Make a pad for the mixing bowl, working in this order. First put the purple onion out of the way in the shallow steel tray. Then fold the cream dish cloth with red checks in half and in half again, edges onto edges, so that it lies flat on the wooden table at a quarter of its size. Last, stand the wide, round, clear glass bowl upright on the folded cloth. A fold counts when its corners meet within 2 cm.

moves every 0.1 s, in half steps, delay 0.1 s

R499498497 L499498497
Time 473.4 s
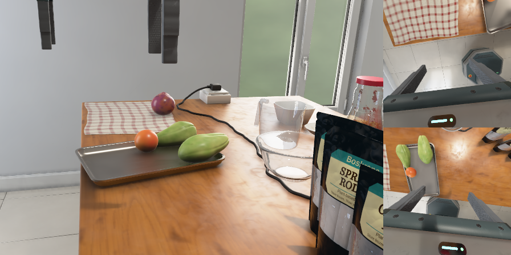C517 R490522422500600500527500404128e467466340 L404529516500600500527500404128e320454531

hold
L500496500
L500496504499498497500
L499496511498496495500
L501498518496494494500
L502498525494492493500e486518507
L504498530493490490500e484520506
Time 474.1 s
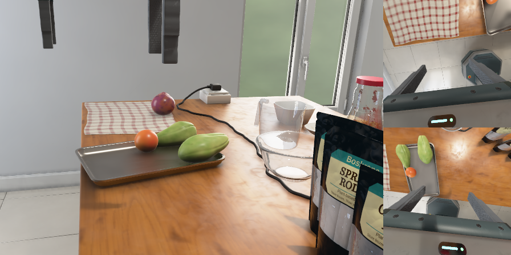C517 R490522422500600500527500404128e467467340 L405529518502600499528498404128e319456531

L506498536493488490500e481524507
L508500541492488488500e478534510
L507502547491486487500e477542512
L509504552490486484500e475548513
L510508555488484483500e476554513
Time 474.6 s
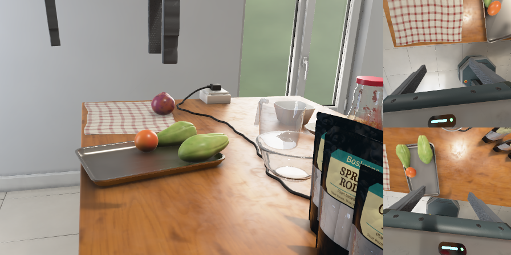C517 R490522422500600500527500404128e467466340 L406529526510599493535490407128e314462533

L513512559486484483500e476560513
L514516561486484483500
L516522562484484482500
L520526562484484482500
L523532561484484482500e500582515
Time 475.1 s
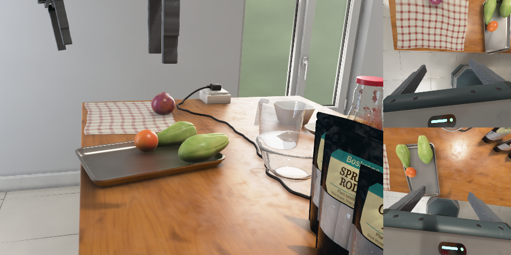C517 R490522422500600500527500404128e467467340 L409532538523596485543476413128e309475536

L529538557484486482500e509584515
L535544553484488482500e513592515
L543548550484490482500e525594513
L550552545484490482500e536594512
L560554538484492482500e549594513
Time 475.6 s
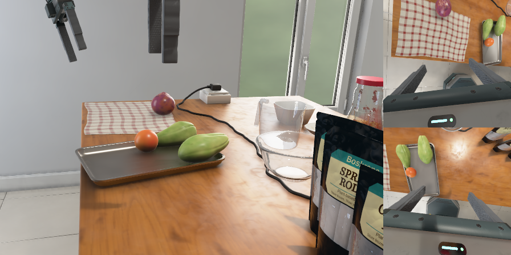C517 R490522422500600500527500404128e467466340 L415540550537590476547460421128e310490538

L567554531485494484500e557588510
L577552524487496485500e569580507
L587548517489498486500e582576504
L596544511491498487500e591564504
L601540504492500488500e597554500
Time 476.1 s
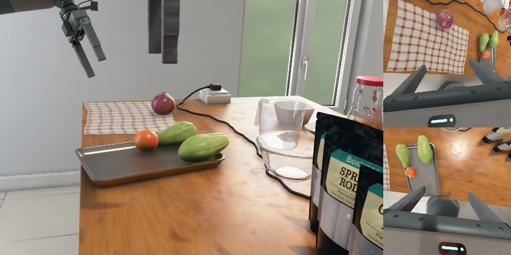C517 R490522422500600500527500404128e467466340 L431552557548582468544446428128e324509540

L605534497494502489500e600544497
L609524492496504489500e606532493
L611516487500506491500e608520490
L613506483501506492500e611510487
L612498481506506492500e614504486
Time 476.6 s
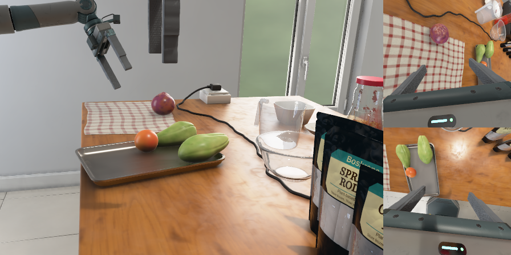C517 R490522422500600500527500404128e467466340 L452558557552577463538440429128e344515540

L609490482508506493500e611494483
L602488483511508496500e607480478
L593490485515510500500e610474475
L578494487521512507500e605468471
L561500492526514514500e604464468
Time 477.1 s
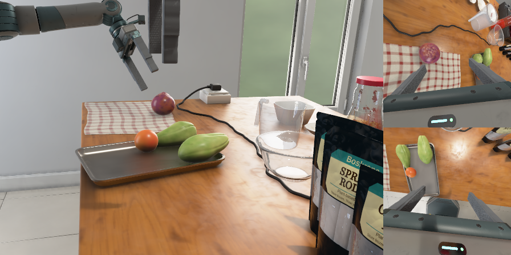C517 R490522422500600500527500404128e467466340 L472558554552577464532443425128e361513537

L544506500530514520500e603460466
L529504509535514525500e595454464
L517500516536514527500e593454461
L508490521536514527500e586452460
L503480523534512527500e577452460
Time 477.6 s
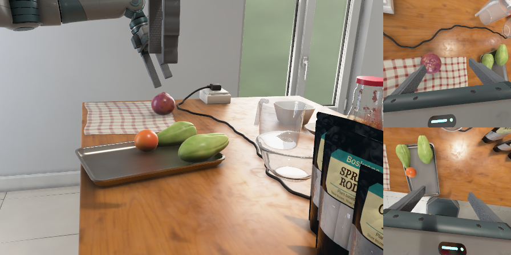C517 R490522422500600500527500404128e467466340 L481559555538589475530463412128e379505531

L499472526533510524500
L497466525529506522500
L496462524527504519500
L495462522523504517500
L494466519520504514500
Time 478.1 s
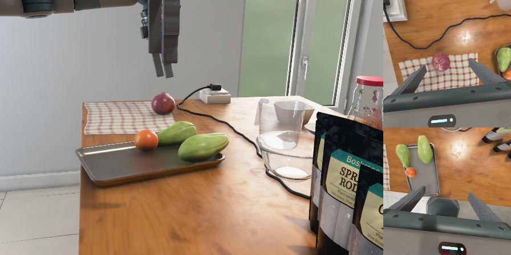C517 R490522422500600500527500404128e467466340 L482554560521598493528487405128e391496525

L493470515515502511500
L494476508512502508500
L496482505
hold
L496494498502500501500
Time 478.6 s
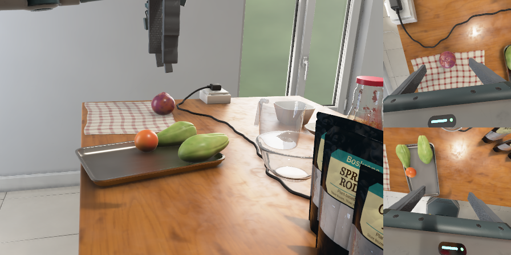C517 R490522422500600500527500404128e467466340 L481549564514599503527499404128e396492522

hold
hold
R497498497
hold
hold
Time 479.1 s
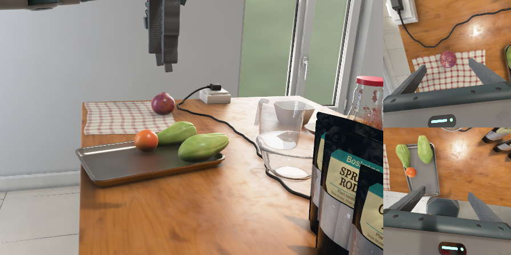C517 R490522422500600500527500404128e467466340 L481549564513599504527500404128e396492522

L494496493
L495494491
hold
hold
L495496496
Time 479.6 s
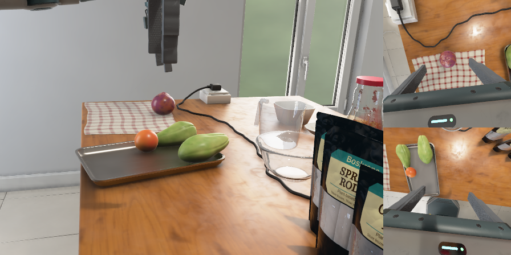C517 R490522422500600500527500404128e467466340 L481548564513599504527500404128e395492522

hold
hold
R491504481500492500500 L497516497
R484512462500484500500 L497538497500500500495e506516496
R474524436500474500500 L497568497
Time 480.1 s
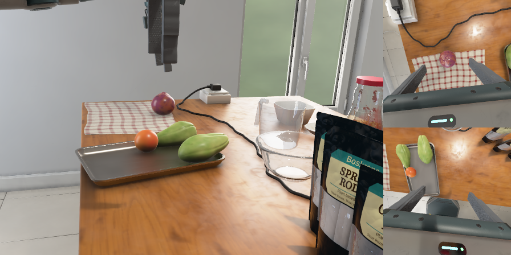C517 R490522421500600500528500404128e468466339 L480549563513599504527500404128e395492523

R466534414500466500500 L499590497500500500497
R461540399500458500500 L499604497
R458544391500454500500 L499610497501500498496
R455544387500452500500 L499608497
R453544386499452502500 L498604499
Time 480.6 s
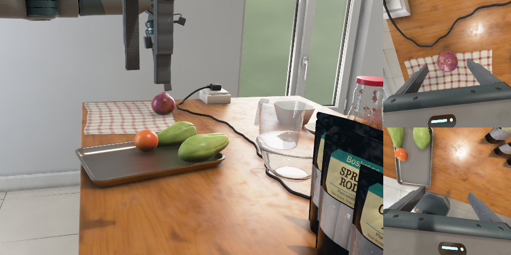C517 R484529405501600500550500413128e471471321 L481566563513599503527500404116e395500523

R455542392499454502500e495530395 L498588499
R459540398499458502500 L499568497502500501460
R466532416499464502500 L499540497502500501460
R474522437499474502500 L497514497500500500460
R484514462499484502500 L498492495500500500490e507490494
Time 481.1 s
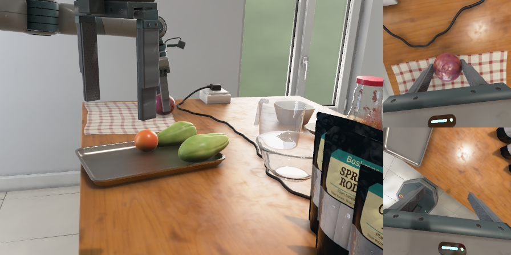C517 R476537385501600500574500432128e470476300 L481583564513599504527500404079e396509522

L498470495498500499490e506478501
L500440496500500500490e504464502
L497412497
R495496496 L495406496
L495422496500500500500
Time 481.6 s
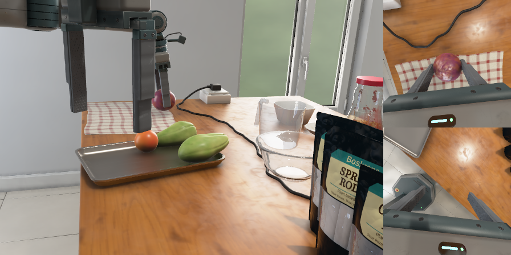C517 R475539380500600500578500438128e470478295 L481575564513599504527500404078e394503523

L497450497
hold
hold
L497492497
hold
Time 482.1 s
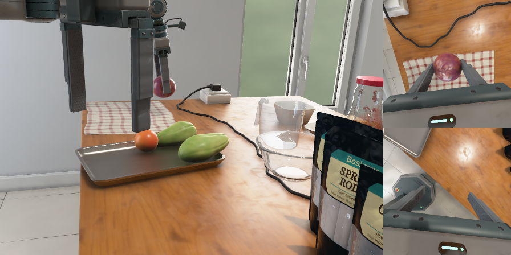C517 R475539380500600500578500438128e470478295 L481567564513599504527500404078e395500523

hold
hold
hold
R498498495
hold
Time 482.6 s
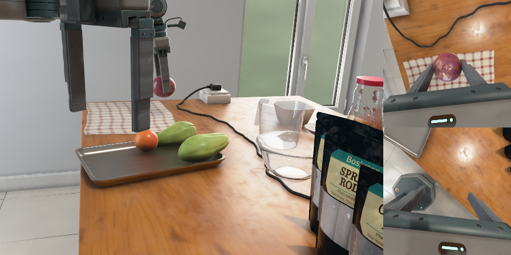C517 R475539380500600500578500438128e470478295 L481567564513599504527500404078e395500523

hold
hold
R497498497
hold
hold
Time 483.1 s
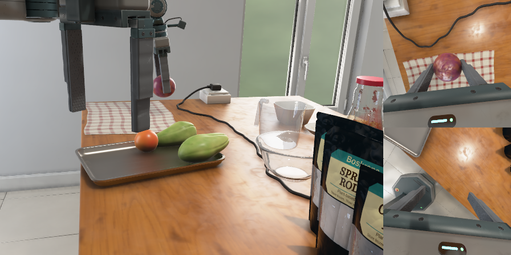C517 R474539380500600500578500438128e470478295 L481567564513599504527500404078e395500523

L496490476
L491484452
L486474419
L484468391
L482466371
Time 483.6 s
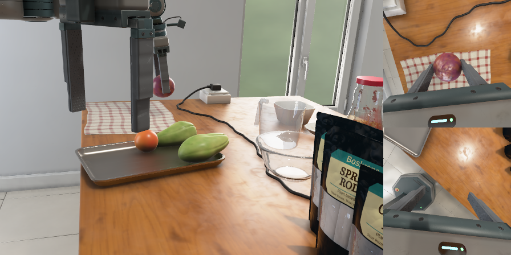C517 R474539380500600500578500438128e470478295 L480566558513599504528501404078e390499526

L479468358e468490518
L479472354e475488513
L478476350e489490506
L478482350e500494500
L478486350e509496495
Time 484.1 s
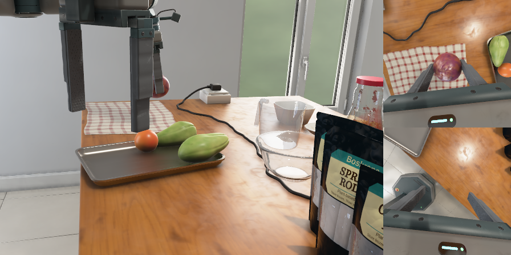C517 R474539380500600500578500438128e470478295 L477560532514599505528501404078e382497530

L478490350e518494490
L479492348
L479494348
L479494348
L478494350
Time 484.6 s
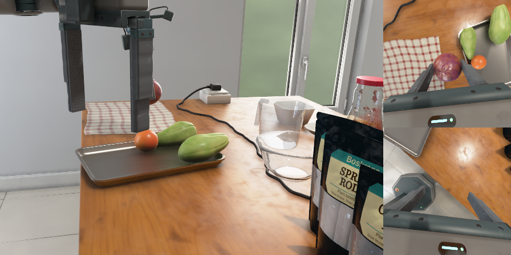C517 R474539380500600500578500438128e470478295 L474559503514599505528501404078e384496529

L478494350
L478494350e562498460
L480496350e567492454
L479500352
L481512359
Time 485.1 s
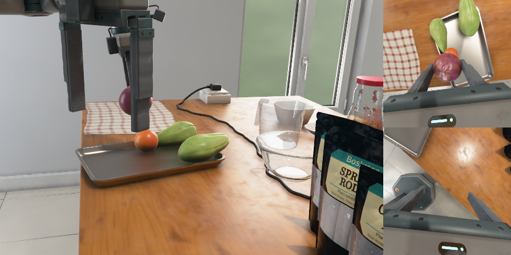C517 R474539380500600500578500438128e470478295 L471558473514599504528500404078e394496523

L482536384
L485562416
L491584452
L493594477
L496586489e506548492
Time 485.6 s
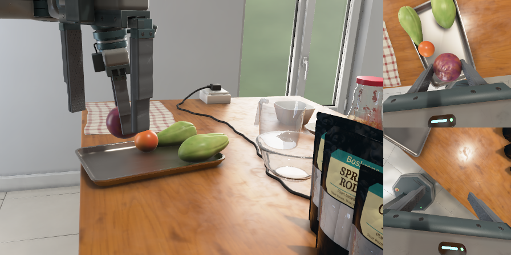C517 R474539380500600500578500438128e470478295 L468569451513599504527500404078e405502515

L497570497e502538495
L498552499e502528495
L498540499500500500530e502522496
L497526501
hold
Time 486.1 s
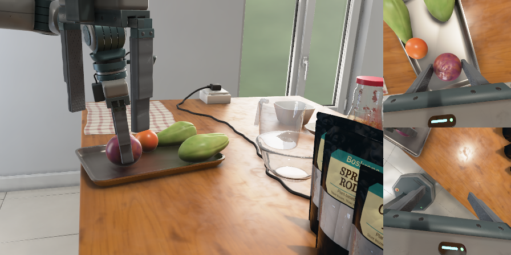C517 R474539380500600500578500438128e470478295 L468581451513599504527500404099e405508514

hold
hold
L498498499
hold
hold
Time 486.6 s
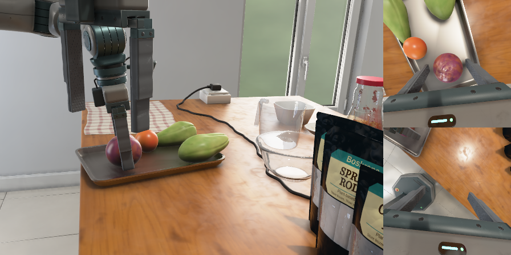C517 R474539380500600500578500438128e470478295 L468583451513599504527500404108e405508514

hold
hold
L499498502
hold
hold
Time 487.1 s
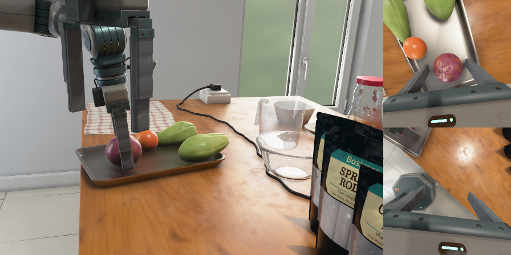C517 R474539380500600500578500438128e470478295 L468583451513599504527500404108e405508514

L500500500
hold
hold
L498498499
L498486499
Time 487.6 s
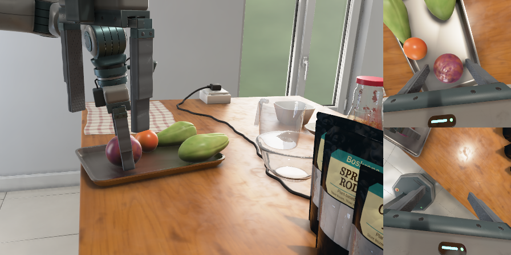C517 R474539380500600500578500438128e470478295 L468583451513599504527500404108e405509514

L498466499
L498440499
L498416499
L497404503
L494400508500496500500
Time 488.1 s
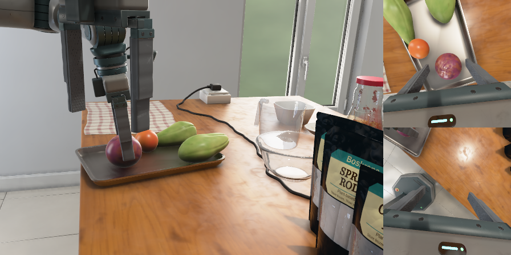C517 R474539380500600500578500438128e470478295 L468576451513599504528500404108e405505515

L487412523499486502500
L480428544497472501500e471462524
L470450566497462503494e455470537
L461468586497460503500
R495500511503498499495 L454482602497460503494
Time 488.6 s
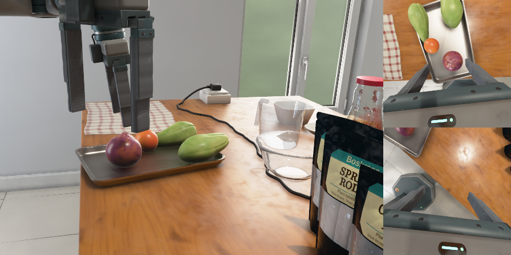C517 R474539379500600500578500438128e470478295 L466560457513599504539499408102e401496519

R488502532505494498500 L449490617497460503500
R478508563510486498488 L445496626497460503492
R468514593515480496500 L442498632497460503500
R464518618520476496490e517518574 L441498634497460503494e396502554
R457520632522472495500 L441498634497460501500e399500544
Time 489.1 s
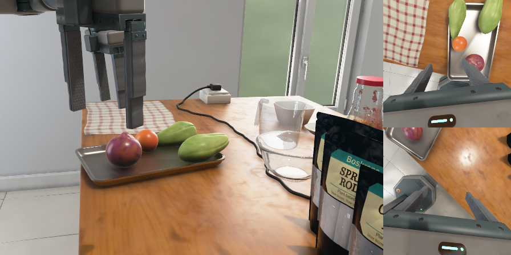C517 R472541387501600504582502442114e471480300 L456558480510599504562497422088e382496530

R455520642524470496490 L440498631499460502493e401500539
R452520643525470494500 L440498631499460502500e404502533
R453518646527470495490 L440498631498460504492
R452520645527470495500 L442498632497460503500
R452520645527470495490 L441498629497460503494
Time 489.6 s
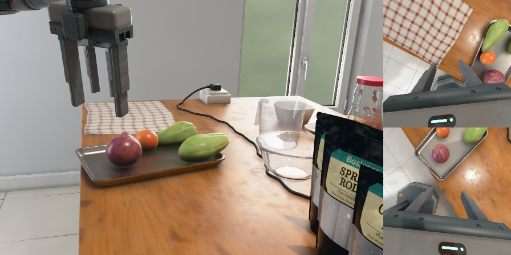C517 R463545415502598519591506460084e474484318 L444558506507600505582497442067e361496538

R452520645525470494500 L442498632497460501500
R452518645525470494491 L442496632499460502493
R452518645527470495500e490544594 L442496632499460502500
R452518643527470495490e486542595 L440496631498460504493
R452520643527470495500e481542595 L441496629498460504500
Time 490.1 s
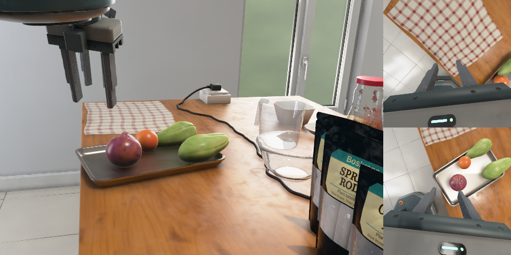C517 R453549444499594535598508481065e473492338 L433558533505600503594497467054e345498541

R452518643527470495490 L443496630499460502493
R451520642527470495500 L443498630499460502500
R451520642527470495489 L442500632499460502492e476500500
R451524640527470493500 L441506629499458502500e485498500
R452532639525470494496 L442518627499460502500e493500501
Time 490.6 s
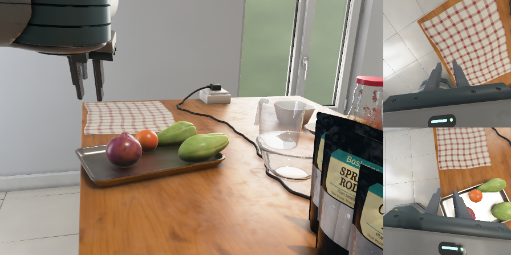C517 R442554476491586551600507506034e466503360 L420558562502600502600498497032e335498541

R455548633523474493500 L444534624499462502500e502504501
R458562621520478496500 L449552613499468502500
R465574607517484497500 L454566600499472502500
R472572586512488497500 L464568580502478501497
R478562563511492496500 L473558560502484501500
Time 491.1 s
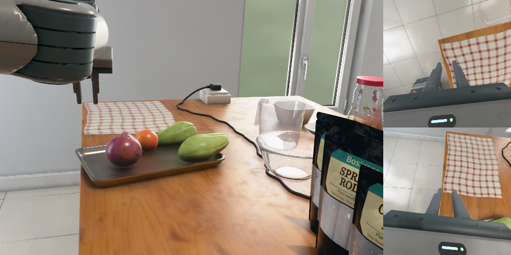C517 R434563499485579559597502522030e458513375 L410566583500600499598500519032e335499541

R486544540 L483540538
R494524519505498498500
hold
hold
hold
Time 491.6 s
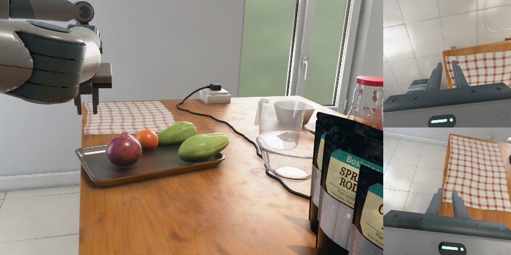C517 R431572508483577562597500526030e452520381 L407574592500600499597500526029e337501541

hold
hold
hold
hold
hold
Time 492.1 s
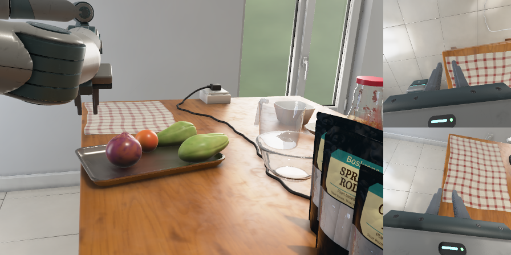C517 R431572508483576562597500526030e452520381 L407574592500600500597500526029e337501541

L500496496
hold
hold
hold
R496512498 L499512497
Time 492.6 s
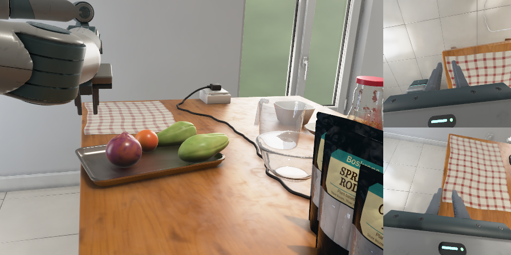C517 R431572508483576562597500526030e452520381 L407574591500600500597500526029e337501541

R496530498 L501528498
R496548498 L501546498
R498558499e488528508 L503556499
R498556499500502500500e487530505 L503554499
R498548499 L501546498
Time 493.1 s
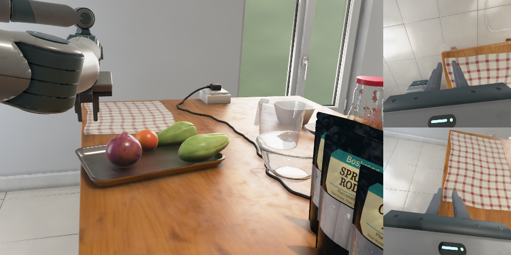C517 R431579508483576562597500526030e451524381 L407581592500600500597500526029e338503541

R498536499 L501534498
R499528497500500500490 L501526498501500498491
R501518498 L503516497
R506508501500500500490 L507508499500500500483
R511504501 L509504500
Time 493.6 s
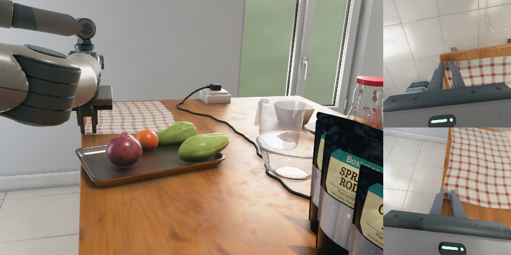C517 R431586508483576562597500525020e450528381 L408588592500600500597500526020e339505541

R513504501498500499495 L513504501500502500495
R514504502498500499495 L514504502500500500495
R513504501 L513504501
R511504501
hold
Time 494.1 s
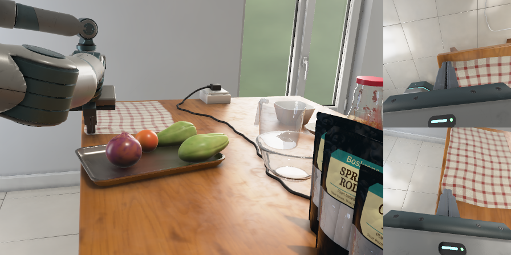C517 R432586509483576562597500526000e449528382 L410588592500600500597500526003e342506541

L503504499
hold
R501496498 L501496498
R501488498 L501488498
R501480498 L501480498
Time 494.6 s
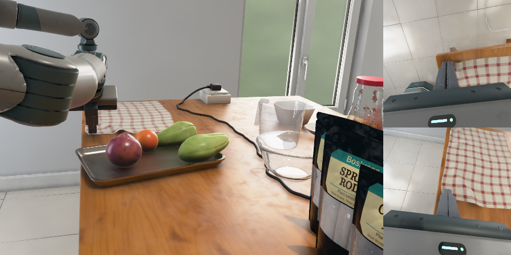C517 R433586509483576562597500526000e449528382 L411588592500600500597500526003e343506541

R499476497 L499476497
R500478496 L497478497
hold
hold
hold
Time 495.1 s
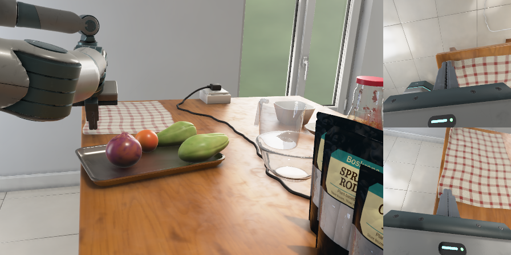C517 R434583509484577562597500526000e450526382 L411585592500600500597500526003e343505541

hold
hold
R482496496502502495527
R470498497504502491529 L499496497
R470504497
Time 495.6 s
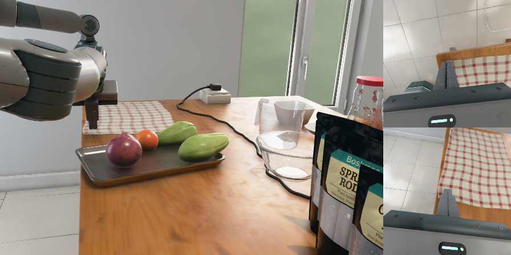C517 R433583509485577562597499525017e450526382 L411585592500600500597500526003e343505541

R479514497501500492500
R490520498e493506506
R495522498e493508506
R497516497 Le513496500
hold
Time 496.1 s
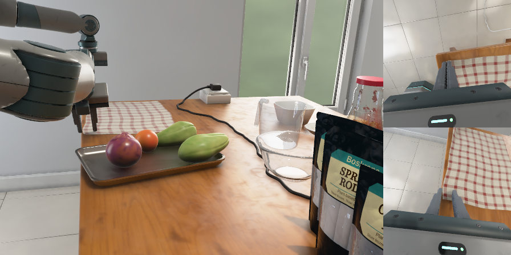C517 R430586509488577563597494525029e450527382 L411585592500600500597500526003e343505541

hold
hold
hold
hold
R501506498500500500493
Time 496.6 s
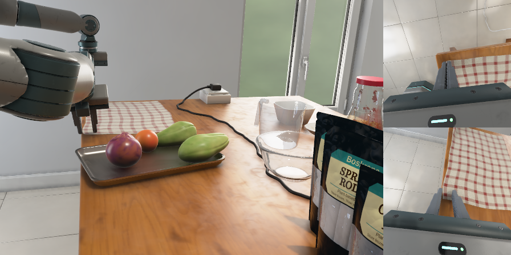C517 R430586509488576564597494525029e449526382 L411585592500600500597500526003e343504541

R503506497500500500486
R511504501
R511504501498500499493
R513504501
R511504501
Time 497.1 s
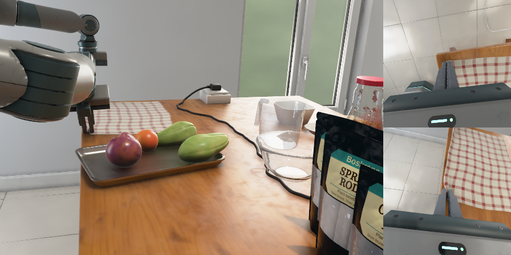C517 R430586509487576564597495525007e449527382 L411585592500600500597500526003e343504541

R512504499
R512504499
hold
hold
hold
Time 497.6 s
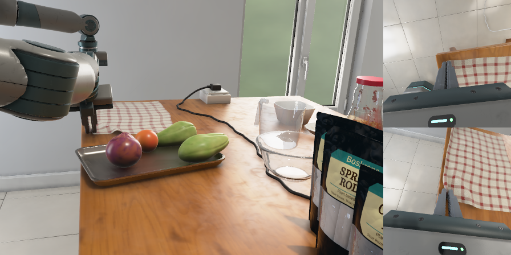C517 R432586510488576563597495525007e449526382 L411585592500600500597500526003e343504541

hold
R502496496
R502486496
R502478496
R501474498
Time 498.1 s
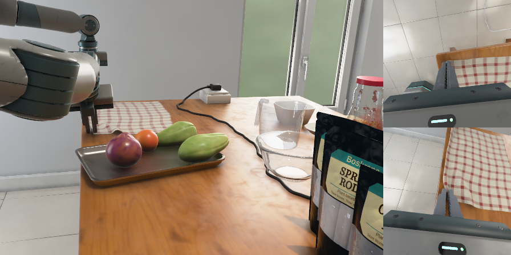C517 R432586510488577563597495525008e449526382 L411585592500600500597500526003e343504541

R499480497
hold
hold
hold
hold
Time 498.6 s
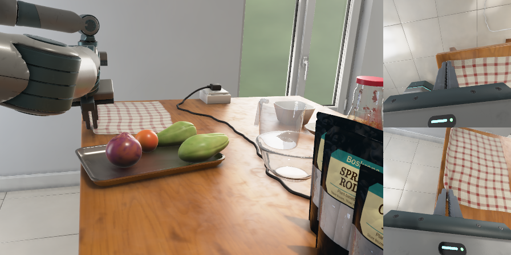C517 R433583510488577563597495525007e450524382 L411585592500600500597500526003e343504541

R493482497 L494482495
R485464495501500503500 L487464494
R476442494 L479440493500502500500
R471428491500500504500 L474424490
R467420491498500504500e507456503 L469416490
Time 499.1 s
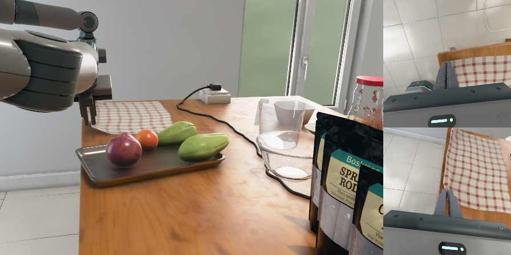C517 R431579509487576563597495525007e451522382 L410581592500600500597500526003e340503541

R465416491498500505500e506452505 L467412490
R465416491e506448507 L467412490
R467418491500500504500 L470416489
R471432491498500504500 L473428492
R478446495 L481444494
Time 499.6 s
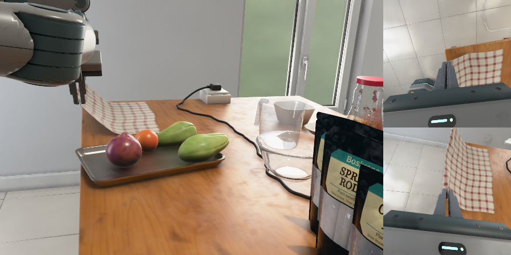C517 R424562508485577563597499525007e453511382 L403563590500600500597500525003e331497541

R486466496499500502500 L487464494
hold
hold
R497496497
hold
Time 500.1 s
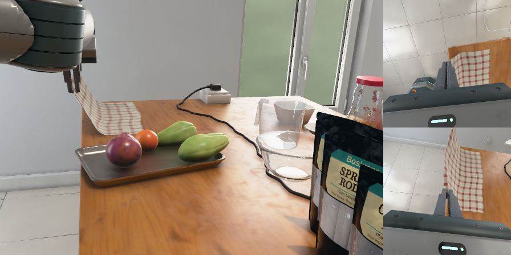C517 R422557507484577562597500525007e453509383 L401558590500600500597500525003e330497541

hold
hold
R517506501503502493500 L516504503504502500500
R538514504506504483500 L537512510511504501500
R563524507507506470500 L562522517517508501500
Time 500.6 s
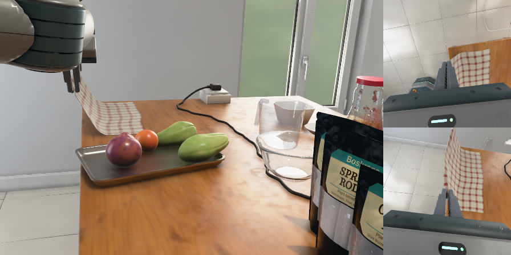C517 R422557507485577562597499525007e453509382 L402558590500600500597500525003e331497541

R581530510508508462500 L582528522523508502500
R592528511509508460500e500498500 L597532524524508500500
R597528513510506463500e500500500 L602534522522506499500
R602530513509504467500 L604536519520504500500e603510485
R602536513507502470500 L601540515518502499500
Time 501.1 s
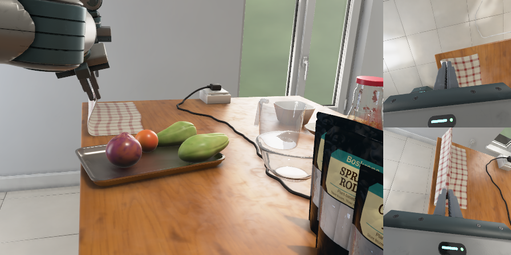C517 R438563510505574567595476520008e454509382 L417563595500599513598498520003e344498541

R596548511505502474500 L597550513516500499500
R588558509504502477500 L589560512514500498500
R574562507505500480500 L577564509513500500500
R563558507503500484500 L567562508512500499500
R548550504504500486500 L554550507509500500500
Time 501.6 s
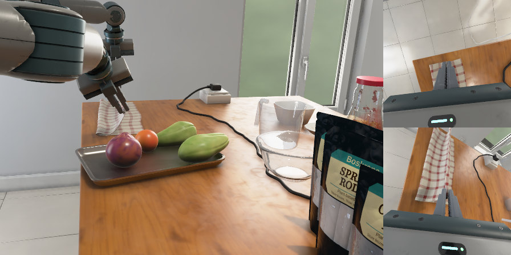C517 R457573514518569570590459518008e453514382 L437574598499597522598496519002e364502537

R540542503503500488500 L542542504507500499500
R532536502 L534534502507500499500
R526530501501500492505 L528530502507500499507
R518516499 L519518502
R512504499502502496507 L512508499503500499511
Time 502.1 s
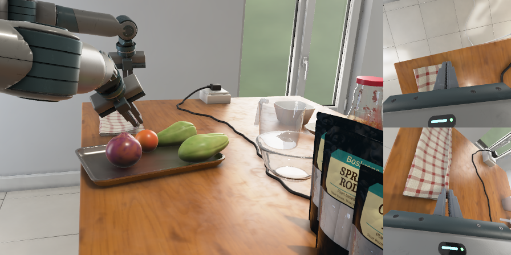C517 R465582515522567571586453517012e451520383 L446584600500596527598495519009e376507533

R507494499 L507498499
R507488499 L508492497
R511484501500500500500 L512486499
R515476500 L516478499
R513462500e501472507 L513464500
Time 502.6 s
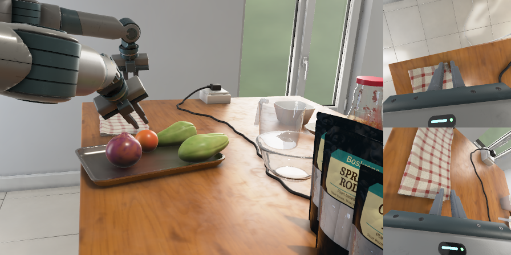C517 R468582515524566571586451516019e450521383 L448585600500596528598495519020e379508531

R510450498 L508450497
R503448497 L503446497
R501454498 L499452497
R499470497 L499470497
hold
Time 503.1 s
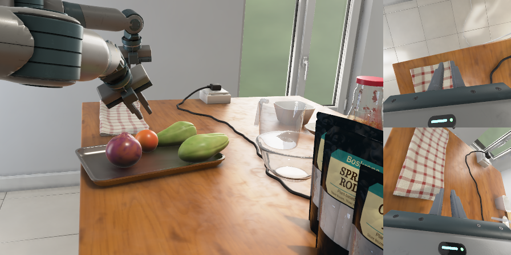C517 R470573516524566571586451517019e452514383 L450576601500596528598495519020e382504530

L500492496
hold
hold
hold
hold
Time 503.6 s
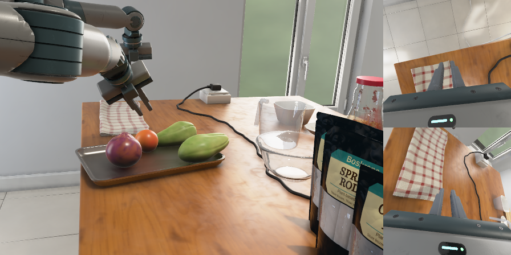C517 R470572516523566571586452517019e452514383 L451575601500596528598495519020e382504530

hold
L495496496
hold
hold
hold
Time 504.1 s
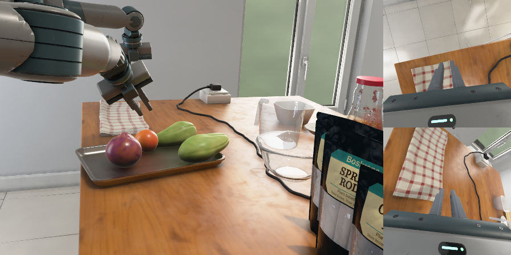C517 R470572516523566571586452517019e452514383 L451575601500596528598495519020e382504530

hold
R499474497 L491498491498516504500
R498452495 L486500487496532505503
R498424486497502501500 L481500485495544506500e474498514
R497412468492502503500 L476500485493548506500
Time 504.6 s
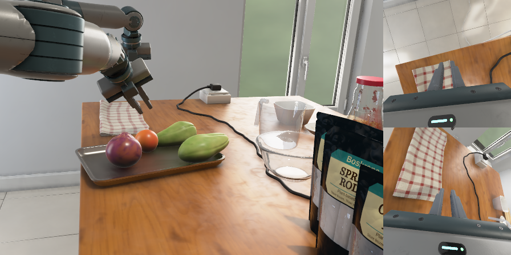C517 R470570516523566571586451517019e452512383 L450576600500596527599496513023e380504531

R500418432485504509500e531428466 L479500484492550507500
R504436394478506510500e542426442 L476502485492550507500
R509456365475506513500e553438418 L479502484492550507500
R509470350477506512500e552448405 L479502484492550507500
R507480345477504512500e549456397 L479502484492550507500
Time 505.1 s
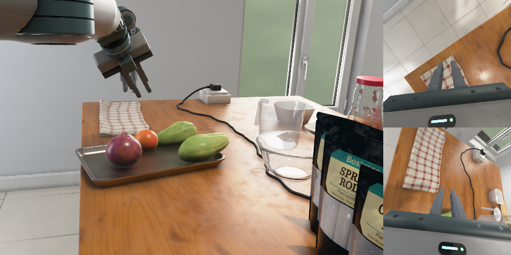C517 R471556502523574564588457518019e459499374 L446577598504598522598501479023e373503534

R508484343480504511500 L479502484492550507503
R508484343478504510500 L476500485491550505500
R508484343480506511500 L476500485491550505500
R506484342480506511500e528466396 L476500485492550507500
R507486340480506511500e523466392 L476502485492550507500
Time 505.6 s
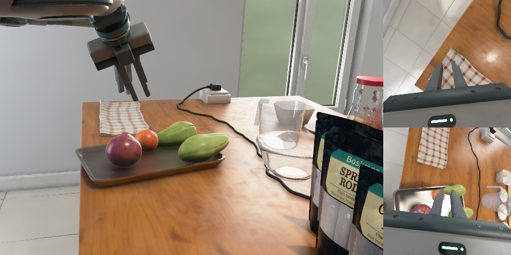C517 R473552472520583552591465521019e469491352 L442578595506599514585503447026e368504536

R509484341478504510500e517464396 L476502485492550507500
R509484341477504512500e512470396 L476502485492550507503
R508484343477504512500e508472396 L476502485492550507500
R506484342479506512500e503474396 L478502486492550507500
R506484342480506511500e499476396 L479502484493550506500
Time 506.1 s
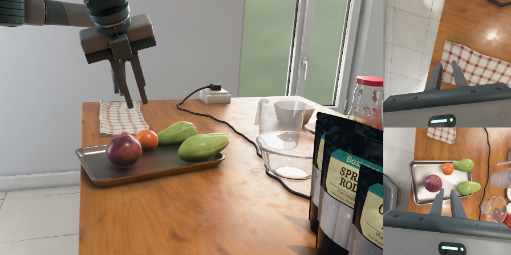C517 R476549442516590540594474521019e473484330 L438578593504600507561503421029e366504537

R506484342480506511500e494478396 L478502486493550506500
R508484343478504510500e490478397 L478502486493550506500
R508484343478504510500e486480399 L479508488493546506500
R509482341478504510500e482480400 L479520488496534505500
R506482342480506511500e478484398 L480534491
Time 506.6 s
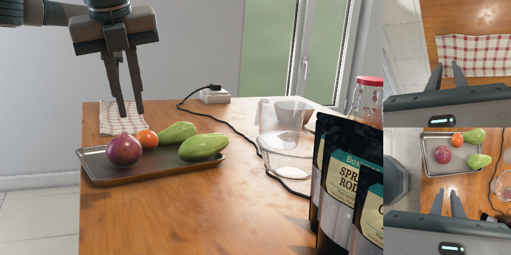C517 R478546411512596527596482521019e472478308 L434580590502600501530500405029e365505537

R506482342480506511500e475488401 L484540493
R506482342480506511500e471490403 L485538493
R506484342480506511500e468492406 L487524494
R508482343480504511500e464490409 L485512493
R505482349480504511500 L481502494
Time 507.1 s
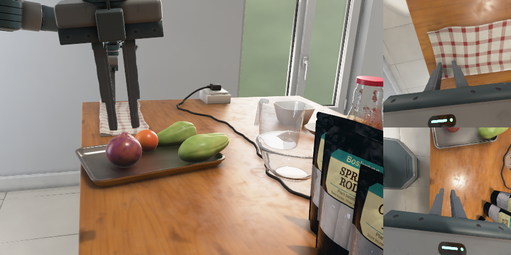C517 R480542381506599514598491519019e467476287 L431587589500600500522500403029e363508537

R506484357481504509500 L479498493
R505486383483504508500 L479498493
R503490411487504505500 L480494495
R503494446 L486482496
L494466499500500500503
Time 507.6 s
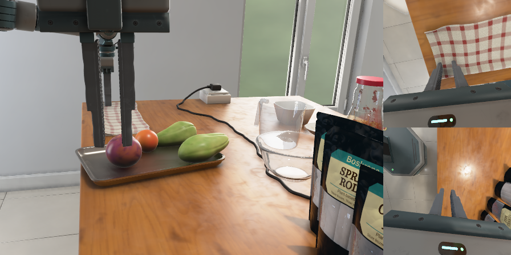C517 R482539355501600502599499517019e461475271 L427588588500600500522500403029e358508538

R499498488497500501500 L507448508499500493500
L520438518500500487504
L532438530500500476500
L540444538500500471500
L538454537500500471500
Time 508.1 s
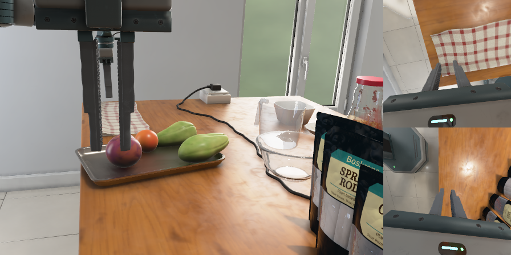C517 R482539352500600500599500517019e460475270 L429579591506600500522498403036e357505539

L532464532502500477500
L520476520
L509486509501500492500
hold
hold
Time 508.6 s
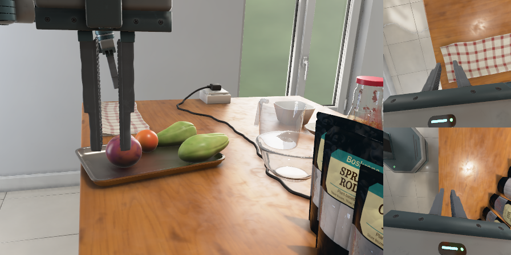C517 R482539352500600500599500517019e460475270 L435573597520598500522496402036e358504539

hold
hold
hold
hold
L499498497
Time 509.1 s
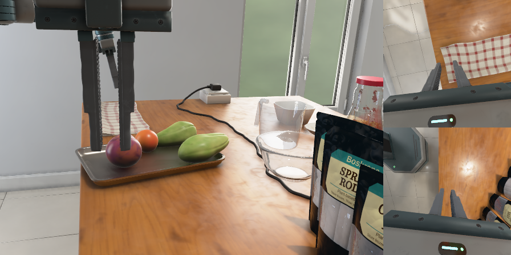C517 R482539352500600500599500517019e460475270 L435573597521598500522495402036e358504539

hold
hold
L490508482501498507514
L480522462500496515533
L466538440501496527500e492502503
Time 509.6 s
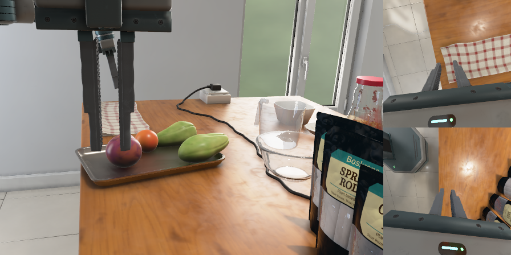C517 R482539352500600500599500517019e460475270 L435574596519598500522496403057e357504539

L459546426498496532505e491500500
L462550430499496530500e496506498
L468548444499496522500
L474542462499496513500
L476532476
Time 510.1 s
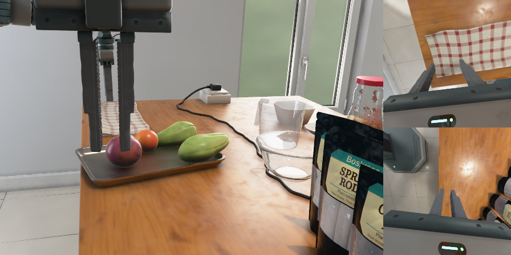C517 R482539352500600500599500517019e460475270 L429582585503600501525500403074e354505539

L474520484499496502500
L474508486500494500500
L475500488500492500500
L474496490500492500500
L471496491500492500500
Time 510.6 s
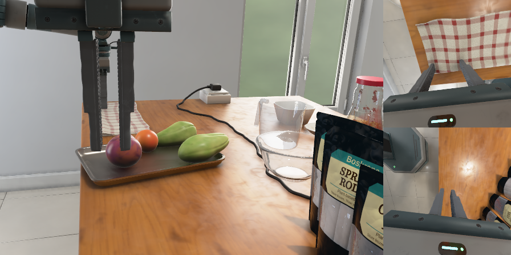C517 R482539352500600500599500517019e460475270 L424587581500600500529500404074e349506540

L474494490498492499500
L480480495
L493462501498498499490
L517448521501500492490
L536442541500502485476
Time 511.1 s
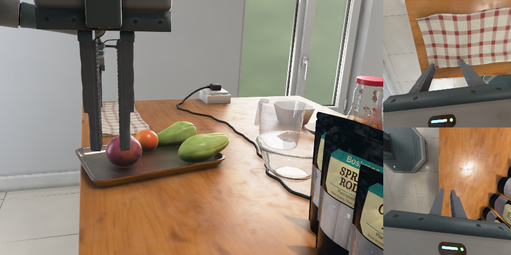C517 R482539352500600500599500517019e460475270 L420585580500600500533500406068e344505541

L552444559502504477500
L558450566503504475489
L552460559504504477500
L541468545503502484500
L525478527
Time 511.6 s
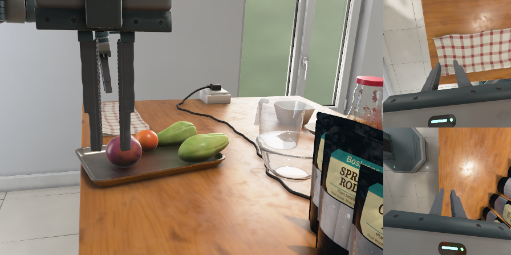C517 R482539352500600500599500517019e460475270 L429575591513599500531496405037e351504540

L512488512502500495500
hold
hold
hold
L497502477501500503510
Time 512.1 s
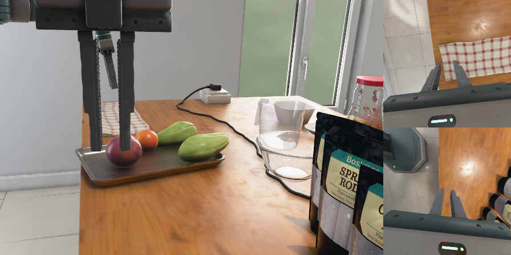C517 R482539352500600500599500517019e460475270 L432573595518598501530496405037e354503540

L497508453499502506531e488496503
L498518418499502513500e483496503
L499524392499502517521
L500528375497502521500
L498530369499502522510
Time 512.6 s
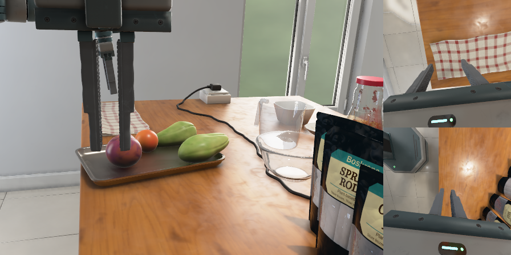C517 R482539352500600500599500517019e460475270 L433575585513599501530497405090e350503540

L498530385498504519500
L496532403498502514500
L493538433498502510500
L492540455
L488532473
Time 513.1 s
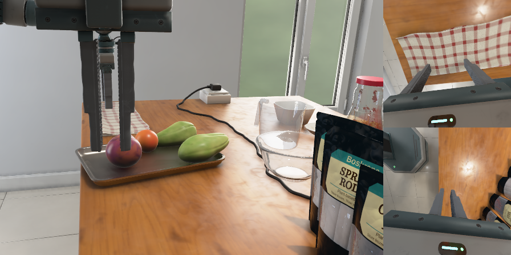C517 R482539352500600500599500517019e460475270 L433582564501600501528500404100e349505540

L482520481
L477508487
L475500488
L472498489
L472498489
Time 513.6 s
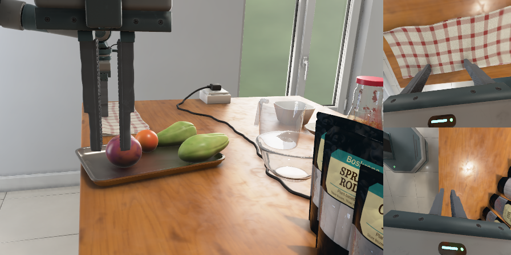C517 R482539352500600500599500517019e460475270 L429587560500600500528500404100e345506541

L472498489
L474494490
L481478494
L490462498500500500490
L501446518499500497500
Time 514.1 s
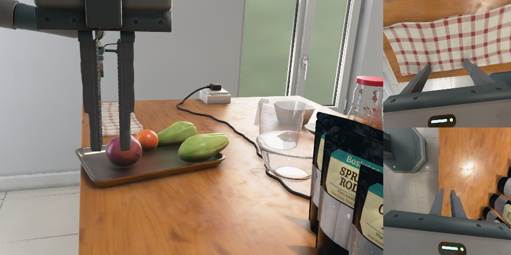C517 R482539352500600500599500517019e460475270 L424586558500600500528500404100e341505541

L508444541501500494484e508480501
L517450574501500489500
L521462598500500485483
L527472615501498483500
L528476623501498483487
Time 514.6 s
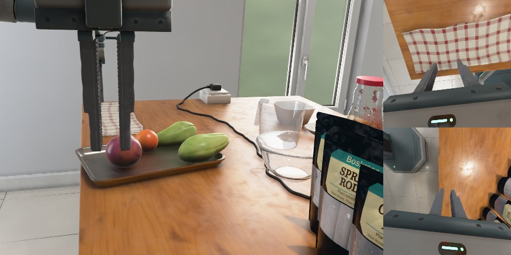C517 R482539352500600500599500517019e460475270 L426577568505600500528498404056e342502541

L527478615503498484500
L524480606503498484494
L519484583504500486500
L513486563
L508492536502500495500
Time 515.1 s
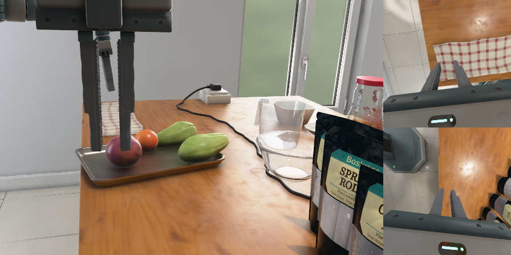C517 R482539352500600500599500517019e460475270 L431573590515599499529495404037e351503540

L505494518
L502496505
hold
hold
hold
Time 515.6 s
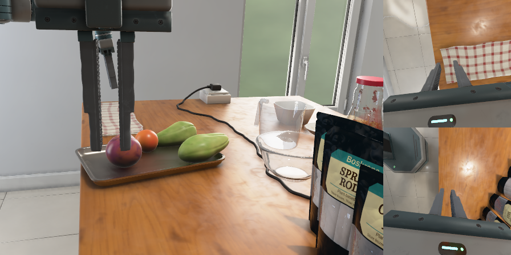C517 R482539352500600500599500517019e460475270 L432573595518598500529495404037e355503539

L489512495498500510500
L480528491495502522500
L475546487494504528500
L478556486494504528500
L483558490
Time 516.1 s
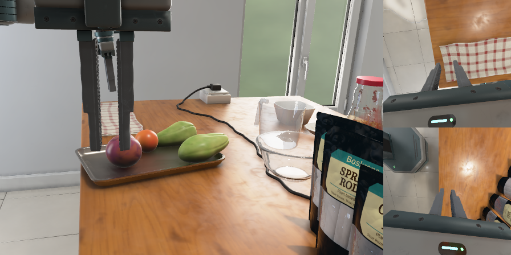C517 R482539352500600500599500517019e460475270 L430577594510600498528495404037e360504538

L490554493
L493544497
L497534497499500502491
L499520493
L501510489500500500489
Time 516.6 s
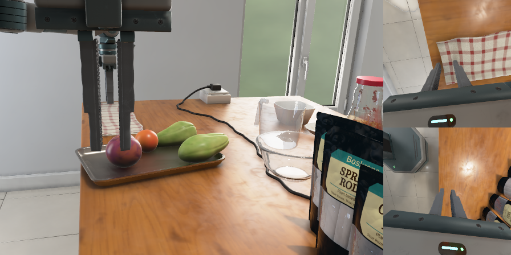C517 R482539352500600500599500517019e460475270 L428587593501600496528495404030e367509536

L502504486
L503504484502500501491
L503504484
L501504483500500500495
L501504483
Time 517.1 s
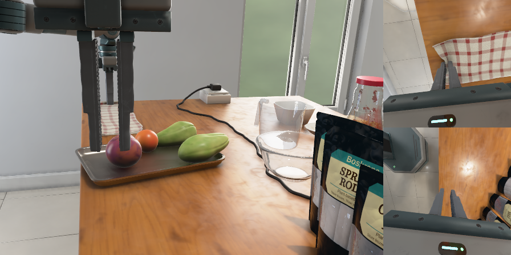C517 R482539352500600500599500517019e460475270 L429588591501600496528496404009e366510536

L500504485e499496502
L501504487
hold
hold
L499502493
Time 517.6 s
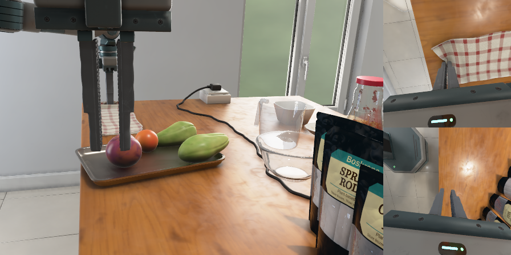C517 R482539352500600500599500517019e460475270 L429588589501600496528496404004e364508537

L501492487504500502500
L502480481510500502500
L505470474519500506500
L506462468527500508500
L506464463529502509500
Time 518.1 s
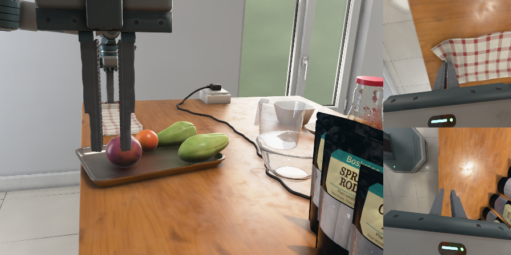C517 R482539352500600500599500517019e460475270 L430586588500600500528500404004e361507538

L507472466525502507500
L504482477518500504500
L501490487
hold
hold
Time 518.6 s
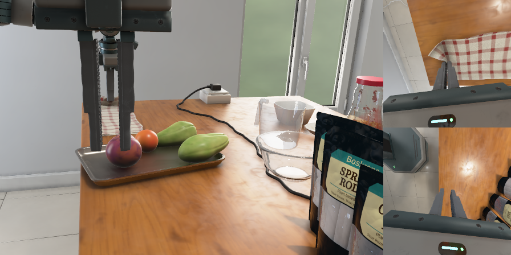C517 R482539352500600500599500517019e460475270 L431582582495599516527517405004e355504539

hold
L504492482512500503500
L507488466525500507500
L512482450537500510500
L513478442543500513500
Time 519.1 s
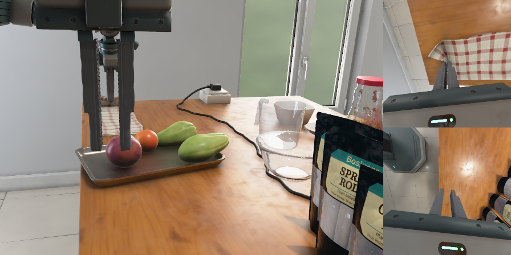C517 R482539352500600500599500517019e460475270 L432581581494598521527522406004e355504539

L516474437547500513500
L517474433547500513500e551494488
L520472428549500513500e560500483
L520470423549500513500e574500479
L520468417548500515500
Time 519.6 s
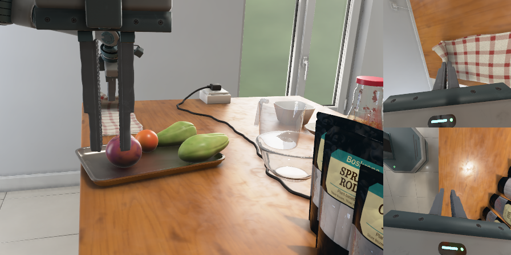C517 R482539352500600500599500517019e460475270 L436576567485583553523555420004e363503537

L521468415548500515500
L522468413544500514490e600510460
L524474410539500511500e605496453
L525484402522500505500e598470454
Re501498503 L528494396504500502500e589452455
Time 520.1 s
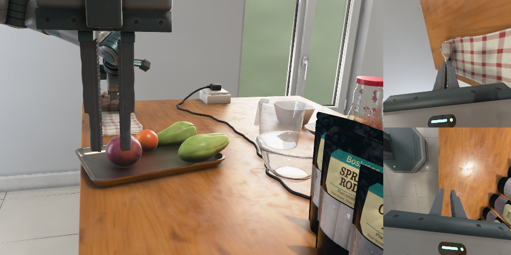C517 R482539352500600500599500517019e460475270 L440571552479564574518577439003e377504532

Re501500503 L526506395486500496500e570446462
L522514403476498494500e548458471
L521524411465498491500e525478485
L518532418458498490500e506496496
L520538421453500487500
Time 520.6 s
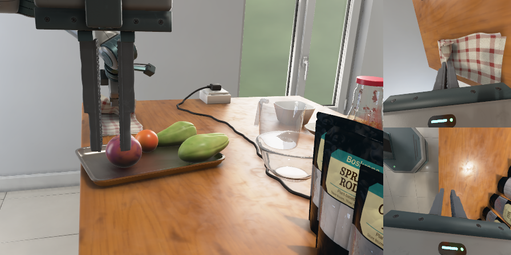C517 R482539352500600500599500517019e460474270 L446573532480568570519573435003e390496526

L519542425451500487500
L517540433455500488500
L513538442463500490500
L512536450469500490500
L510532458475500493510
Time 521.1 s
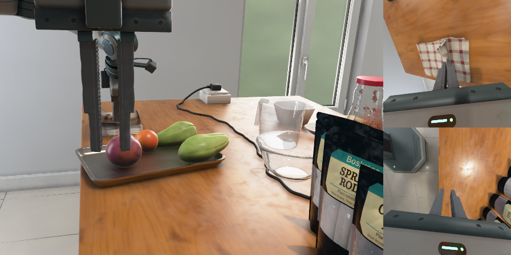C517 R482539352500600500599500517019e460474270 L450581518486587547524549416003e387498528

L507518470483500494509
L502506481490500498511
L501496489
L501492489498500499500
L505490480
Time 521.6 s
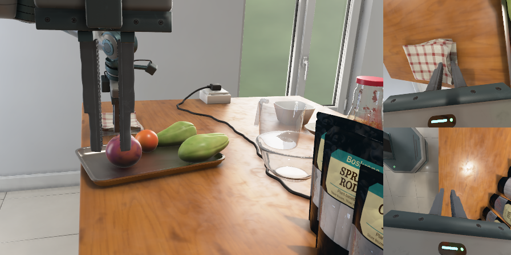C517 R482539352500600500599500517019e460474270 L451585512489593536525538411024e386500528

L508488468
L508474468
L506456472e518478490
L504444482e510470493
R498498499 L501444489
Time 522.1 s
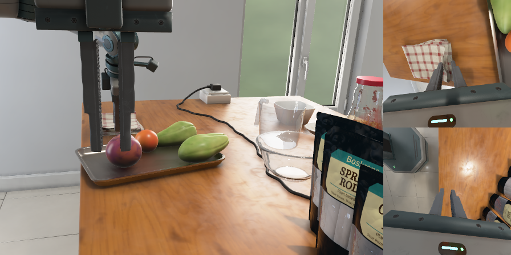C517 R482539352500600500599500517019e460474270 L453581508490593536525537411024e388499527

L498462495
hold
hold
hold
hold
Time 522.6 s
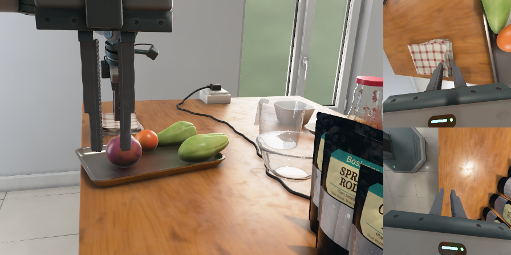C517 R482539352500600500599500517019e460474270 L453574507490593536525537411024e388495527

hold
hold
L497498501
hold
hold
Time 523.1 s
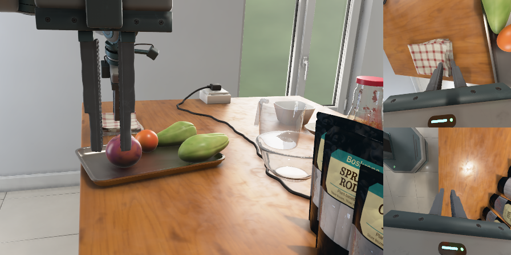C517 R482539352500600500599500517019e460474270 L453574507490593536525537411024e389495527

L481504502488500497494
L463508503475500493487
L444512507461500489500
L435514508456500486496
L434518505453500487500
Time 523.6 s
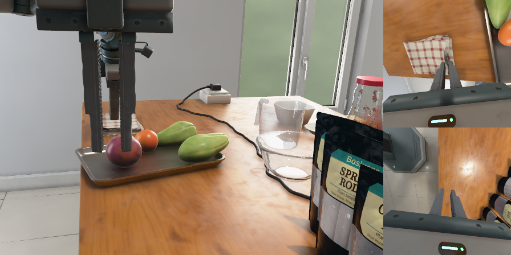C517 R482539352500600500599500517019e460474270 L449575507492596526526527408011e380496531

L440524501457500489500
L455536497468500492500
L471548496483500494500
L485550495
L493540497
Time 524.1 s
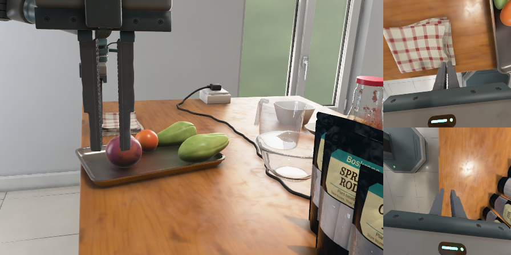C517 R482539352500600500599500517019e460475270 L438582508499600501527501404004e360500538

L497506497e503500499
L503474499e507484499
L523452504
L548450511
L580462521
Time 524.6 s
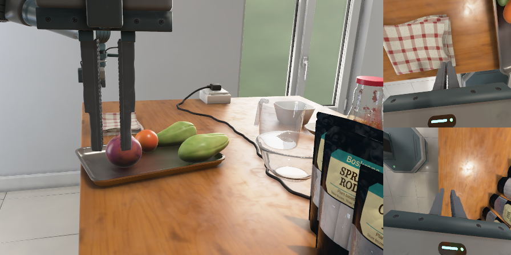C517 R482539352500600500599500517019e460474270 L439582508500600500527500404004e361500538

L602478527
L608494529
L599506523
L575522514
L551534504
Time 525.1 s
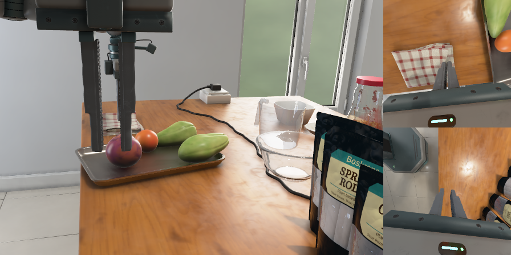C517 R482539352500600500599500517019e460474270 L457579513499600500527500404004e374500534

L533538495e540514481
L522532490
L518524490
L513520491
L508514493
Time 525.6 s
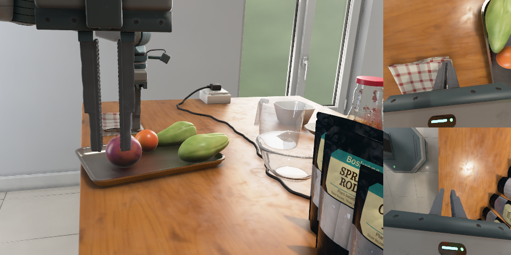C517 R482539352500600500599500517019e460474270 L465586513500600500527500404004e382502530

L504504495
L501486498
L498466499
L498446499
L498432499
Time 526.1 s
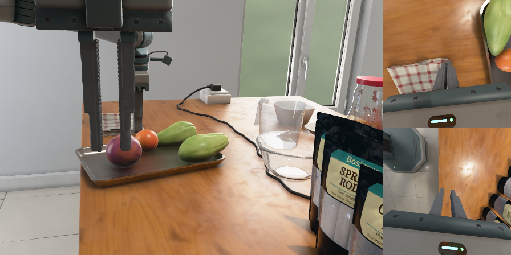C517 R482539352500600500599500517019e460474270 L466586512500600500527500404004e383502530

L498432499
L498444499
L498462499
hold
hold
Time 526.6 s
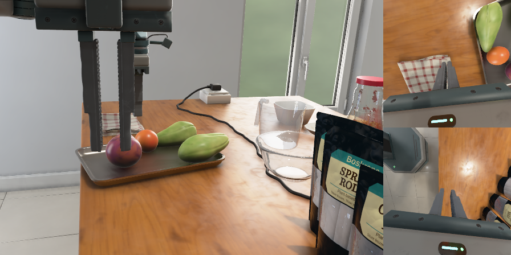C517 R482539352500600500599500517019e460474270 L466574512500600500527500404004e382498530

hold
L499498497
hold
hold
L503480493501504498500
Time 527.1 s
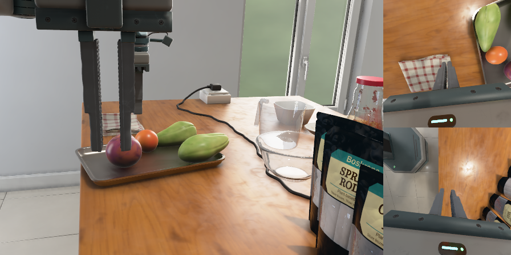C517 R482539352500600500599500517019e460474270 L466573512500600500527500404004e382498530

L511458485503510499500
L522428475503518497500e526466486
L532408464506526496504e536456479
L542408456509532495500e544450472
L548422447511536494504e551458466
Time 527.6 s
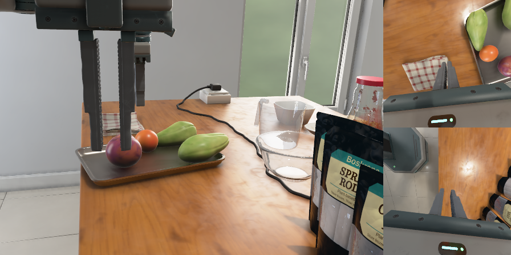C517 R482539352500600500599500517019e460474270 L469565509501600502519501402005e385493529

L555442442511540494500e558470460
L559460437512544492504
L564476432512548492500
L568488428512548492503
L570494424513548491500
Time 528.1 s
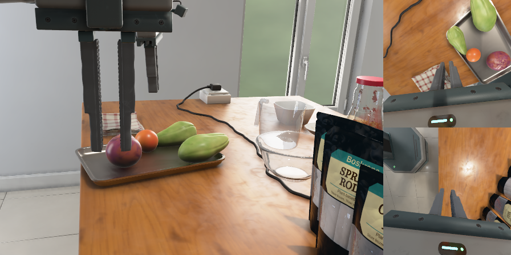C517 R482539352500600500599500517019e460475270 L481553496508599509488510401016e397487520

L571498422513548491503
L571498422513550491500
L571498422513550491503e564498441
L572496423513548491500e560494440
L572496423513548491503
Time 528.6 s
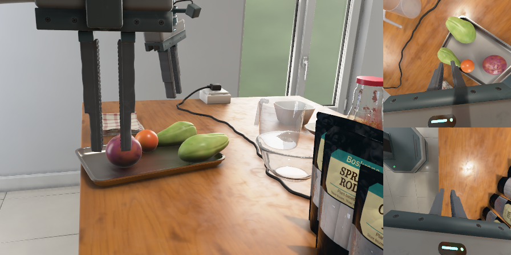C517 R482539352500600500599500517019e460474270 L496553481517598514457520412022e409486510

L572496423513548491500
L571496420513550491504
L571498420513550491500
L571496420513548491503
L571498420513548491500e549502430
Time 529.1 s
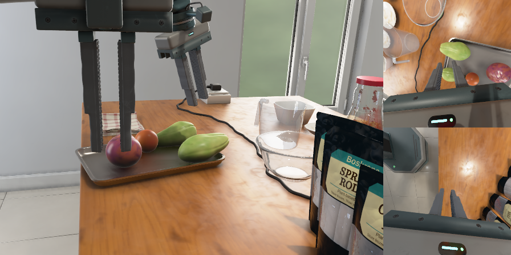C517 R482539352500600500599500517019e460474270 L510553468526595515434529431029e418486501

L571500422513548491500
L571506422513548491500
L571512422512544492500
L571520420510538492500
L571526420508532493503
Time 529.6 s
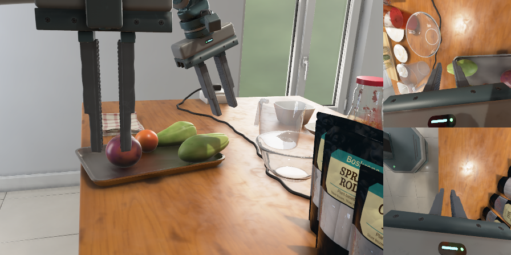C517 R482539352500600500599500517019e460474270 L525554452535593514417538458032e427487487

L559526433507524494500
L546522448504518495500
L526512468
L511506485
hold
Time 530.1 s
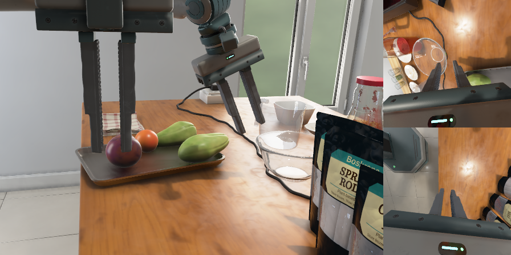C517 R482539351500600500599500517019e460474270 L536559439540591512413542475035e434492474

hold
hold
hold
hold
hold
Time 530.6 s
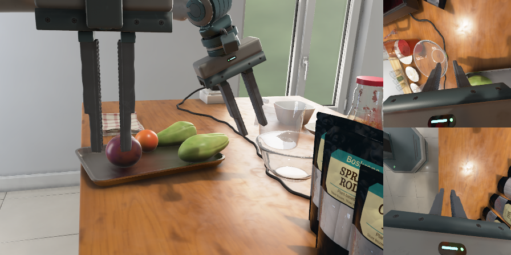C517 R482539352500600500599500517019e460474270 L537559439541591511413542475035e434493473

L497498503
hold
hold
L503512503
L511530505
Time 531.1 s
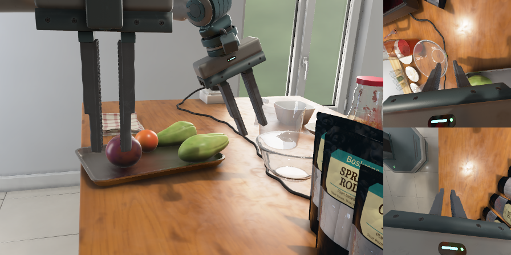C517 R482539352500600500599500517019e460474270 L537559439541591511413542475035e434493473

L521548507e513530466
L525558507
L529564509
L529562509
L525556507
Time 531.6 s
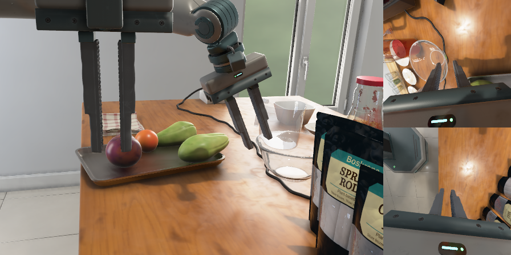C517 R482539351500600500599500517019e460474270 L541568440540591511413542475035e436498469

L519546506501500498500
L511530505
hold
hold
L497498501500500500465
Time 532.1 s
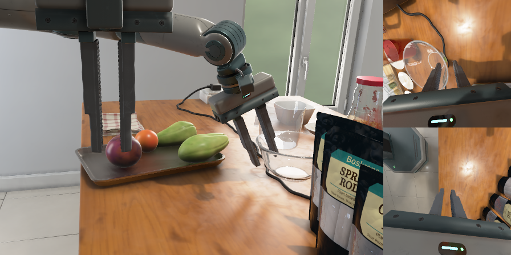C517 R482539352500600500599500517019e460474270 L545577441540591511413542475035e438504463

L496498500
hold
hold
L496496500
L496482500
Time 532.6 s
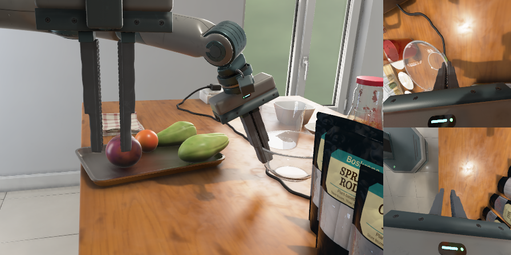C517 R482539352500600500599500517019e460474270 L546577441540591512413542475003e438504462

L494462499
L492438499
L487418499
L483406499
L481404498e494446519
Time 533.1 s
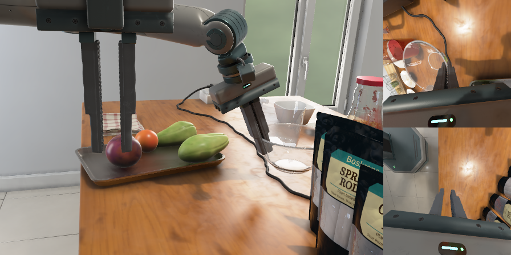C517 R482539352500600500599500517019e460474270 L545570441539591511412541475003e438500464

L484414497e494452513
L486432496e495460506
L490456498
hold
hold
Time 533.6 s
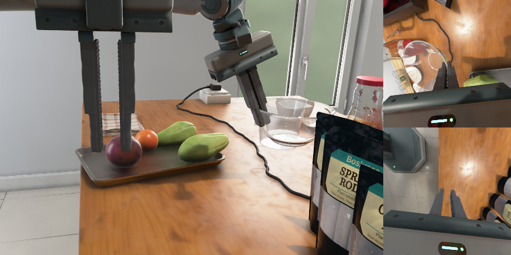C517 R482539352500600500599500517019e460474270 L542555440540591511412541475003e436491467

hold
L497494503502500496500
hold
hold
hold
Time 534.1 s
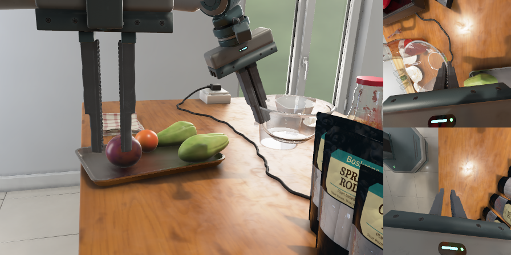C517 R482539352500600500599500517019e460474270 L542555440540591512412542475003e436490468

L483486512
L467476524
L443466544
L420462560499500497500
L403468572
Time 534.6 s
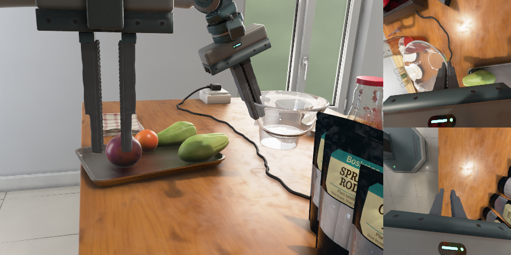C517 R483539351500600500599500517019e460474270 L538552443541591512413542476003e434488474

L391478580e429480626
L387488585e426486620
L384492586e419488615
L383496587e415496609
L383496587e408500605
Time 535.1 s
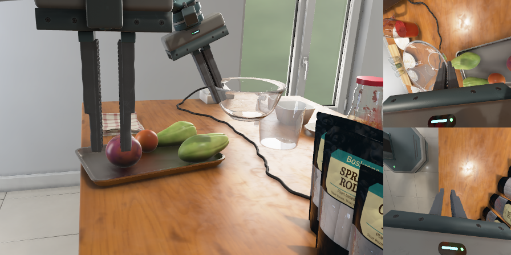C517 R482539352500600500599500517019e460474269 L518548458542590512413543475003e419484499

L383496587e405498597
L383498587
L383498587
L383498587
L384496586
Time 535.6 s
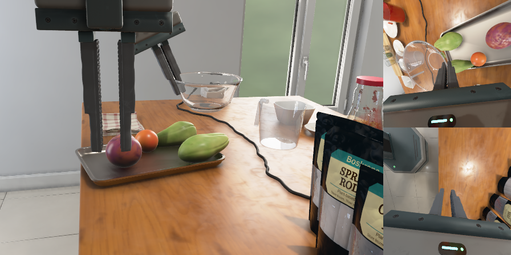C517 R482539352500600500599500517019e460474270 L495549475541590512413543475003e399484519

L386496586
L386496586
L386496586e375510557
L384496586e369510552
L384496586
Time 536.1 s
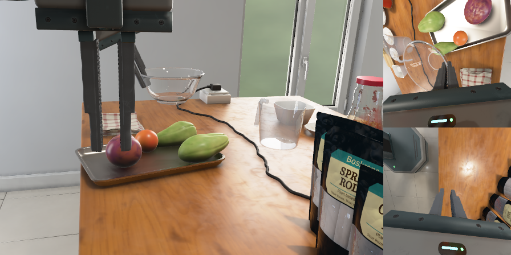C517 R482539352500600500599500517019e460474270 L473549492541590512413543475003e374486533

L384496586
L387498585
L389504584
L394516579
L408534568
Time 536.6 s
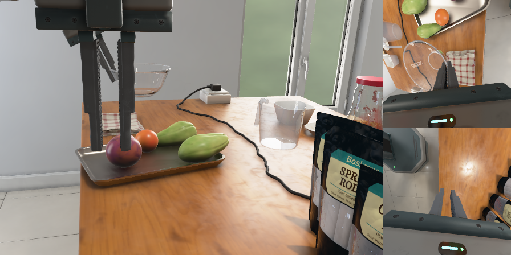C517 R482539352500600500599500517019e460474270 L448549511541590511413543475003e340491541

L422552557
L439570543
L451580535
L462582526
L469576521
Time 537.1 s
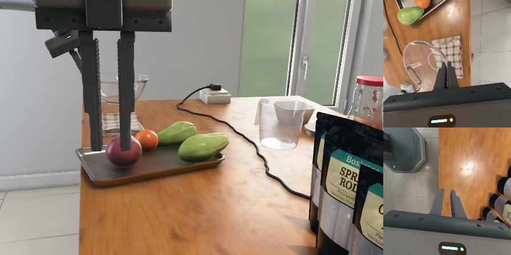C517 R482539352500600500599500517019e460474270 L435560521541591511413543475003e326496541

L476560513
L483546508
L492536503
L496530500500500500531
L499520497
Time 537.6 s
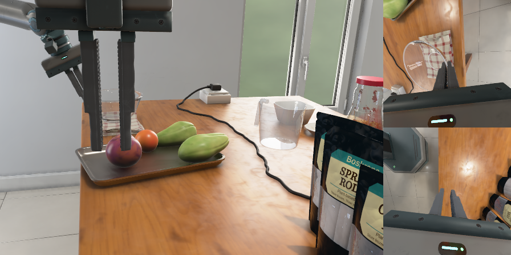C517 R482539352500600500599500517019e460474270 L431573524541591512413542475003e322499541

hold
hold
hold
hold
hold
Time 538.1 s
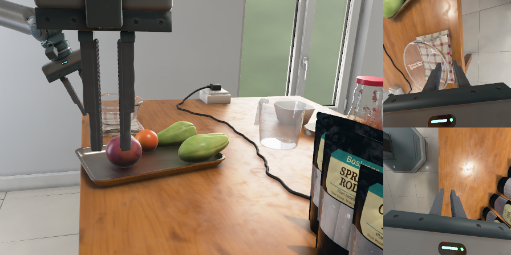C517 R482539352500600500599500517019e460474270 L431576524541591511413542475034e323499541

hold
hold
L499496497
L502496496
hold
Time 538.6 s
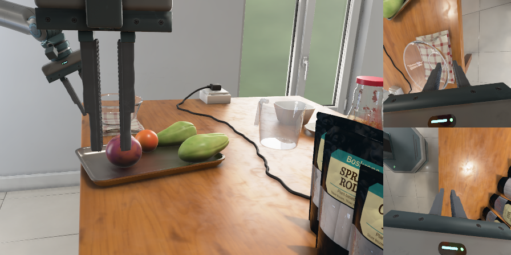C517 R482539352500600500599500517019e460474270 L431576524541591511413542475034e323499541

hold
hold
hold
L491482496
L483464494
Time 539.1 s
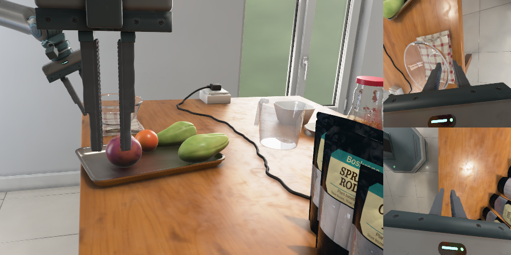C517 R482539352500600500599500517019e460474270 L431576524541591511413542475034e323499541

L473442492
L469428490500500500504
L469418490
L474408490500500500510
L477396492
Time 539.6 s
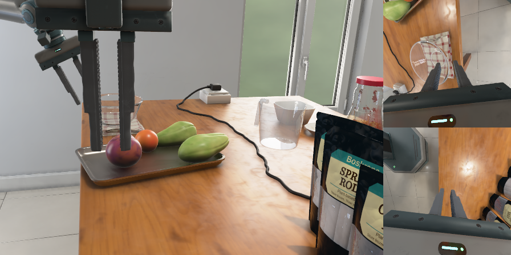C517 R482539352500600500599500517019e460474270 L426564522541591511413543475048e316497540

L479384493500500500508
L483382494
L485390493499500502504
L487410494
L491432496
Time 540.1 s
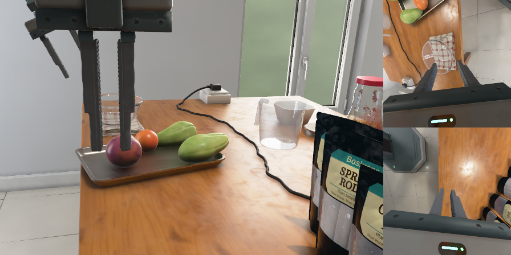C517 R482539352500600500599500517019e460474270 L423542521541590511413543475060e315495540

L495458498
hold
hold
hold
hold
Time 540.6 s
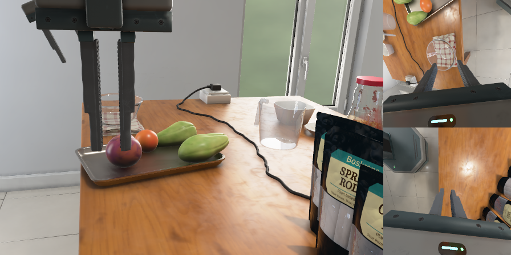C517 R482539352500600500599500517019e460474270 L422536521540591511413542475060e315494540

hold
hold
hold
hold
hold
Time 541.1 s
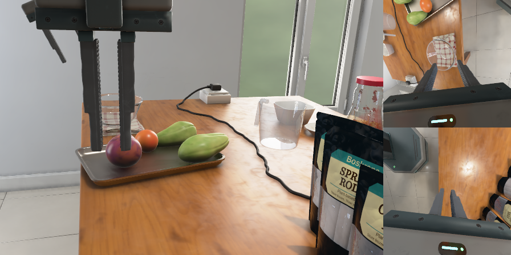C517 R482539352500600500599500517019e460474270 L422536521540591511413542475060e316494540

hold
hold
hold
hold
hold
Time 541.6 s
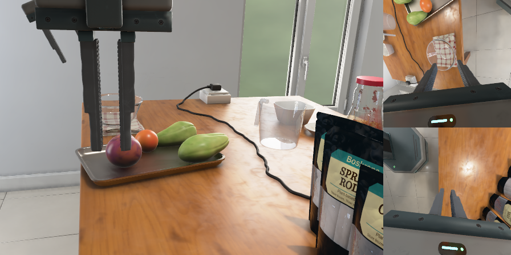C517 R482539352500600500599500517019e460474270 L422536521540591511413542475060e316494540

hold
hold
hold
hold
hold
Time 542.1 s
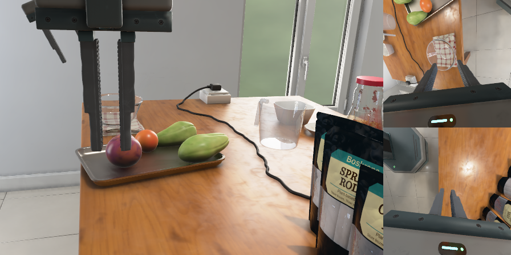C517 R482539352500600500599500517019e460474270 L422536521540591511413542475060e316494540

done
